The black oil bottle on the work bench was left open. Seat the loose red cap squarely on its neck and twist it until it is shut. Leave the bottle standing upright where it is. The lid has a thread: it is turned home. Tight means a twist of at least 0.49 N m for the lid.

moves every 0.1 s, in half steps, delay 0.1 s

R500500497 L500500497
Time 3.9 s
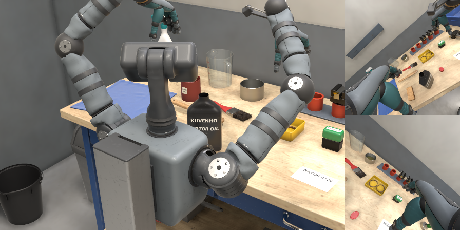C528 R580637593500600500565500576096t515488623i521606624m504606625r487607622l472604602e569625517 L490614603500600500435500424096t515512623i521394624m504394625r487393622l472396602e423608574

hold
Ri501500500r500489501l500498501
Ri502500500m501500500r500458494l502476507
Rm502500500r502436467l506446496
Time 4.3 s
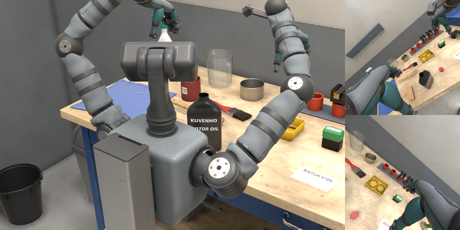C528 R580637593500600500565500576096t515488623i522605624m504606625r487591622l472598605e569625517 L490614603500600500435500424096t515512623i521394624m504394625r487393622l472396602e423608574

Rr503448447l507439468
Ri501500500r502476456l504462454
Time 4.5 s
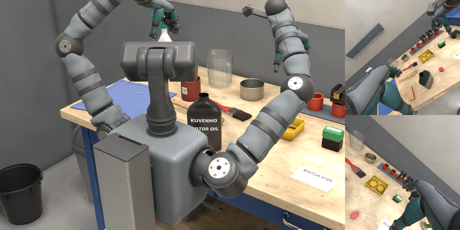C528 R580637593500600500565500576096t515488623i523606624m506606625r489543591l477551598e569625517 L490614603500600500435500424096t515512623i521394624m504394625r487393622l472396602e423608574

Rl502488463
Rl500500483
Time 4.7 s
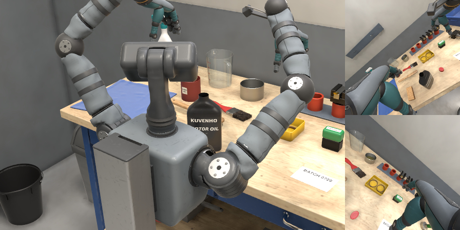C528 R580637593500600500565500576096t515488623i523605624m506606625r490539572l478538570e569625517 L490614603500600500435500424096t515512623i521394624m504394625r487393622l472396602e423608574

Ri500498501r500501495l501500494
R492508497t500506501i500491501m500494500 L500508500499498494500
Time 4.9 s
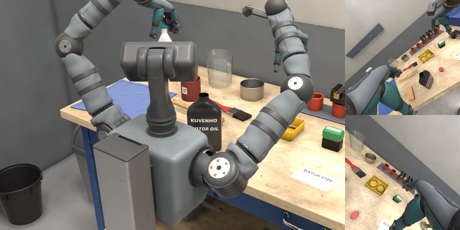C528 R580637593500600500565500576096t515488623i524605624m506606625r490539570l478539561e569625517 L490614603500600500435500424096t515512623i521394624m504394625r487393622l472396602e423608574

R482520497t500511501i500486501m500488500 L500522510495494486500
R473534500t500511501i500488500m500488500 L500536523491492478500
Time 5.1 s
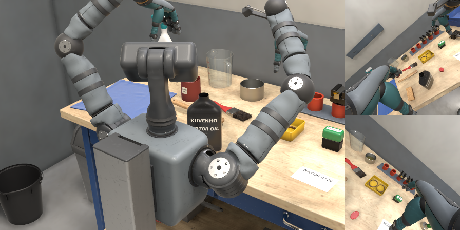C528 R579639593500600500565500576095t515491624i524599626m506603625r490540567l479539560e570625517 L490616603503600499436501423096t515512623i521394624m504394625r487393622l472396602e421610575

R463548503t500513500i500490499m500488500 L500548530487488470500
R460554503t500506500i500496500m500495500 L502556531487486468500
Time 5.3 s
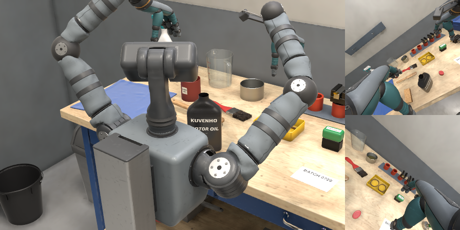C528 R576643593500600500565500576079t515499624i524591625m506594625r490540566l479539559e572627516 L491620606513599495439504421096t515512623i521394624m504394625r487393622l472396602e416615578

R463556503t500506500i500497500m501495500 L502556531487488468500
R467556501t500504500i500497500m500498500 L503556530485488466500
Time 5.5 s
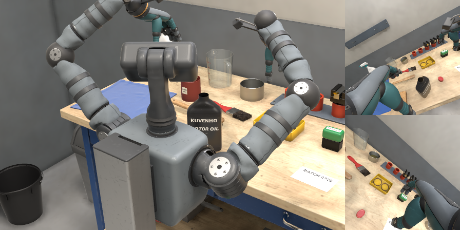C528 R571649594500600500565500576070t515504624i523588625m506590625r490540566l479539559e574629516 L492626610525596491444507417096t515512623i521394624m504394625r487393622l472396602e411622582

R470558500t500512500i500493500m500495500r500500498l500500499 L504558528485486466500
R470558500t500502500i500499500m500499500r500500499l500500501 L504560525485486469500
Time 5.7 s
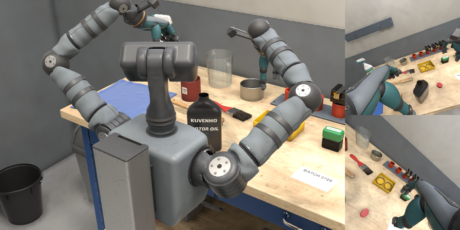C528 R568656595500600500565500576065t515507624i523586625m506588625r490540566l479539559e575632516 L493633613538591486449508414096t515512623i521394624m504394625r487393622l472396602e406631586

R472558501t500499500i500502500m500498500r500500501l500500501 L503560522485488469500
R474560501r500500501l500500501 L503560520487488468500
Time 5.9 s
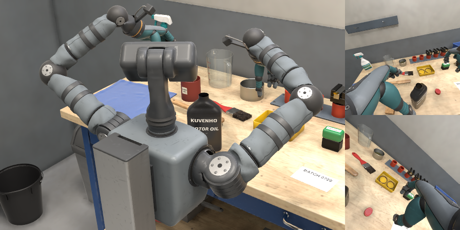C528 R565662595500600500565500576059t515511624i523584625m506587625r490540565l479539559e576634517 L493639616549585483454509411096t515512623i521394624m504394625r487393622l472396602e403641589

R477562500 L504562518487486468500
R480562500 L504564515487486468500
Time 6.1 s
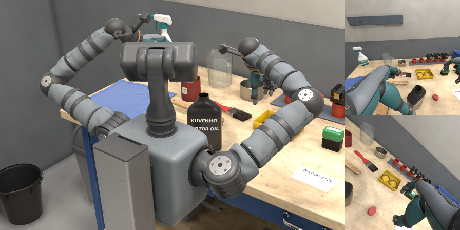C528 R561671596500600500565500576063t515508624i523586625m506586625r490540566l479539560e577636518 L494647619563575481462510408096t515512623i521394624m504394625r487393622l472396602e402655594

R483562500 L504566511487488468500e532668531
R484564501 L506568509485488469500e540660507
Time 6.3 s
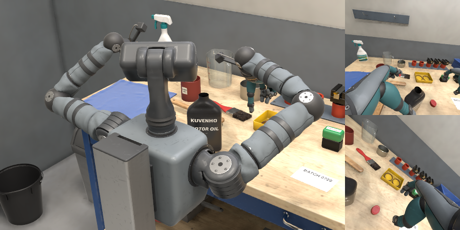C528 R560676596500600500565500576063t515508624i523586625m506586625r490540566l478539560e577639519 L495652621571568481466509406096t515512623i521394624m504394625r487393622l472396602e406674598

R486564499 L502570507485488469500
R487564500 L503568502487488468500
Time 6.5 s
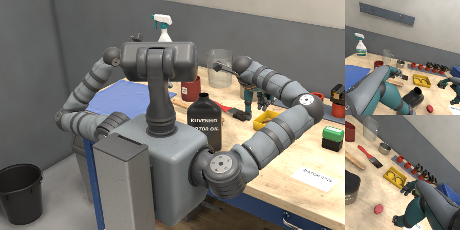C528 R558683597500600500565500576063t515508624i523586625m506586625r490540566l478539560e578642520 L496660622579558481471508404096t515512623i521394624m504394625r487393622l472396602e411691596

R490564500 L503568500485486469500
R493564500 L502568497485488469500
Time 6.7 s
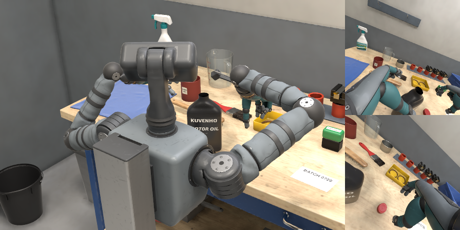C528 R557691597500600500565500576063t515508624i523586625m506586625r490540566l478539560e578645521 L497667623587546482477506403096t515512623i521394624m504394625r487393622l472396602e415705589

R493566500 L502568494487488468500
R494562501 L502570491490490477500
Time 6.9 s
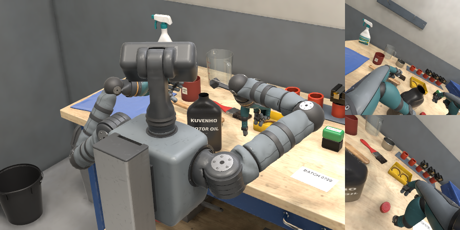C528 R556698597500600500565500576063t515508624i523586625m506586625r490540566l478539560e579649523 L497674623593534484482503402096t515512623i521394624m504394625r487393622l472396602e419716578

R496552499 L501572488496494489500
R497540498 L503564490
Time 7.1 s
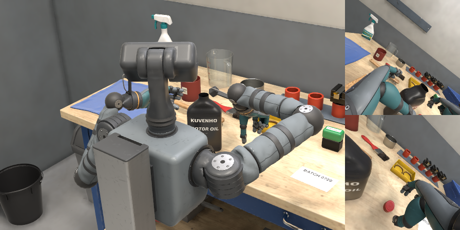C528 R555704598500600500565500576063t515508624i523586625m506586625r490540566l478539560e579652524 L497681622595527487486500401096t515512623i521394624m504394625r487393622l472396602e421722567

R497528498 L503550490
R498516499 L500530493
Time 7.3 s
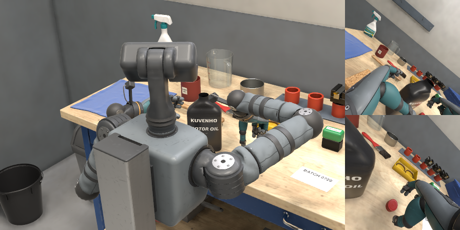C528 R555708598500600500565500576063t515508624i523586625m506586625r490540566l478539560e579653524 L498688621596526487486501401096t515512623i521394624m504394625r487393622l472396602e422724561

R498506499 L501510496
hold
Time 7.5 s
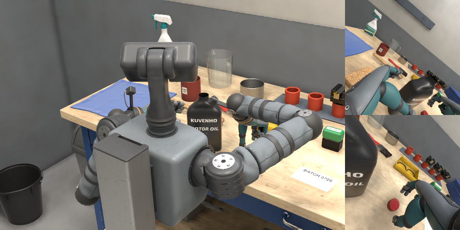C528 R555710598500600500565500576063t515508624i523586625m506586625r490540566l478539560e579654524 L497691621596526487486501401096t515512623i521394624m504394625r487393622l472396602e422724560

hold
hold
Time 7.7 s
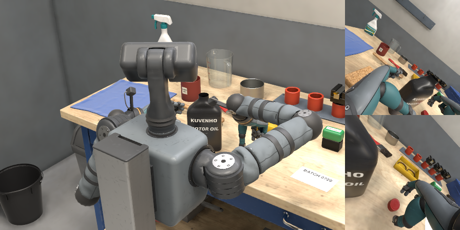C528 R555710598500600500565500576063t515508624i523586625m506586625r490540566l478539560e579654524 L498691621596526487486500401096t515512623i521394624m504394625r487393622l472396602e422724560

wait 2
R502498494 L499498494
hold
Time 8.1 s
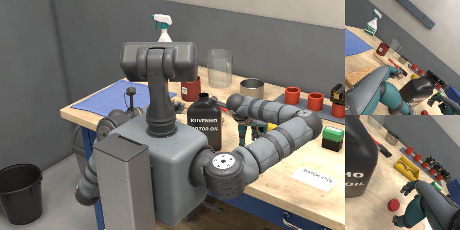C528 R555710598500600500565500576063t515508624i523586625m506586625r490540566l478539560e579654524 L498691621596526487486501401096t515512623i521394624m504394625r487393622l472396602e422724560

hold
hold
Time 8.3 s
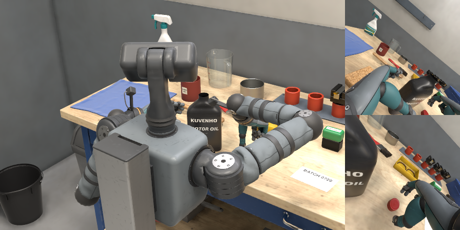C528 R555710598500600500565500576063t515508624i523586625m506586625r490540566l478539560e579654524 L498690621596526487486501401096t515512623i521394624m504394625r487393622l472396602e422724560

R501510498t500504500i500496500m500497500 L518502496t500497501i500503501m500503500r500503500l500502501
R502522501t500505500i500497500l500500499 L536506492t500496501i500505501m500505500r500505500l500503502
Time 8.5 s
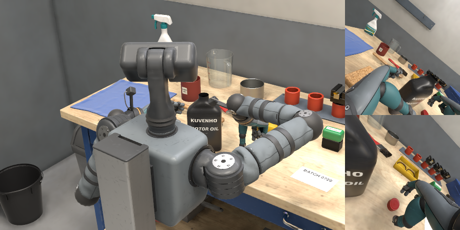C528 R555710598500600500565500576063t515508624i523586625m506586625r490540566l478539560e579654524 L498691621596526487486500401096t515512623i521394624m504394625r487393622l472396602e423725560

R502530501t501519499i500491500m500491499r500500498l501501498 L546508492500500500500t500495501m500505500r500505500
R501532498t500501500i500499500m500499500r500500499l501500500 L548508493t500495501i500506500m500505500r500505500
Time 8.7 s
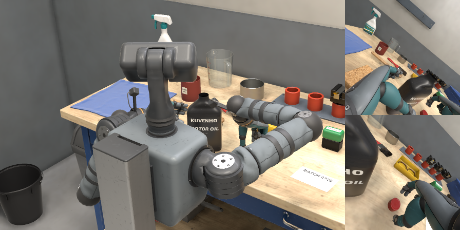C528 R555713598500600500565500576057t515511624i523583625m506583625r490540566l478539560e579656525 L503692620596526487486500401096t515509624i521399625m504397625r488397622l472398603e426726561

R501528498t501512499i500492500m500493499r500500499l500500499 L543506492t500495500m500505500r500505500l500503502
R500524497t499493500i500502500m500502500r500500501l500500501 L534504491t500495501i500502500m500501500l500504502
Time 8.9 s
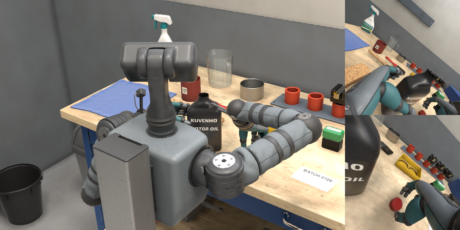C528 R555717598500600500565500576047t515518624i523580625m506580625r490540565l479539559e579658525 L508693619596526487486500401090t515506624i521402625m504400625r488400622l472399604e429727562

R500518497 L526504492t500484501i500507501m500504500
R500512497 L519504494t500498500i500502500m500501500r500501500
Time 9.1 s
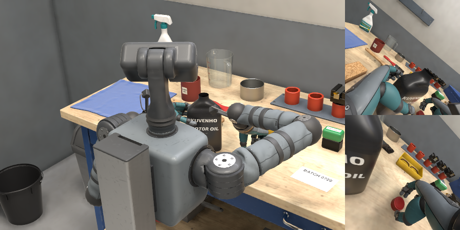C528 R555719598500600500565500576046t515518624i524579625m506579625r490540565l479539559e579659525 L512693619596526487486500401085t515502625i521403625m504402625r488402622l472402605e431728562

R500506497 L510500497t500491501i500506501m500504500
Lt500508499i500497500m500501500
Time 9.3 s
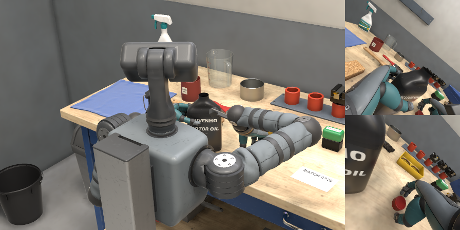C528 R555720598500600500565500576053t515513624i524581625m506581625r490540566l479539560e579659525 L513693618596526487486500401076t515496625i521407626m504403625r488403622l472402606e432728562

Lm499500500
Li500496499m500499500
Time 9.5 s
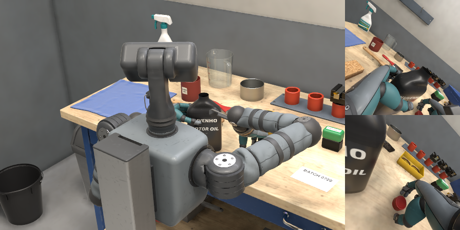C528 R555720598500600500565500576053t515513624i524581625m506581625r490540566l479539560e579659525 L513693619596526487486500401077t515498625i521406626m504405625r488403622l472402606e432728563

L500500497
hold
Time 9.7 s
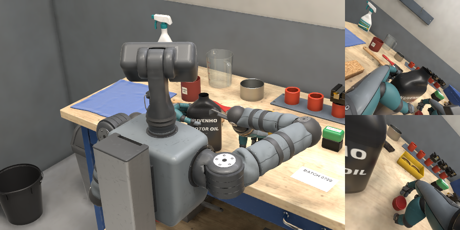C528 R555720598500600500565500576053t515513624i524581625m506581625r490540566l479539560e579659525 L513693619596526487486500401083t515502625i521404626m504404625r488403622l472402606e432728563

hold
L500502497
hold
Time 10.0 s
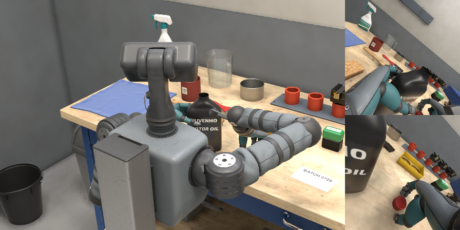C528 R555720598500600500565500576053t515513624i524581625m506581625r490540566l479539560e579659525 L513694619596526487486500401084t515503625i521404625m504404625r488403622l472402606e432728562

hold
hold
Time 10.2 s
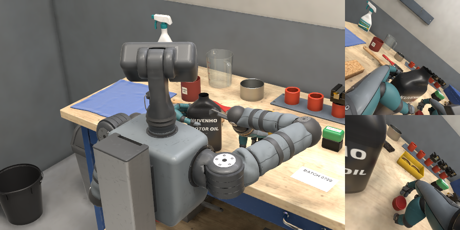C528 R555720598500600500565500576053t515513624i524581625m506581625r490540566l479539560e579659525 L513694619596526487486500401084t515503625i521404625m504404625r488403622l472402606e432728562

Rt500506500i500495500m500496500 L498498499t500496500i500506500m500505500r500505500l501502501
R501500498500498500500
Ri500495500m500496500 L500500500t500496500i500506500m500505500r500505500l500502501
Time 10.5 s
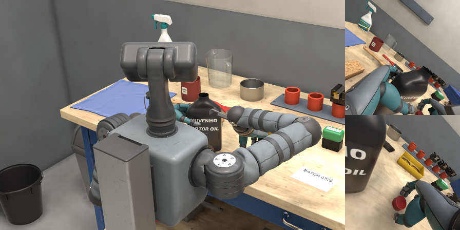C528 R555720599500600500565500576046t515517624i524578625m506579625r490540566l479539560e579659525 L513694619596526487486500401077t515500625i521408625m504408625r488407622l472404606e432728562

R500500497500502500500t500504500i500495500m500496500 L500500500t500496500i500506500m500505500r500505500l500504502
Rt500503500i500495500m500496500 Lt500496500i500506500m500505500r500505500
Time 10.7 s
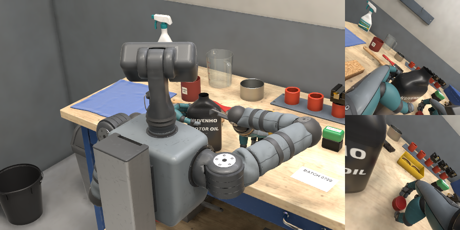C528 R555721598500600500565500576041t515519624i523574625m506576625r490540566l479539560e579659526 L513694619596526487486500401071t515497625i521412625m504411625r488410621l472406608e432728563

R500496497t500503500i500495500m500496500 Li500506500m500505500r500505500l500504502
R500480497t500503500i500495500m500496500 Lt500496500i500505500m500505500r500505500l500503501
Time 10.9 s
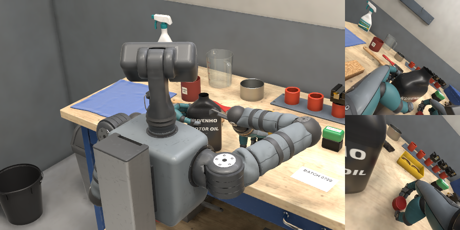C528 R555720598500600500565500576038t515520624i524572625m506574625r490540566l479539560e579659526 L513694619596526487486500401066t515496625i521415625m504413625r488412621l472408608e432728563

R500456497500498500500t500504500i500495500m500496500 Li500505500m500505500r500505500l500504501
R500430497500488500500t500499500i500501500m500496500 Lt500496500i500505500m500505500r500505500l500504500
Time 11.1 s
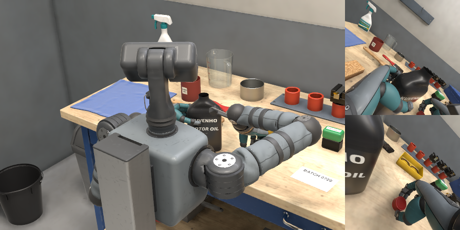C528 R555714599500600500564500577035t515521624i524571626m506571625r490540566l479539560e579657525 L513694619596526487486500401061t515493625i521418625m504417625r488416621l473413610e432728563

R500408497500476500500i500501500m500496501 Lt500497500i500501500m500505500r500505500l500502500
R500400497500468500500m500496501 Lt500496500i500499500m500505500r500505500l499500499
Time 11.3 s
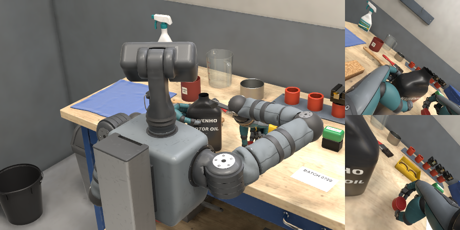C528 R555706599500600500558500582036t515520624i524572626m506570625r490540566l479539560e580652522 L513694619596526487486500401057t515492625i521419625m504419625r488419622l473416611e432728563

R500398497500466500500t501508499i500496499m500498499 Lt500496500i500499500m500505500r500505500l499498498
R500400497502464501500t502521496i499490498m500493497r500500497l500500498 Lt500496500m500499500r500505500l499497498
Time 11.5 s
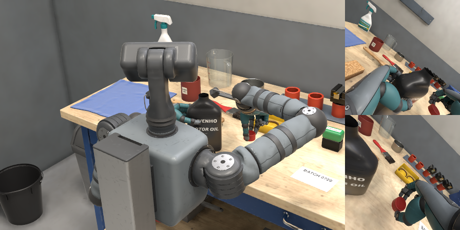C528 R555692599500600500544500590034t515521624i524571625m506569625r490540566l479539560e580648519 L513694619596526487486500401056t515490625i521418625m504421626r488421622l473416610e432728563

R500400497502464501500t502522495i499490498m500493496l501500497 Lt500493500i500504500m500502500r500501500l500501498
R496400499500464500500t501521495i499490498m500491497r500500497 Lt501477497i500513499m500506499r500503500l500507499
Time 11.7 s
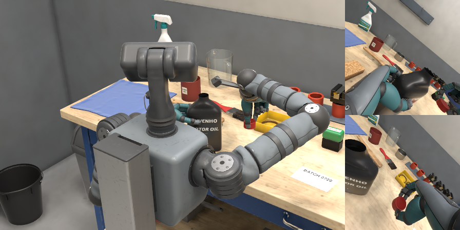C528 R555684599500600500534500594032t515523624i524570625m506569625r490540564l479539558e581644517 L513694619596526487486500401055t515489625i521419625m504420626r488421622l473416609e432728563

R486402505500464500500t502524493i498487497m500489496r500500497l501501497 Lt502463491i500520497m500512497r500505499
R473408513500464500500t502527491i498485496m500487495r500500497 Lt503460489i499521496m500513497r500506499
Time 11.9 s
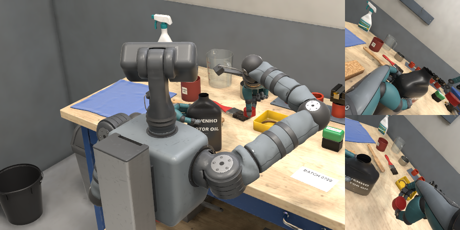C528 R554673599500600500521500598031t515523624i524570625m506569625r490540563l479540556e579641517 L513694619596526487486500401051t516487625i521421625m504421626r487421622l473422609e432728563

R460416517500464500500l500500498 Lt503459488i499523495m500516496r500507499l500503500
R440436527500464500500r500500497l500500498 Li499524495l500504500
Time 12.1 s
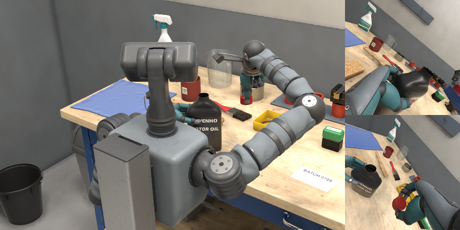C528 R550664602500600500507500600031t515523624i524570625m506569625r490540561l479540555e576638520 L513694619596526487486500401051t515486625i521421625m504421625r487421622l473423609e432728562

R425458537500464500500t502526492l500500498 Lr501507499
R416480542501464498500t503528491i498484496m499486495r500501497l500501498
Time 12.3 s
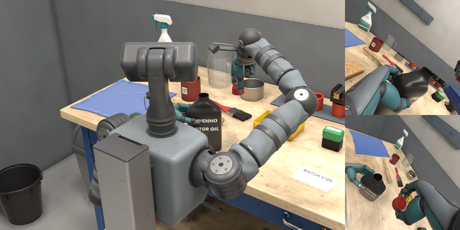C528 R542659606500600499493501600031t515523624i524570625m506569625r490540559l479540554e571636526 L513694619596526487486501401050t515487625i521421625m504421625r487421622l473426609e432728562

R415496541501466498500l500501498
R420504538502472501500t503532489i497483495m499484494r500501498
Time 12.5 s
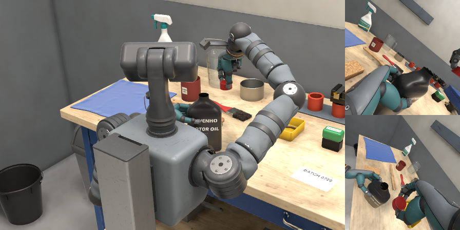C528 R532658611501600499480501598031t515523624i525570625m506568625r490541558l478541552e565636533 L513694619596526487486501401050t516487625i521422625m504421625r488422622l473426609e432728562

R428506534502480501500t502527492i497486496m500487495r500501498l500501498
R445510524502488501500e460498530
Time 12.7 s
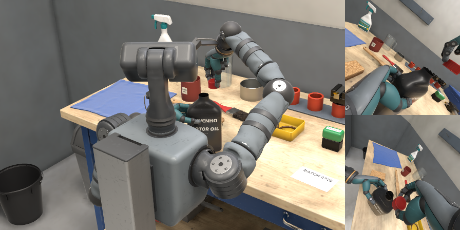C528 R522659616500600499471501596031t515523624i524570625m506568625r490541556l478542551e559636538 L513694619596526487486501401050t516487625i521422625m504421625r488422622l473426609e432728562

R461514516r499502499e474494515
R482514507e488496506
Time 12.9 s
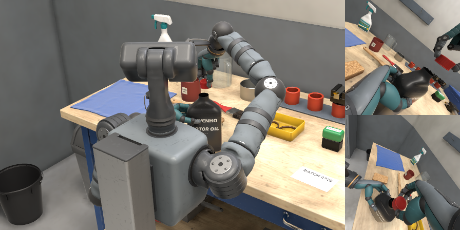C528 R519661618500600500470500595031t515523624i524570625m506568625r490542556l478542550e556635539 L513694619596526487486501401050t516487625i521422625m504421625r488422622l473426609e432728562

R496514499e500498500
Lt502458487i500523495
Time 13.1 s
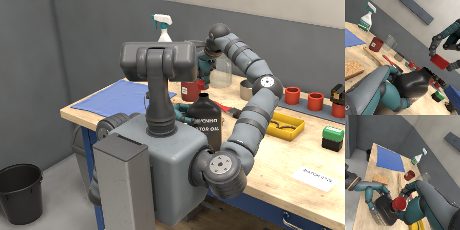C528 R519662618500600500470500595031t515523624i524570625m506568625r490543556l478542550e556635539 L513694619596526487486501401050t516487625i521422625m504422625r488422622l473426609e432728562

R501502496 Ll500503500
hold
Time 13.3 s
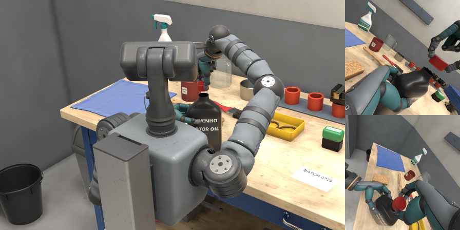C528 R519662618500600500470500595031t515523624i524570625m506568625r490543556l478542550e557635539 L513694619596526487486501401050t516487625i521422625m504421625r488422622l473426609e432728562

hold
Ll500501500
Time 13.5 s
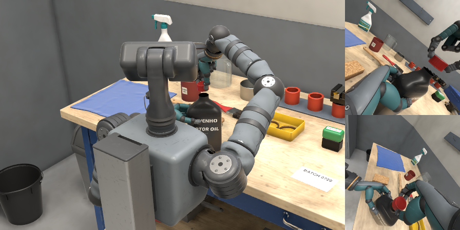C528 R519662618500600500470500595031t515523624i524570625m506568625r490543556l478542550e557635539 L513694619596526487486501401050t516487625i521422625m504422625r488422622l472427609e432728562

hold
hold
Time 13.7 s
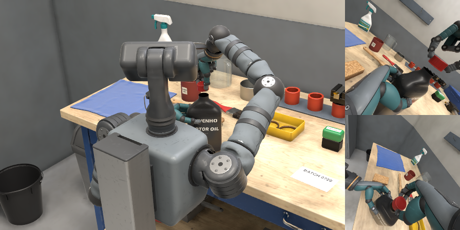C528 R519662618500600500470500595031t515523624i524570625m506568625r490543556l478542550e557635539 L513694619596526487486501401050t516487625i521422625m504422625r488422622l472426609e432728562

hold
hold
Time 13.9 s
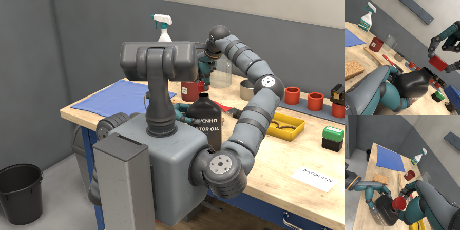C528 R519662618500600500470500595031t515523624i524570625m506568625r490543556l478542550e557635539 L513694619596526487486500401050t516487625i521422625m504422625r488422622l472426609e432728562

L500498497
hold
hold
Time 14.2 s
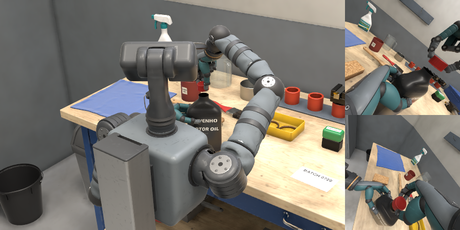C528 R519663618500600500470500595031t515523624i524570625m506568625r490543556l478542550e557635539 L513694619596526487486500401050t516487625i521422625m504422625r488422622l472426609e432728562

R502500497
R502502497
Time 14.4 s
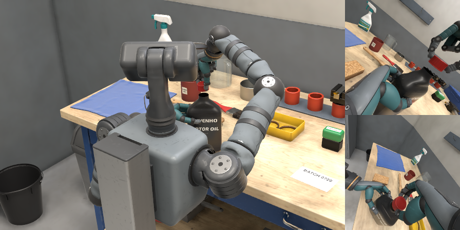C528 R519663618500600500470500595031t515523624i524570625m506568625r490543556l478542550e557635539 L513694619596526487486500401050t516487625i521422625m504422625r488422622l472426609e432728562

R502506497
R501506496
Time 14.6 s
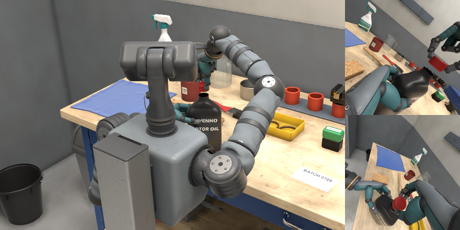C528 R519663618500600500470500595031t515523624i524570625m506568625r490543556l478542550e557635539 L513694619596526487486500401050t516487625i521422625m504422625r488422622l472426609e432728562

hold
R501500496
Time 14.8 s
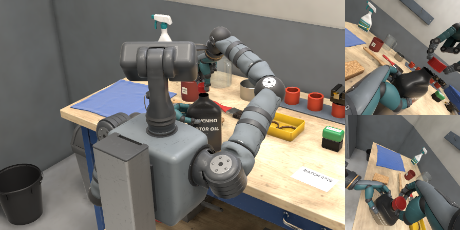C528 R519664618500600500470500595031t515523624i524570625m506568625r490543556l478542550e557635539 L513694619596526487486500401050t516487625i521422625m504422625r488422622l472426609e432728562

hold
L501498496
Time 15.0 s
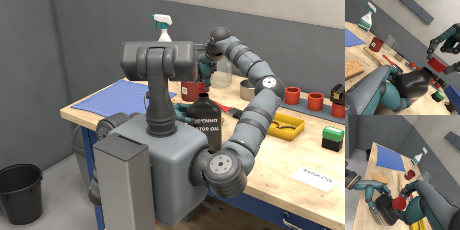C528 R519664618500600500470500595031t515523624i524570625m506568625r490543556l478542550e557635539 L513694619596526487486500401050t516487625i521422625m504422625r488422622l472426609e432728562

hold
hold
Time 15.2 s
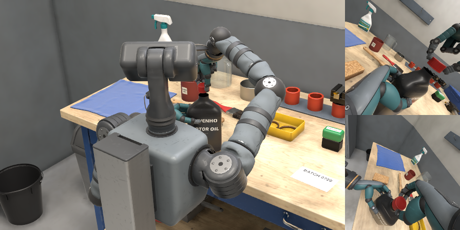C528 R519664618500600500470500595031t515523624i524570625m506568625r490543556l478542550e557635539 L513694619596526487486500401050t515487625i521422625m504422625r488422622l472426609e432728562

R498500496
R498502496 Lt501458487m501515496
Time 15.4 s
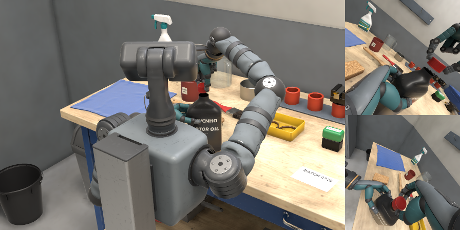C528 R519664618500600500470500595031t515523624i524570625m506568625r490543556l478542550e557635539 L513694619596526487486500401050t515487625i521422625m504422625r488422622l472426609e432728562

R500508497
R501512496
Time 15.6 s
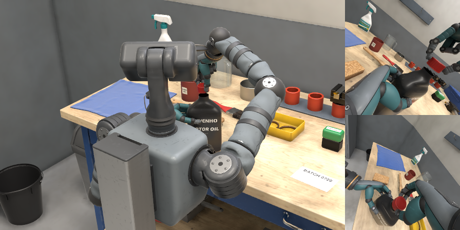C528 R519665618500600500470500595031t515523624i524570625m506568625r490543556l478542550e558636539 L513694619596526487486500401050t515487625i521422625m504421625r488422622l472426609e432728562

R501514496 L500498497
R501518496t502529491i498485496
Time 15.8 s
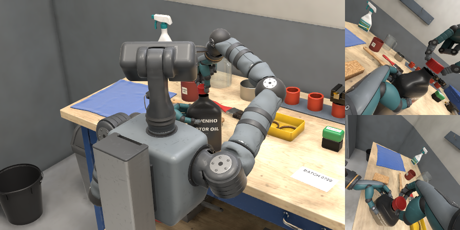C528 R519666618500600500470500596031t514523624i524570625m506568625r490543556l478542550e558636539 L513694619596526487486500401050t515487625i521422625m504421625r488422622l472426609e432728562

R501514496t502527492i499486496
R501510496
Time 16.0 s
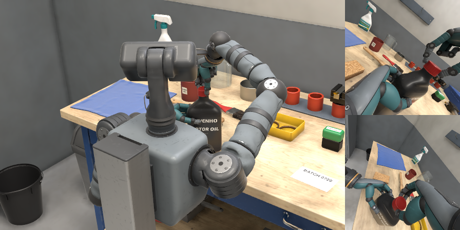C528 R519668618500600500470500595031t514523624i524570625m506568625r490543556l478542550e559637539 L513694619596526487486500401050t515487625i521422625m504422625r488422622l472426609e432728562

R500506497
hold
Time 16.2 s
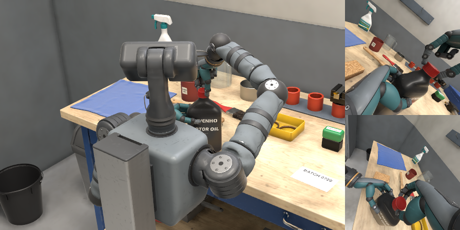C528 R519669618499600500470500595031t514523624i525569625m506568625r490543556l478542550e559637539 L513694619596526487486500401050t515487625i521422625m504421625r488422622l472426609e432728562

hold
R499502494498502499500t504533488i497484496m499485494
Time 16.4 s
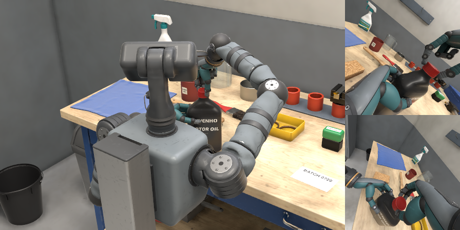C528 R519669618499600500470500596031t514523624i525569625m506568625r490543556l478542550e559637539 L513694619596526487486500401050t515487625i521422625m504421625r488422622l472426609e432728562

R501504496t504537486i497482495m499483493
R500504497t505539484i497481494
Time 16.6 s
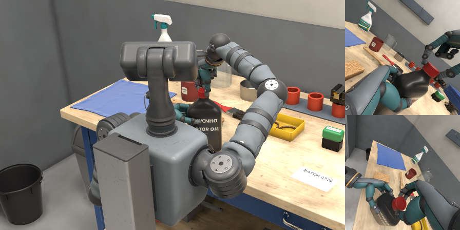C528 R519669618500600500471500596030t514523624i524569625m505568625r490543556l478542550e559637539 L513694619596526487486500401050t515487625i521422625m504421625r488422622l472426609e432728562

R500504497500498500500
hold
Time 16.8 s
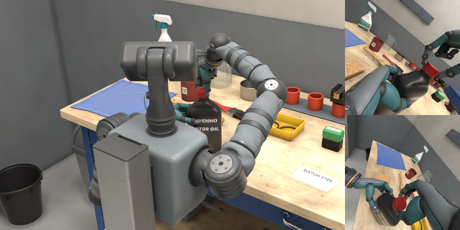C528 R519669618499600500470500596030t514523624i524569625m505568625r490543556l478542550e559637539 L513694619596526487486500401050t515487625i521422625m504421625r488422622l472426609e432727562

Rt505538485m500482492
hold
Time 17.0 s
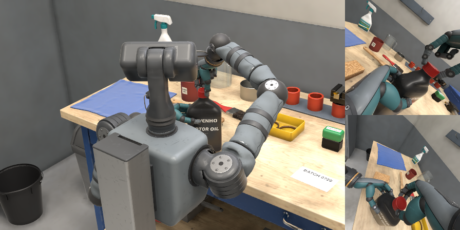C528 R519669618499600500470500596030t514523624i524569625m505568624r490543556l478542550e559637539 L513694619596526487486500401050t515487625i521422625m504421625r488422622l472426609e432727562

hold
R501506496500524500500
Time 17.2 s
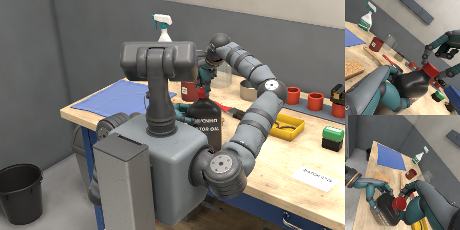C528 R519669618499600500470500596030t514523624i524569625m505568624r490543556l478542550e559637539 L513694619596526487486500401050t515487625i521422625m504421625r488422622l472426609e432727562

R501506496498550499500
R501506496498568499500
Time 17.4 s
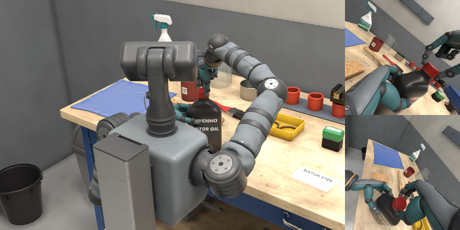C528 R519669618499600500488500599030t513523624i525569625m505568624r490543556l478542550e558634538 L513694619596526487486500401050t515487625i521422625m504421625r488422622l472426609e432727562

R501506496498578499500
R502506494500582500500
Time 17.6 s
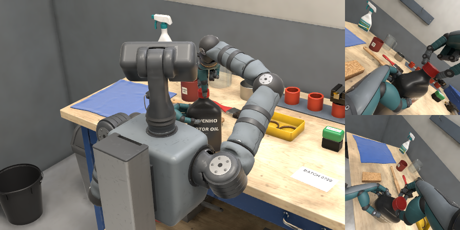C528 R519669618499600500517500599030t513523624i525569625m505568624r490543556l478542550e554630538 L513694619596526487486500401050t515487625i521422625m504421625r488422622l472426609e432727562

R501504496501582498500
R501504496498576499500e435498527
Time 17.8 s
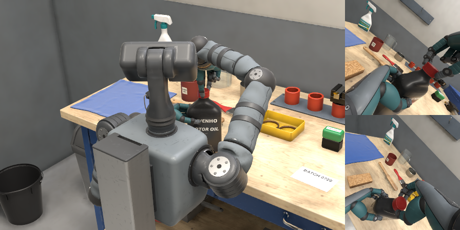C528 R519669618499600501546500589030t513523624i525569625m505568624r490543556l478542550e547627540 L513694619596526487486500401050t515487625i521422625m504421625r488422622l472426609e432728562

R501504496498566499500
R502504494498540499500t507538485m500483493
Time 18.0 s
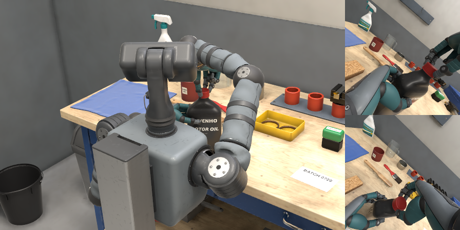C528 R519669618500600500566500575030t513523624i525569625m505568624r490543556l478542550e541628543 L513694619596526487486500401050t515487625i521422625m504421625r488422622l472426609e432728563

R502504494
R502504494500504500500
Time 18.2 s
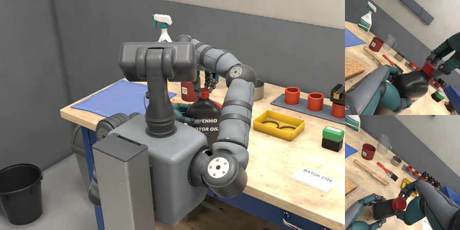C528 R519669618500600500571500571030t514523624i525569625m505568624r490543556l478542550e539627543 L513694619596526487486500401050t515487625i521422625m504421625r488422622l472426609e432728563

hold
hold
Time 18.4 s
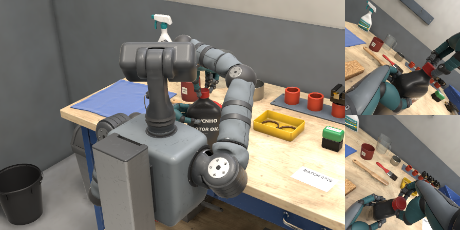C528 R519669618500600501571499570030t515523624i525569625m505568624r490543556l478542550e539627543 L513694619596526487486500401050t515487625i521422625m504421625r488422622l472426609e432728563

R500504497498498499500t504530490i497485496m500487495
R500504497498496499500t501511498i499495499m500495499
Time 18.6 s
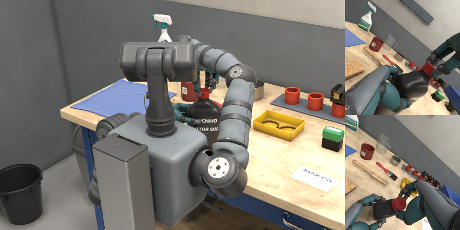C528 R519669618500600500571499571030t515523624i524569625m505568624r490543556l478542550e539627543 L513694619596526487486500401050t515487625i521422625m504421625r488422622l472426609e432728563

R500504497499494502500t500499500i500501500m500501500
R498504496499488502500t500499500m500501500 L501500496
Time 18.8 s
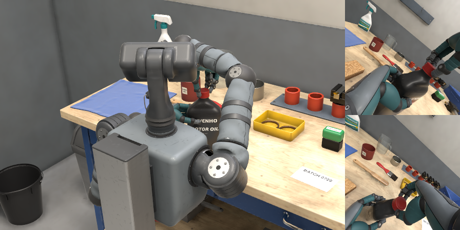C528 R519669618500600500569500573033t515521624i524570625m505569625r490543556l478542550e539627543 L513694619596526487486500401050t515487625i521422625m504422625r488422622l472426609e432728563

R498504496500466500500t500499500i500502500m500502500 L501502496
R498502496500444500500t500499500i500502500m500502500 L500504497
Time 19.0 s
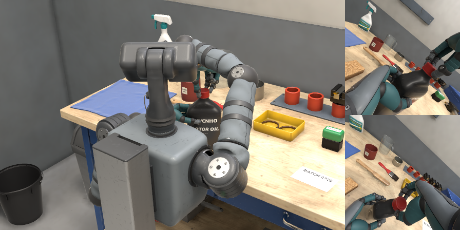C528 R519669618500600500561500579035t515520624i525571625m505570625r490543556l478542550e543628542 L513694619596526487486500401050t515487625i521422625m504421625r488422622l472426609e432728562

R501500496500430500500t500494500i500506500m500506500r500499501l500499501 L501506496
R500498497502422501500t500494499i500507500m501509500r500499502l501497503 L500506497
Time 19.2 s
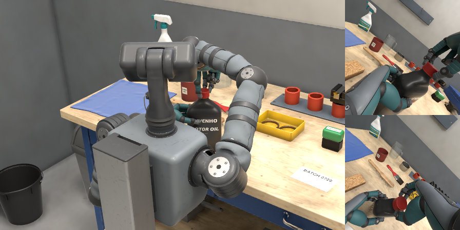C528 R519670618501600500538500592038t515519624i525573625m505572625r490543556l478542551e549629540 L513694619596526487486501401050t516487625i521422625m504421625r488422622l473426609e432728562

R500498497502420501500t500496500i499505500m501507500r500498506l500499504
R501498496500420500500i499501500m501502500r500499504l501499503 L501506498
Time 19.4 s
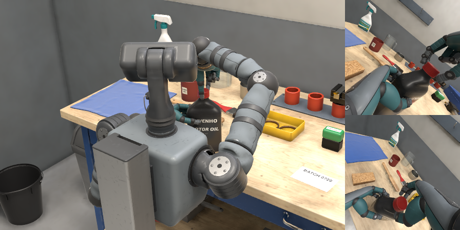C528 R519669618500600500509500600048t515515624i524578625m506578625r490541558l478540553e555633539 L513694619596526487486501401050t516487625i521422625m504421625r488422622l473426609e432728562

R501500496500426500500t500501500r501497504l501500506
R501500498500436500500r501498503
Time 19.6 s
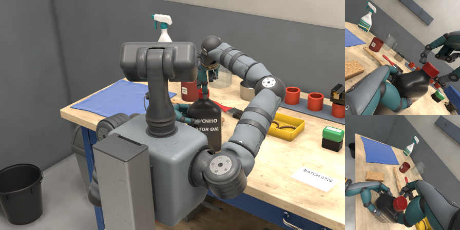C528 R519669618500600500480500598047t515515624i524577625m506578625r490540561l479540555e559637539 L513694619596526487486501401050t516487625i521422625m504422625r488422622l473426609e432728562

R501500498500462500500r500499503
hold
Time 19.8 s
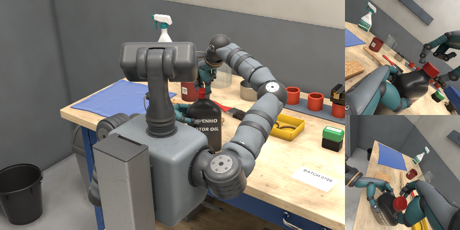C528 R519669618500600500464500593046t515516624i524577625m506577625r490539564l479540559e559640540 L513694619596526487486501401050t516487625i521422625m504422625r488422622l473426609e432728562

Rr500500502
R501498496500500500500r500501502
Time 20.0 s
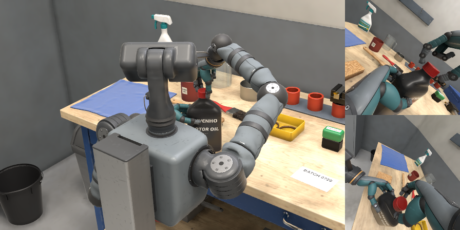C528 R519669618500600500464500593046t515516624i524577625m506577625r490539564l479540559e559640540 L513694619596526487486501401050t516487625i521422625m504422625r488422622l473426609e432728562

hold
hold
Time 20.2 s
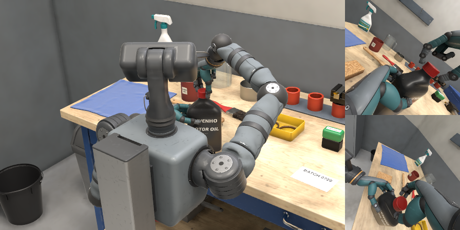C528 R519669618500600500463500593046t515516624i524577625m506577625r490540566l479540559e559640540 L513694619596526487486501401050t516487625i521422625m504422625r488422622l473426609e432728562

R501500496500498500500t500502500i500498500m500498500
R501500496500496500500t500505500i500495500m500496500l500499501
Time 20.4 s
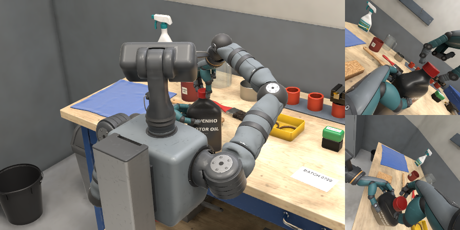C528 R519669618500600500463500593046t515516624i524577625m506577625r490540566l479540559e559640540 L513694619596526487486501401050t516487625i521422625m504422625r488422622l473426609e432728562

R500500497500494500500e500522510 Ll501501500
R500500497t500504500i500496500m500496500e499534514
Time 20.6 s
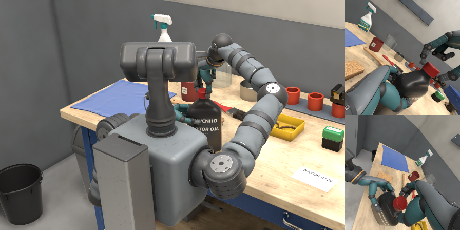C528 R519669618500600500461500592039t515520624i524573625m506574625r490540566l479539560e560642541 L513694619596526487486501401050t516487625i521422625m504422625r488422622l473426609e432728562

R502500497t500503500i500496500m500496500e499528512
R502500497500506500500t500503500i500496500e499506502
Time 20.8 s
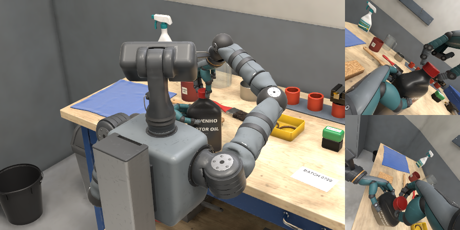C528 R519669618500600500460500592036t515521624i524572625m506572625r490540566l479539560e560645542 L513694619596526487486501401050t516487625i522422625m505422625r488422622l473426609e432728562

R501500496500530500500t500503500i500501500m500501500e500486493
R501498496500556500500t501507499i500497499m500498499l500500499 L500506497
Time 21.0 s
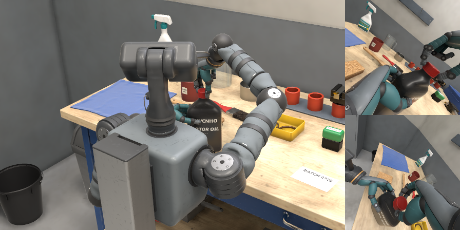C528 R519669618500600500470500595035t515521624i524572625m506572625r490540566l479539560e560644541 L513694619596526487486501401050t516487625i522422625m505422625r488422622l473426609e432728562

R501500496500574500500t503522494i499489497m500490496r500500498l500500498
R498500496501584498500t504535488i498481495m499482494r500500497l501500497e461438496
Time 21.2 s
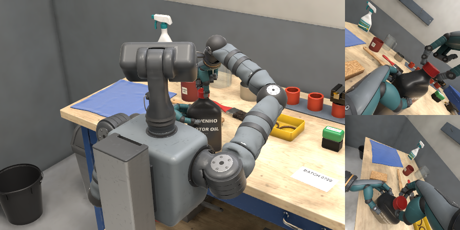C528 R519670618500600500496500600033t515524624i524571625m506571624r490540565l479539559e558640541 L513694619596526487486501401050t516487625i522422625m505422625r488422622l473426609e432728562

R498498499501588498500t505537485i497479494m499482493r500500497e441432499
R501498498500586500500t505537485i497479494m499481494r500500497l501501497
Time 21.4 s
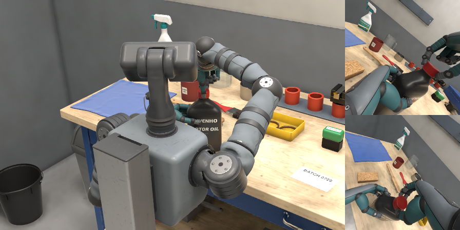C528 R519670618500600500529500596030t514524624i525570625m506570624r490540563l479539557e552632540 L513694619596526487486501401050t516487625i522422625m505421625r488422622l473426609e432728562

R501498498502580501500t506538485i497479494r500500497
R502498497502570501500r500500497l501500498
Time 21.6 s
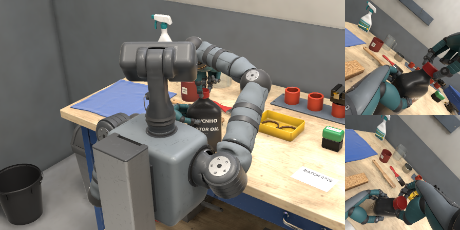C528 R519670618500600500557500582030t514524624i525570625m506569625r490540562l479539556e545629542 L513694619596525487486501401050t516487625i522422625m505422625r488422622l473426609e432728562

R501498496500542500500t506538484m500482493r500500497l500500498
hold
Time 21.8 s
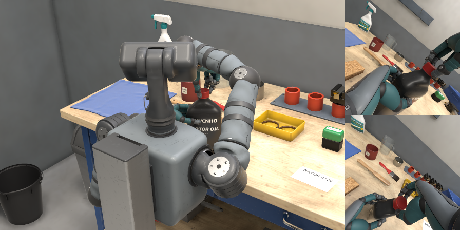C528 R519670618500600500570500571030t514524624i525569625m506569625r490540560l479539554e540629544 L513694619596525487486501401050t516487625i522422625m505422625r488422622l473426609e432728562

Rr500501497l500500498
hold
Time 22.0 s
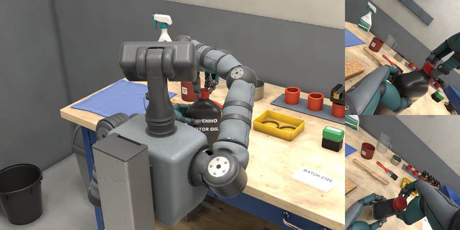C528 R519670618500600500571500571030t514524624i525569625m506569625r491540558l479539553e540629544 L513694619596526487486501401050t516487625i522422625m505422625r488422622l473426609e432728562

Rt504530490i497484496m500486495l500501499
Rt501511498i499495499m500495499r500500501l500500501
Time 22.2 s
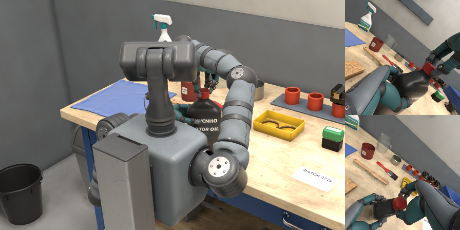C528 R519670618500600500571500571030t514524624i525570625m506569625r491541557l479540552e540629544 L513694619596526487486501401050t516487625i522422625m505422625r488422622l473426609e432728562

R500500497500498500500t500499500i500501500m500501500
R500500497500494500500t500499500i500501500r500499501
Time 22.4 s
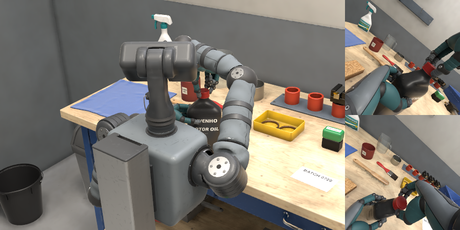C528 R519669618500600500570500571033t514522624i525570626m506570625r491541558l479539553e540629544 L513694619596526487486501401050t516487625i522422625m505422625r488422622l473426609e432728562

R501500496500488500500t500499500i500502500m500502500
R501500496500466500500t500499500i500502500m500502500
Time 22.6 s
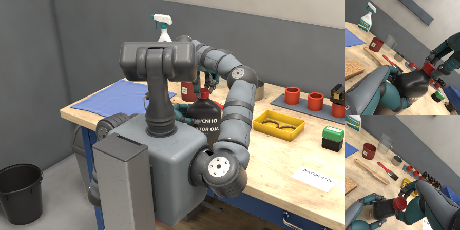C528 R519669618500600500565500576036t515521625i525572626m506571625r491540559l479539554e541629544 L513694619596526487486501401050t516487625i522422625m505422625r488422622l473426609e432728562

R500500497500444500500t500494500i500505500m500506500r500500501l500500501
R500500497502430501500t500493500i499506500m500508500r500500503l500500503
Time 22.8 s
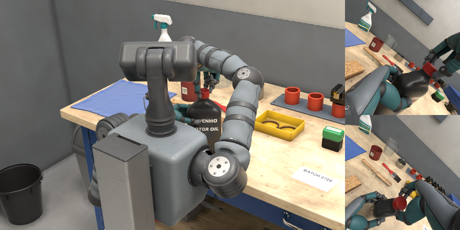C528 R519670618500600500551500586039t515520625i525574626m506573625r491540559l479539554e547630542 L513694619596526487486501401050t516487625i522422625m505422625r488422622l473426609e432728562

R500500497502422501500t500495500i499504500m500505500r500500504l500500503
R501500496500420500500t500499500m500501500r500500502l500500503
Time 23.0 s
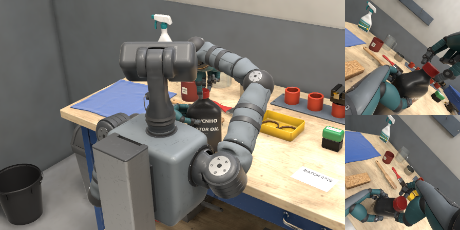C528 R519670618500600500523500597048t514515625i525577626m506579625r491540561l478539556e553632540 L513694619596526487486501401050t516487625i522422625m505422625r488422622l473426609e432728562

R501500496500420500500r500500502l500500503
R500498497500426500500r500500502 Lt499459487i498523495l499502500
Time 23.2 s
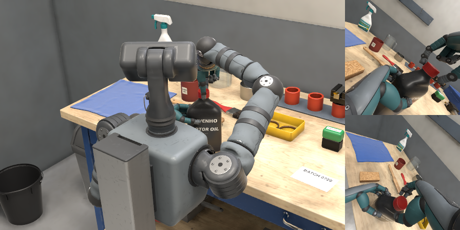C528 R519670618500600500493500600047t515515625i524578626m506578625r491540562l478539558e558637539 L513694619596526487486501401050t516487625i522422625m505422625r488422622l473426609e432728562

R501498498500436500500
R500500497502462501500r499500502l501500501
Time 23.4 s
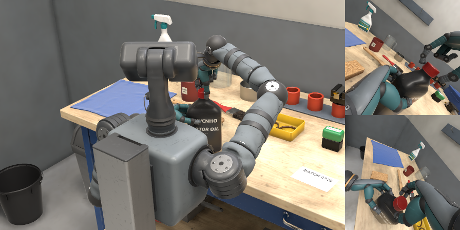C528 R519669618500600500469500595047t515516625i524578626m506578625r491540564l478539559e560640540 L513694619596525487486501401050t516487625i521422625m504422625r488422622l473427609e432728562

hold
R501498496500498500500r500500502
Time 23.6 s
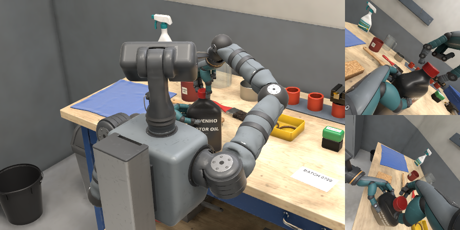C528 R519670618499600500464499593047t515516625i524578626m506578625r490540565l479539559e560641540 L513694619596526487486501401050t516487624i520422625m504422625r488422622l472427609e432728562

hold
hold
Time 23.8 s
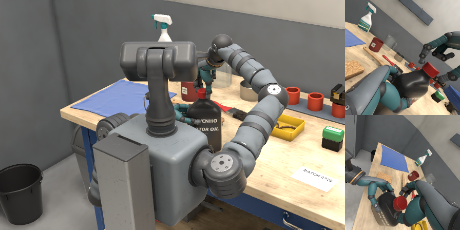C528 R519669618499600500463500593047t515516625i524578626m506578625r490540566l479539559e560641540 L513694619596526487486501401050t516487624i520422625m504422625r488422622l472427609e432728562

R501500496500498500500t500503500i499497500m500497500
R501500496500496500500t500505500i499494500m500495500
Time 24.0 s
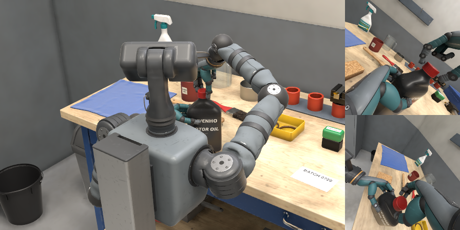C528 R519669618499600500462500593044t515517625i524576626m506576625r490540566l479539559e560641540 L513694619596525487486501401050t516487624i520422625m504422625r488422622l472427609e432728562

R501500496500496500500t500505500
R500500497500496500500t500505500i500494500m500495500e498512506
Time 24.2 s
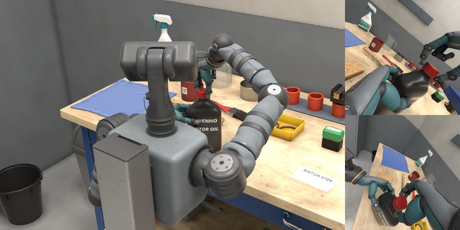C528 R519669618499600500461500592039t515520625i523573626m506573625r490540566l479539559e560642540 L513694619596525487486501401050t516487624i520422625m504422625r488422622l472427609e432728562

Rt500504500i500499500m500495500e498512506
R501500496500506500500t500505500m500495500
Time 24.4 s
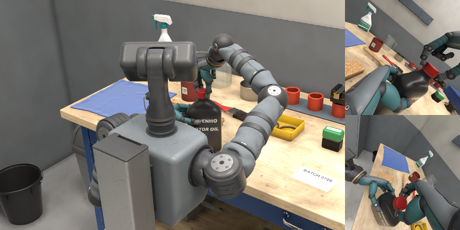C528 R519670618499600500461500592035t515521625i524572626m506571626r490540566l479539559e560643541 L513694619596525487486501401050t516487624i520422625m504422625r488422622l472427609e432728562

R501500496501530498500t501507499i500495499m500497499
R501500496501556498500t502521494i499487497m500491496r500501498l500500498
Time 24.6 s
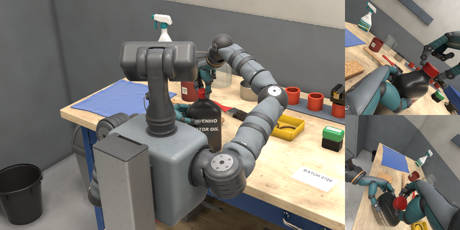C528 R519670618500600500475500597034t514523625i524572626m506571626r490540566l479539559e560641540 L513694619596525487486501401050t516487624i520422625m504422625r488422622l472427609e432728562

R501500496500574500500t503528490i498483495m499486494r500500497
R500500497500584500500t503527491i498484496l501500497e458448499
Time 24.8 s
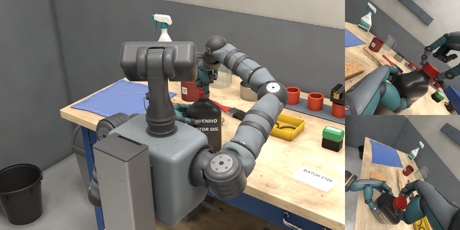C528 R519670618500600500496500600032t514524624i524571625m506571625r491540564l479539558e558637540 L513694619596525487486501401050t516487624i520422625m504422625r488422622l472427609e432728562

R500498497500588500500t504528491i498483496m499485495r500500497
R500498497500588500500r500500497l501500497
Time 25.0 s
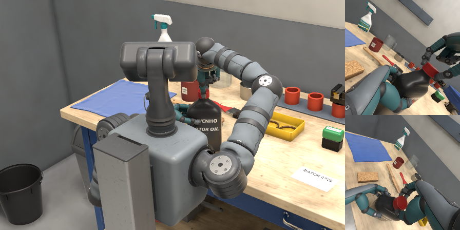C528 R519670618500600500529500596031t514524624i524571625m506570625r491540563l479539557e552632540 L513694619596525487486501401050t516487624i520422625m504422625r488422622l472427609e432728562

R501498498500580500500m500486496
R501498496500568500500r499500497l500500498
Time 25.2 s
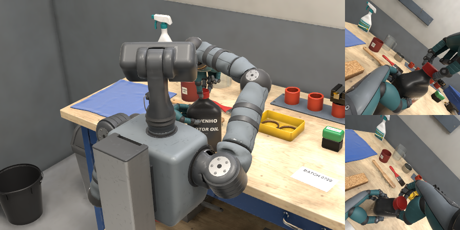C528 R519670618500600500557500582031t514523624i524570626m506569625r491540561l480539555e545629542 L513694619596525487486501401050t516487624i520422625m504422625r488422622l472427609e432728562

R501498496500542500500r499500497l500500498
hold
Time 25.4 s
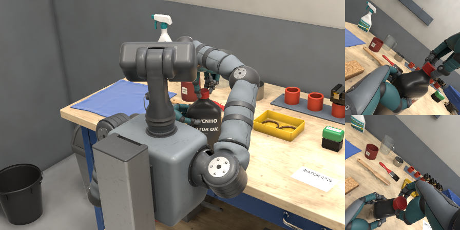C528 R519670618500600500571500571031t514523624i524570626m506570625r490540559l479539554e540629544 L513694619596525487486501401050t516487624i520422625m504422625r488422622l472427609e432728562

Rr500501498l500501498
hold
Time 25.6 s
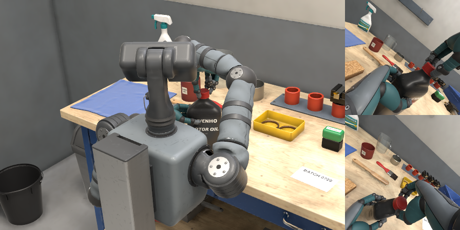C528 R519670618500600500571500570031t514523624i524570626m506569625r490540558l479540553e539629544 L513694619596525487486501401050t516487624i520422625m504422625r488422622l472427609e432728562

Rt503524493i498487497m500489496 Lt498458487l501501500
R501498496500498500500t501508498i499496499m500496499r500499500l500499500
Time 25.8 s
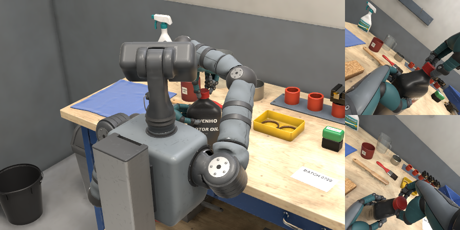C528 R519670618500600500571500570031t514523624i524570626m506569625r490540558l479540552e540629544 L513694619596525487486501401050t516487624i520422625m504422625r488422622l473427609e432728562

R501500496500496500500t500499500i500501500m500501500r500499501l500499501
R500500497500494500500t500499500i500501500m500501500
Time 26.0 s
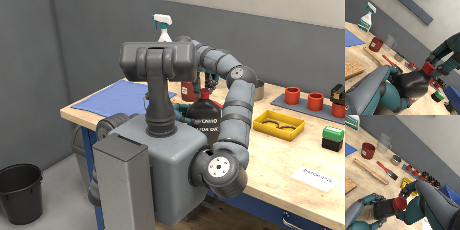C528 R519670618500600500570500571033t515522624i524571626m506570625r490539558l478539552e540629544 L513694619596525487486501401050t515487624i520422625m504422625r488422622l473426609e432728562

R500498497500488500500t500499500i500502500m500502500
R500500497500468500500t500498500i500502500m500502500
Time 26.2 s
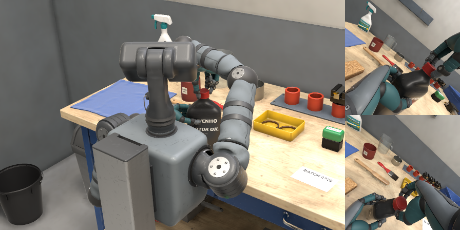C528 R519670618500600500565500576036t515521624i524573626m506572625r490539559l478539553e541629543 L513694619596525487486501401050t515487624i520422625m504422625r488422622l473426609e432728562

R501500496502446501500t500495500i500505500m500506500r500500501l500500501
R501500496502430501500t500494500i500505500m500506500r500500503l501499502
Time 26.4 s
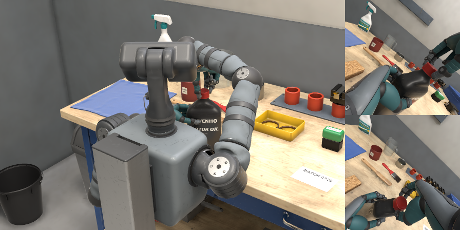C528 R519670618500600500551500586039t515519624i524574626m506573625r490539559l478539553e547629542 L513694619596525487486501401050t515487624i520422625m504422625r488422622l473426609e432728562

R501500496500422500500t500496500m500504500l501500505
R500500497499420502500t500499500i500501500
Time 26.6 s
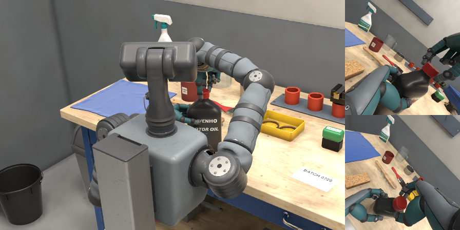C528 R519670617500600500524500597047t515516624i524577626m506577625r490539561l479539555e553632540 L513694619596525487486501401050t515487624i520422625m504422625r488422622l473426609e432728562

R500498497499420502500r500501504
R501498498500426500500l500500502
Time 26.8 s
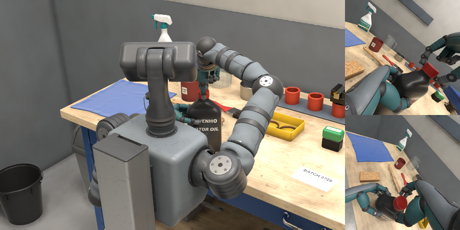C528 R519670618500600499493501600047t515516624i524578626m506577625r490539562l479539558e558636539 L513694619596525487486501401050t515487624i520422625m504422625r488422622l473426609e432728562

R501500498503436500500r500501503
R500500497502460501500l500500501
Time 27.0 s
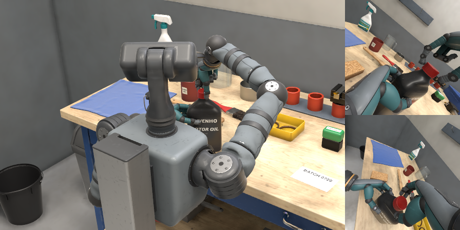C528 R519670618500600500469500595046t515516624i524577626m506577625r490540565l479539559e560640540 L513694619596525487486501401050t515487624i520422625m504422625r488422622l473426609e432728562

Rr500500501
hold
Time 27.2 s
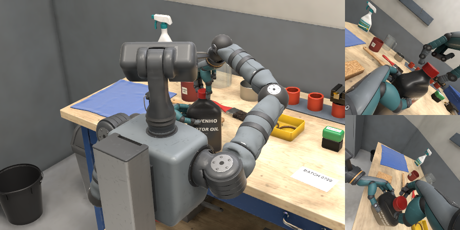C528 R519670618499600500463500593046t515516624i524577626m506577625r490540565l479539559e560641540 L513694619596525487486501401050t515487624i520422625m504422625r488422622l473426609e432728562

Li500523495l499502500
Rt500503500i500496500m500497500
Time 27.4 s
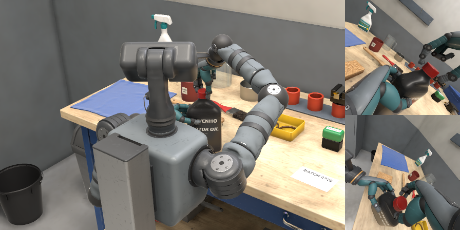C528 R519670618499600500463500593046t515516624i524577626m506577625r490540566l479539559e560641540 L513694619596525487486501401050t515487624i521422625m504422625r488422622l472427609e432728562

R501500496501498498500t500505500i500494500m500495500
R501500496501496498500t500505500i500494500m500495500
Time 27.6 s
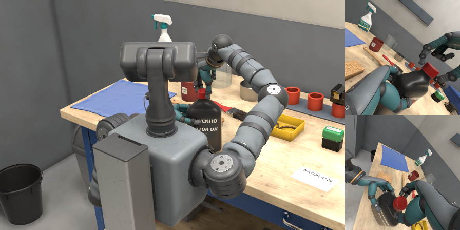C528 R519670618500600500463500593041t515518624i524574626m506575625r490540566l479539559e560641540 L513694619596525487486501401050t515487624i521422625m504422625r488422622l472427609e432728562

R502498497500496500500t500505500i500494500m500495500 Ll500500501
R502498497500496500500t500504500i500498500m500495500e500516507
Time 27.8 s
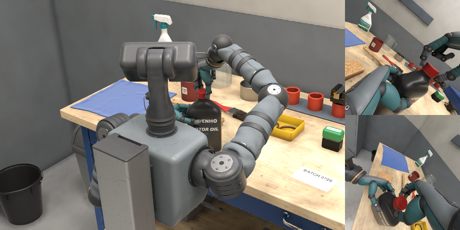C528 R519670618500600500461500592036t515521624i524572626m506573626r490540566l479539559e560641540 L513694619596525487486501401050t515487624i521422625m504422625r488422622l472426609e432728562

R501500496500498500500t500504500m500499500e500516507
R501500496500508500500t501507498i499493498m500496498e499500502
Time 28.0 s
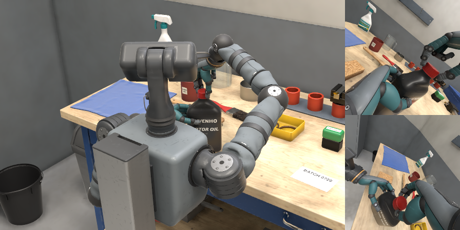C528 R519670618500600500460500592035t515522625i524572626m506572626r490540566l479539559e560643541 L513694619596525487486501401050t515487624i521422625m504422625r488422622l472426610e432728562

R500500497500536500500t502522494i498485496m500489496r500500498l500500498
R500500497500566500500t504535487i497479494m499481493r500500497
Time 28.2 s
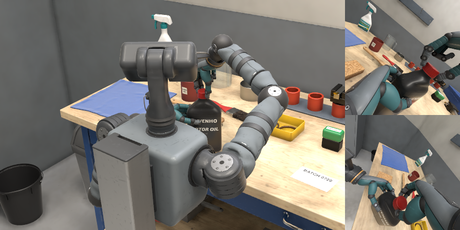C528 R519670618500600500471500596032t514523624i524570625m506571625r490540565l479539559e560641540 L513694619596525487486501401050t515487624i521422625m504422625r488422622l472426610e432728562

R501500496500588500500t505538484i497478493m499481492l501500497e469448495
R501500496500598500500t505539484i497478493m499481492r500500497e446436499
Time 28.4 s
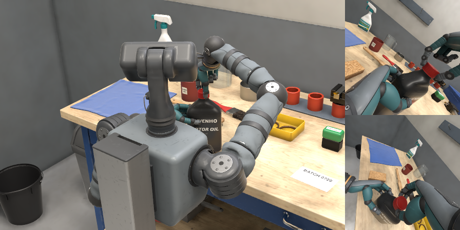C528 R519670618500600500503500600030t514524624i524570625m506570625r491540563l479539557e557636540 L513694619596525487486501401050t515487624i521422625m504422625r488422622l472426610e432728562

R502498497500592500500i497477493r500500497l501501498
R501498498500580500500l500500498
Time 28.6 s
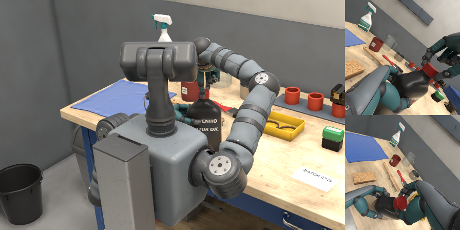C528 R519670618500600500538500593030t514524624i525569625m505570625r491540561l479539556e550630540 L513694619596525487486501401050t515487624i521422625m504422625r488422622l472426610e432728562

R502498497500568500500r500500497l500500498e442496521 Ll501500499
R502498497501554498500
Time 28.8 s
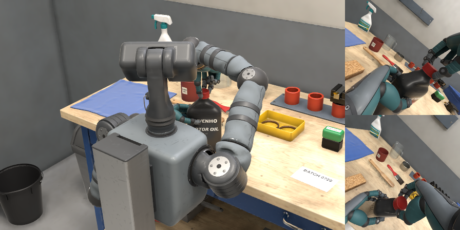C528 R519670618500600500561500579030t513524624i525569626m505569625r491540560l479539555e544629543 L513694619596525487486501401050t515487624i521422625m504422625r488422622l472426610e432728562

R502498497501530498500t506539484r499501497l500501498
R502498497500510500500 Ll500502500
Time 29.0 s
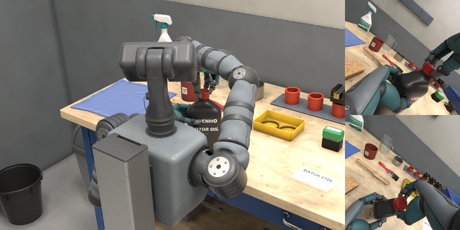C528 R519670618500600500570500571030t512524624i525569626m505569625r491540559l479540554e540629544 L513694619596525487486501401050t515487624i521422625m504422625r488422622l473425609e432728562

R504498495
Rt509539484r500501499l500501498
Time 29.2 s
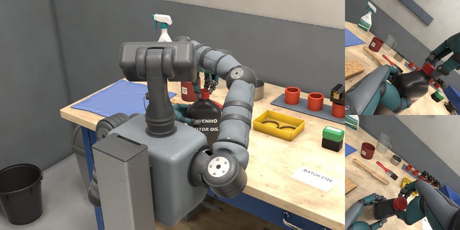C528 R519670618500600500571500570030t512524624i525568626m505569625r490541557l479540553e540629544 L513694619596525487486501401050t515487624i521422625m504422625r488422622l473426609e432728562

Rt506530490i497484495m500486495l500501499
R502500497500498500500t502511498i499494499m500495499l501500500
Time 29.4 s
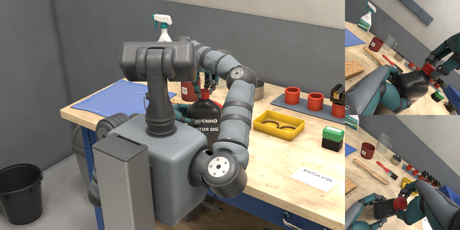C528 R519670618500600500571500570030t513524624i525569626m506569625r490541557l478541552e540629544 L513694619596525487486501401050t515487624i521422625m504422625r488422622l473426609e432728562

R501500496500496500500t499500500i500501500m500501500r500499501l500499501
R501500496500494500500t499499500m500501500
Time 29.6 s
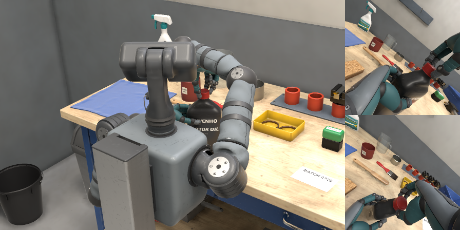C528 R519670618500600500570500571032t513522624i526569626m506570625r490541557l479541552e540629544 L513694619596525487486501401050t515487624i521422625m504422625r488422622l473426609e432728562

R501500496500486500500t500499500i500502500m500502500
R501500496500466500500t500499500i500502500m500502500
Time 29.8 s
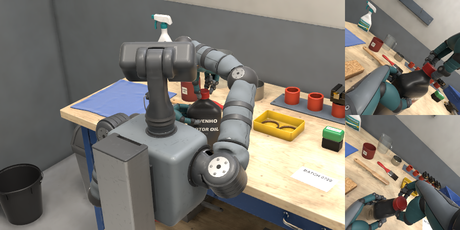C528 R519670618500600500567500574035t513521624i526571626m506571625r490540558l478540552e541629544 L513694619596525487486501401050t515487624i521422625m504422625r488422622l473426609e432728562

R500500497500444500500t500494500i499505500m500506500r500500501l501500501
R498500496500430503500t501492499i499507499m500508500r500500503l501499504
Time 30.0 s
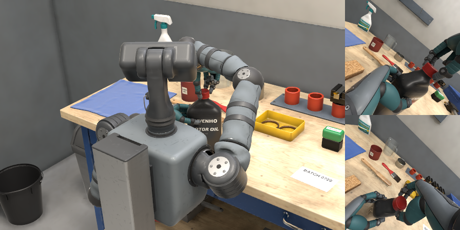C528 R519670618501600500551500586038t512520624i526573626m506573625r490540558l478540553e547630542 L513694619596525487486501401050t515487624i521422625m504422625r488422622l473426609e432728562

R498500496500422503500t502495500i499505500m500505500r500499504l500499503
R500500497500418500500t502499500i499502500m501501500
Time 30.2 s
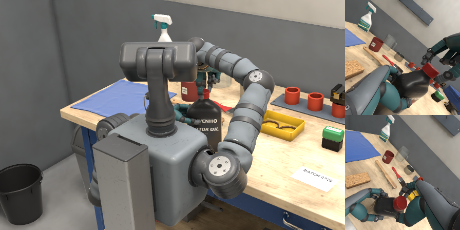C528 R519670617500600500524500597048t513514624i525577625m506579625r490540561l479539555e554633540 L513694619596525487486501401050t515487624i521422625m504422625r488422622l473426609e432728562

R500498497500420500500r500501504l500500502
R500498497502426501500t501502500r500501504
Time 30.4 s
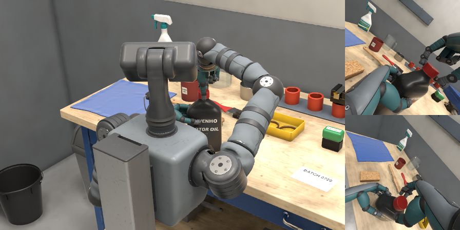C528 R519670617500600499493501600047t514515624i524578626m506578625r490540562l478539556e558637539 L513694619596525487486501401050t515487624i521422625m504422625r488422622l473426609e432728562

R502500497502436501500
R502500497501462498500r500500502l501500502
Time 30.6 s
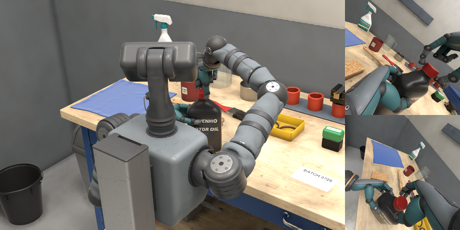C528 R519670617500600500469500595046t515516624i524577626m507578625r490540565l478539557e560641540 L513694619596525487486501401050t515487624i521422625m504422625r488422622l473426609e432728562

hold
R498498496500498500500 L500506497
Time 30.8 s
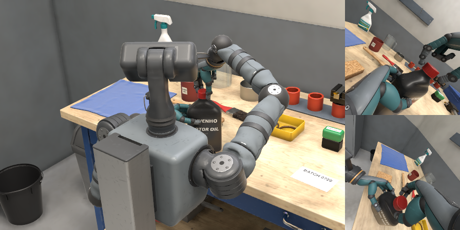C528 R519670617500600500464500593046t515516624i524577626m507578625r490540566l479539558e560641540 L513694619596525487486501401050t515487624i521422625m504422625r488422622l473426609e432728562

Rl500500501
Lt500458488l500502500
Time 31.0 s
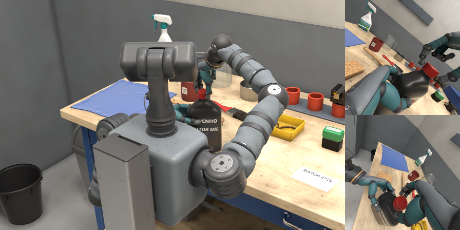C528 R519670617500600500463500593046t515516624i524577626m507578625r490540566l479539559e560641540 L513694619596525487486501401050t515487624i521422625m504422625r488422622l473426609e432728562

hold
hold
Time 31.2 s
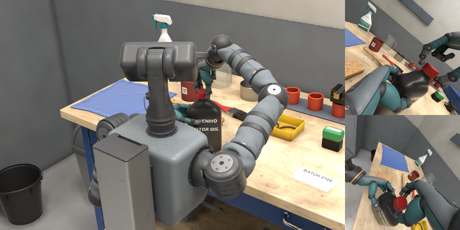C528 R519670617500600500463500593046t515516624i524577626m507578625r490540566l479539559e560641540 L513694619596525487486501401050t515487624i521422625m504422625r488422622l473426609e432728562

R501500498500498500500t500505500i500494500m500495500
R501500498500496500500
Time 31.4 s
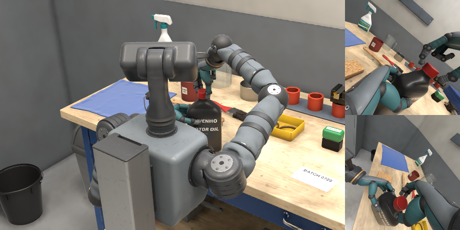C528 R519670618500600500463500593044t515517624i524576626m507577625r490540566l479539559e560642540 L513694619596525487486501401050t515487624i521422625m504422625r488422622l473426609e432728562

R500500497500494500500i500494500m500495500
Rt500504500i500494500m500495500
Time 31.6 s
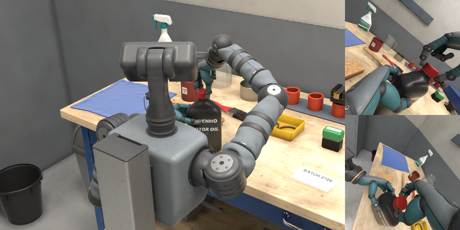C528 R519670618500600500461500592037t515521624i524572626m507573625r490540566l479539559e560642541 L513694619596525487486501401050t515487624i521422625m504422625r488422622l473426609e432728562

Ri500499500m500495500
R501500496500506500500t500499500i500498499m499500500
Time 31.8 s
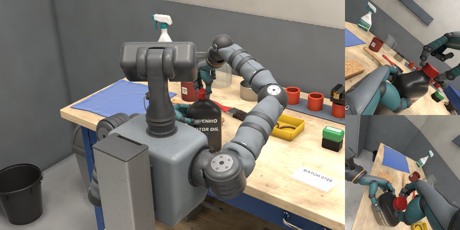C528 R519670618500600500461500592035t515521625i524571626m507571626r490540566l479539559e560642541 L513694619596525487486501401050t515487624i521422625m504422625r488422622l473426609e432728562

R501500496500528500500t501514497i499491498m499494498r500500499l500500499
R501500496500550500500t503529491i498483496m499487495r500500497l500500497
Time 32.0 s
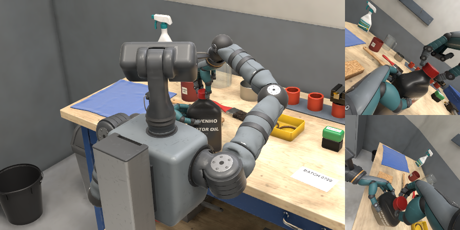C528 R519670618500600499469500595034t514521624i524571625m506571625r490540566l479539559e560641540 L513694619596525487486501401050t515487624i521422625m504422625r488422622l473426609e432728562

R501498496500558500500t505540484i497478493m500481492l501500497
R502498497501556498500t507538485m500480492r500500497
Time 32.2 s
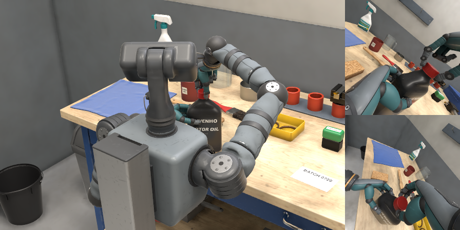C528 R519670618500600500490500599031t511524623i525569625m506571625r490540564l479539557e559637539 L513694619596525487486501401050t515487624i521422625m504422625r488422622l473426609e432728562

R502498497501550498500t509538485i496478493m499478492r500500497l501501498
R504496498500542500500t512538484i496479493m498478491l501501498e473470500
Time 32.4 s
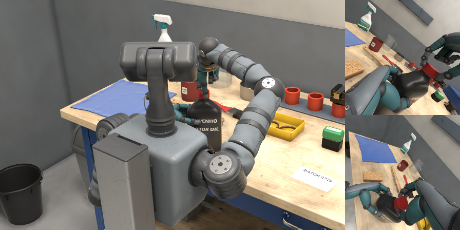C528 R518670618500600500509500600030t508524623i525567625m507571625r490540562l479539556e556634539 L513694619596525487486501401050t515487624i521422625m504422625r488422622l473426609e432728562

R505496496500526500500t514538484r500500497l500500498
R505498496t516539484i496481494r500500497l500500498
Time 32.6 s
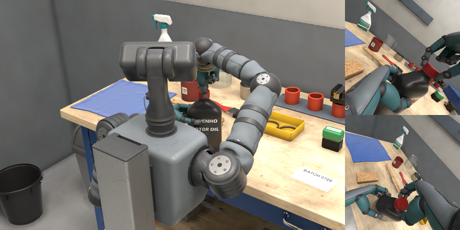C528 R518670618500600500518500598029t506525623i526566625m506571625r490540561l479540555e554632539 L513694619596525486486501401050t515487624i521422625m505422625r488422622l473426609e432728562

R505498496500504500500
Rt518539484i495481493r500501497l500501498
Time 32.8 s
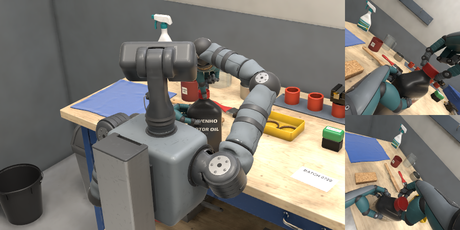C528 R518670618500600500519500598029t507525623i526566625m506571625r491540559l479540553e554632539 L513694619596525486485501401050t515487624i521422625m505422625r488422622l473426609e432728562

R505498496500506500500
R505498496500524500500t519539483i495480493
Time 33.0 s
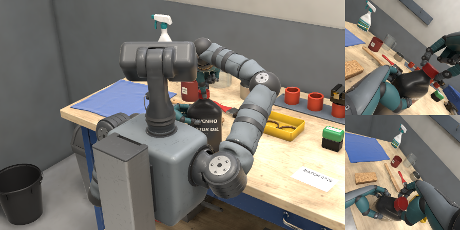C528 R518670618500600500522500598029t507524623i525567625m506570625r491541557l479541552e554632539 L513694619596525486485501401050t515487624i521422625m505422625r488422622l473426609e432728562

R505498496500544500500t519539483r499501499l500501499
R504498498498548499500
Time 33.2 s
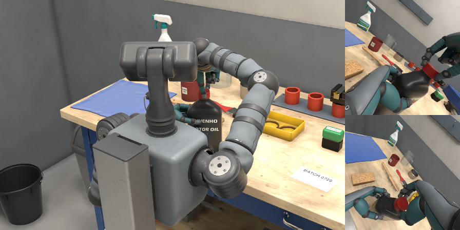C528 R518670618500600500534500594029t507524623i526566625m506570625r490541557l479541552e551630540 L514694619596525486485501401050t515487624i521422625m505422625r488422622l473426609e432728562

R504498498498542499500t521540483r499501499
R505496496500526500500
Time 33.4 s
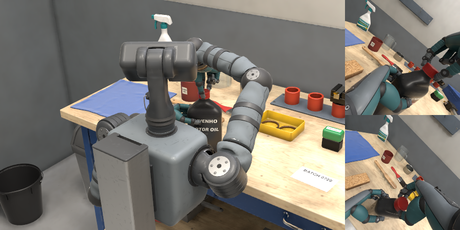C528 R518670618500600500547500588028t505525623i526566625m506570625r490542556l478542551e547629541 L513694619596525485485501401050t515487624i521422625m505422626r488421622l473426609e432728562

R506496495500512500500t524540482r500502499
hold
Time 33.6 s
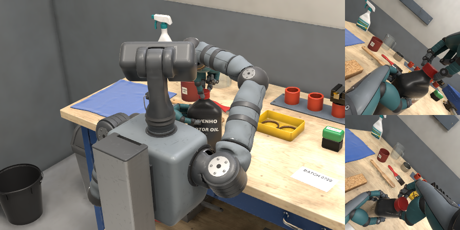C528 R518670618500600500549500587028t506524623i526565625m506570625r490542556l478542551e547629541 L514694619596525485484501401050t515487624i521422625m505422626r488421622l473426609e432727562

hold
R505498496500498500500t516531490i496485495m499483494 L496504499t500468493i499517497m500511498r500505499l500502500
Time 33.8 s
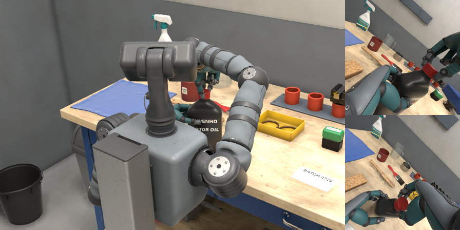C528 R518670618500600500549500587028t506525623i526565625m506570625r490543556l478542551e547629541 L514694619596525485484501401050t515487624i521422625m505421626r488421622l473426609e432727562

R505498496500490500500t507511498i498495498m500494498r500499500 L494500498t500489499i500506499m500504499r500502500l500501500
R505496496500488500500t500499500i500501500m500501500 L493498500t500501500i500499500m500499500r500499500l500499500
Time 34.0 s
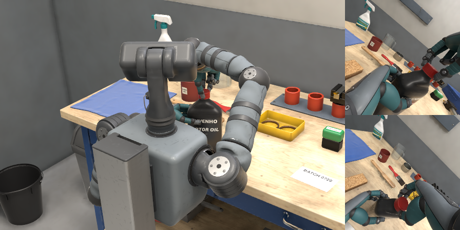C528 R519670618500600500545500589029t505524623i526566625m506570625r490543556l478542551e548629541 L513694619596526485484500401051t515488624i521421626m505421626r488421622l473426609e432727563

R502492497500488500500t500499500 L487496500t500501500i500499500r500499500l500498500
R501474496500492500500t500499500i500502500m500502500 L476494502t500501500i500498500m500498500r500498500l500497500
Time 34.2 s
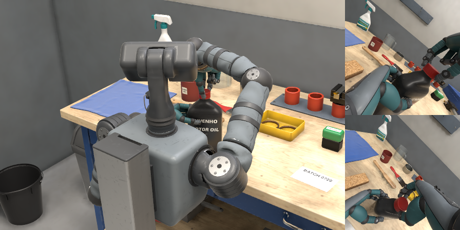C528 R519670618500600500540500592033t506522623i526567625m506572625r490542556l478542551e549629540 L513694619596526486485500401055t515490625i521420626m505420626r488420622l473425609e431727563

R502450494t500499500i500502500m500502500 L464492501t500501500i500498500m500498500r500497500l500497500
R510430483t502495500i499505500m500506500r500500501l500499501 L449488502t500505500i500495500m500495500r500494500l500493500
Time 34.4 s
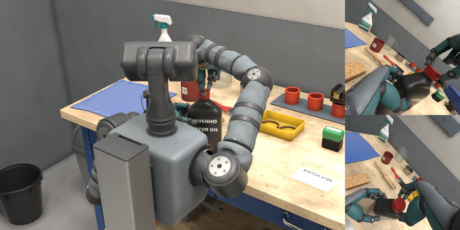C528 R519664618500600500539500592034t506521623i526569625m506573625r490542556l478542551e548627539 L509693620596526487486500401056t515490625i521419626m505419626r488419622l473423609e428726562

R523422470t505491500i499511500m500510500r500499502l501498503 L435486504t500509500i500490500m500490500r500490500l500488500
R543436452t507488501i498515500m500515500r500498506l501498505 L430484507t500511500i500486500m500486500r500486500l500486499
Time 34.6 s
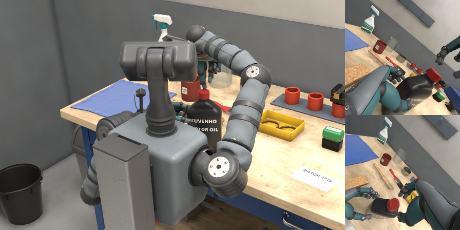C528 R521656615500600500539500592043t508517624i526573626m506578625r490542557l478541552e549624537 L501691621596526487486500401064t515494625i521415626m505415626r488414622l473417609e423725561

R555458439t506486501i499517500m500517500r500499504 L432484507t500513500i500483500m500483500r500486499l500487497e470486493
R553472442t504484501i499517500m500518500r500499503 L446488505t500514498i500485498m500484499r500487500l500488495
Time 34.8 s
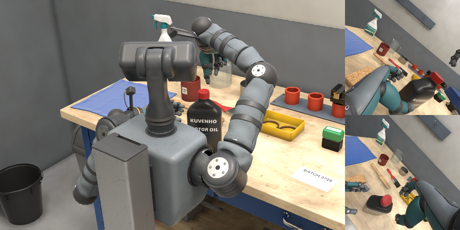C528 R527651608500600501539499592062t512509624i525584626m506588626r490541561l479539556e555622531 L494690622596526487486500401083t515502625i521403626m505404626r488404622l473408608e420723560

R538482456i499512500m500511500r500500502l500500502 L462492501t500510498l500490495
R518490476t502493500m500504500 L479496502r500493500l499492496
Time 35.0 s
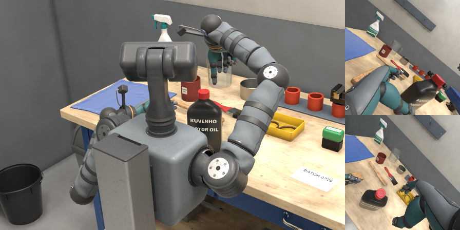C528 R532649603500600501539499592082t514499625i524594626m506598626r490540562l479539556e559622527 L489689622596526487486500401096t515510623i521398625m504395625r488397622l473401605e418722559

Rm500498500r500500502l500500502 L493498500l499494497
R500500497r500500502l500500502
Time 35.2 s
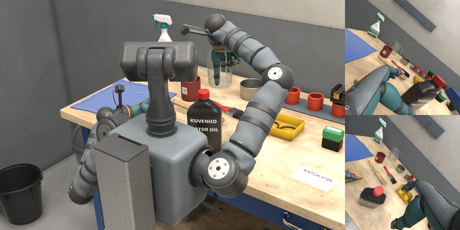C528 R532648603500600500539500592085t515497625i524596626m506598626r490541563l479539558e559622526 L488689623596526487486500401096t515512623i521399626m504394625r488394622l472397603e418722559

Rr500500502
Rr500500502
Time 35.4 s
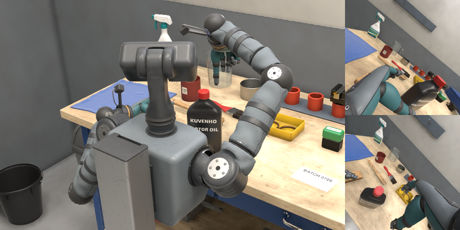C528 R532648603500600500539500592084t515497625i524596626m506596626r490540564l478539559e559622526 L488689623596526487486500401096t515512623i521399626m504394625r488393622l472396602e418722559

Rr500500502
R501500496
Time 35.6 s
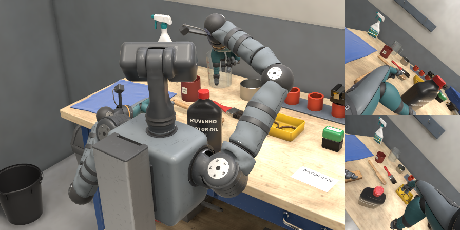C528 R533648603500600500539500592084t515497625i524596626m506596626r490540565l478539559e559622526 L488689623596526487486500401096t515512623i521399626m504394625r488393622l472396602e418722559

hold
hold
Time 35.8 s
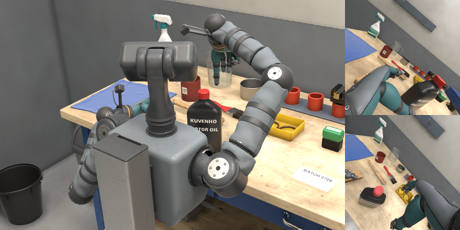C528 R533648603500600500539500592084t515497625i524596626m506596626r490540566l478539559e559622526 L488689623596526487486500401096t515512623i521399626m504394625r488393622l472396602e418722559

R501500496
hold
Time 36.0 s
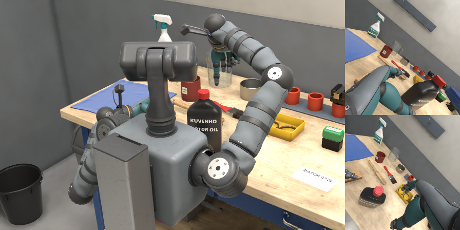C528 R533649603500600500539500592084t515497625i524596626m506596626r490540566l478539559e559622526 L488689623596526487486500401096t515512623i521399626m504394625r488393622l472396602e418722559

hold
hold
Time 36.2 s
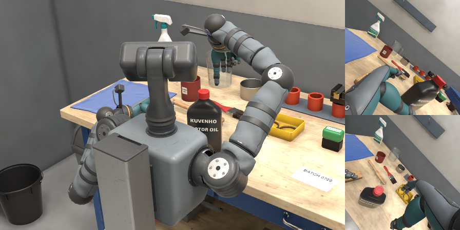C528 R533649603500600500539500592084t515497625i524596626m506596626r490540566l478539559e559622526 L488689623596526487486500401096t515512623i521399626m504394625r488393622l472396602e418722559

hold
hold
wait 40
done
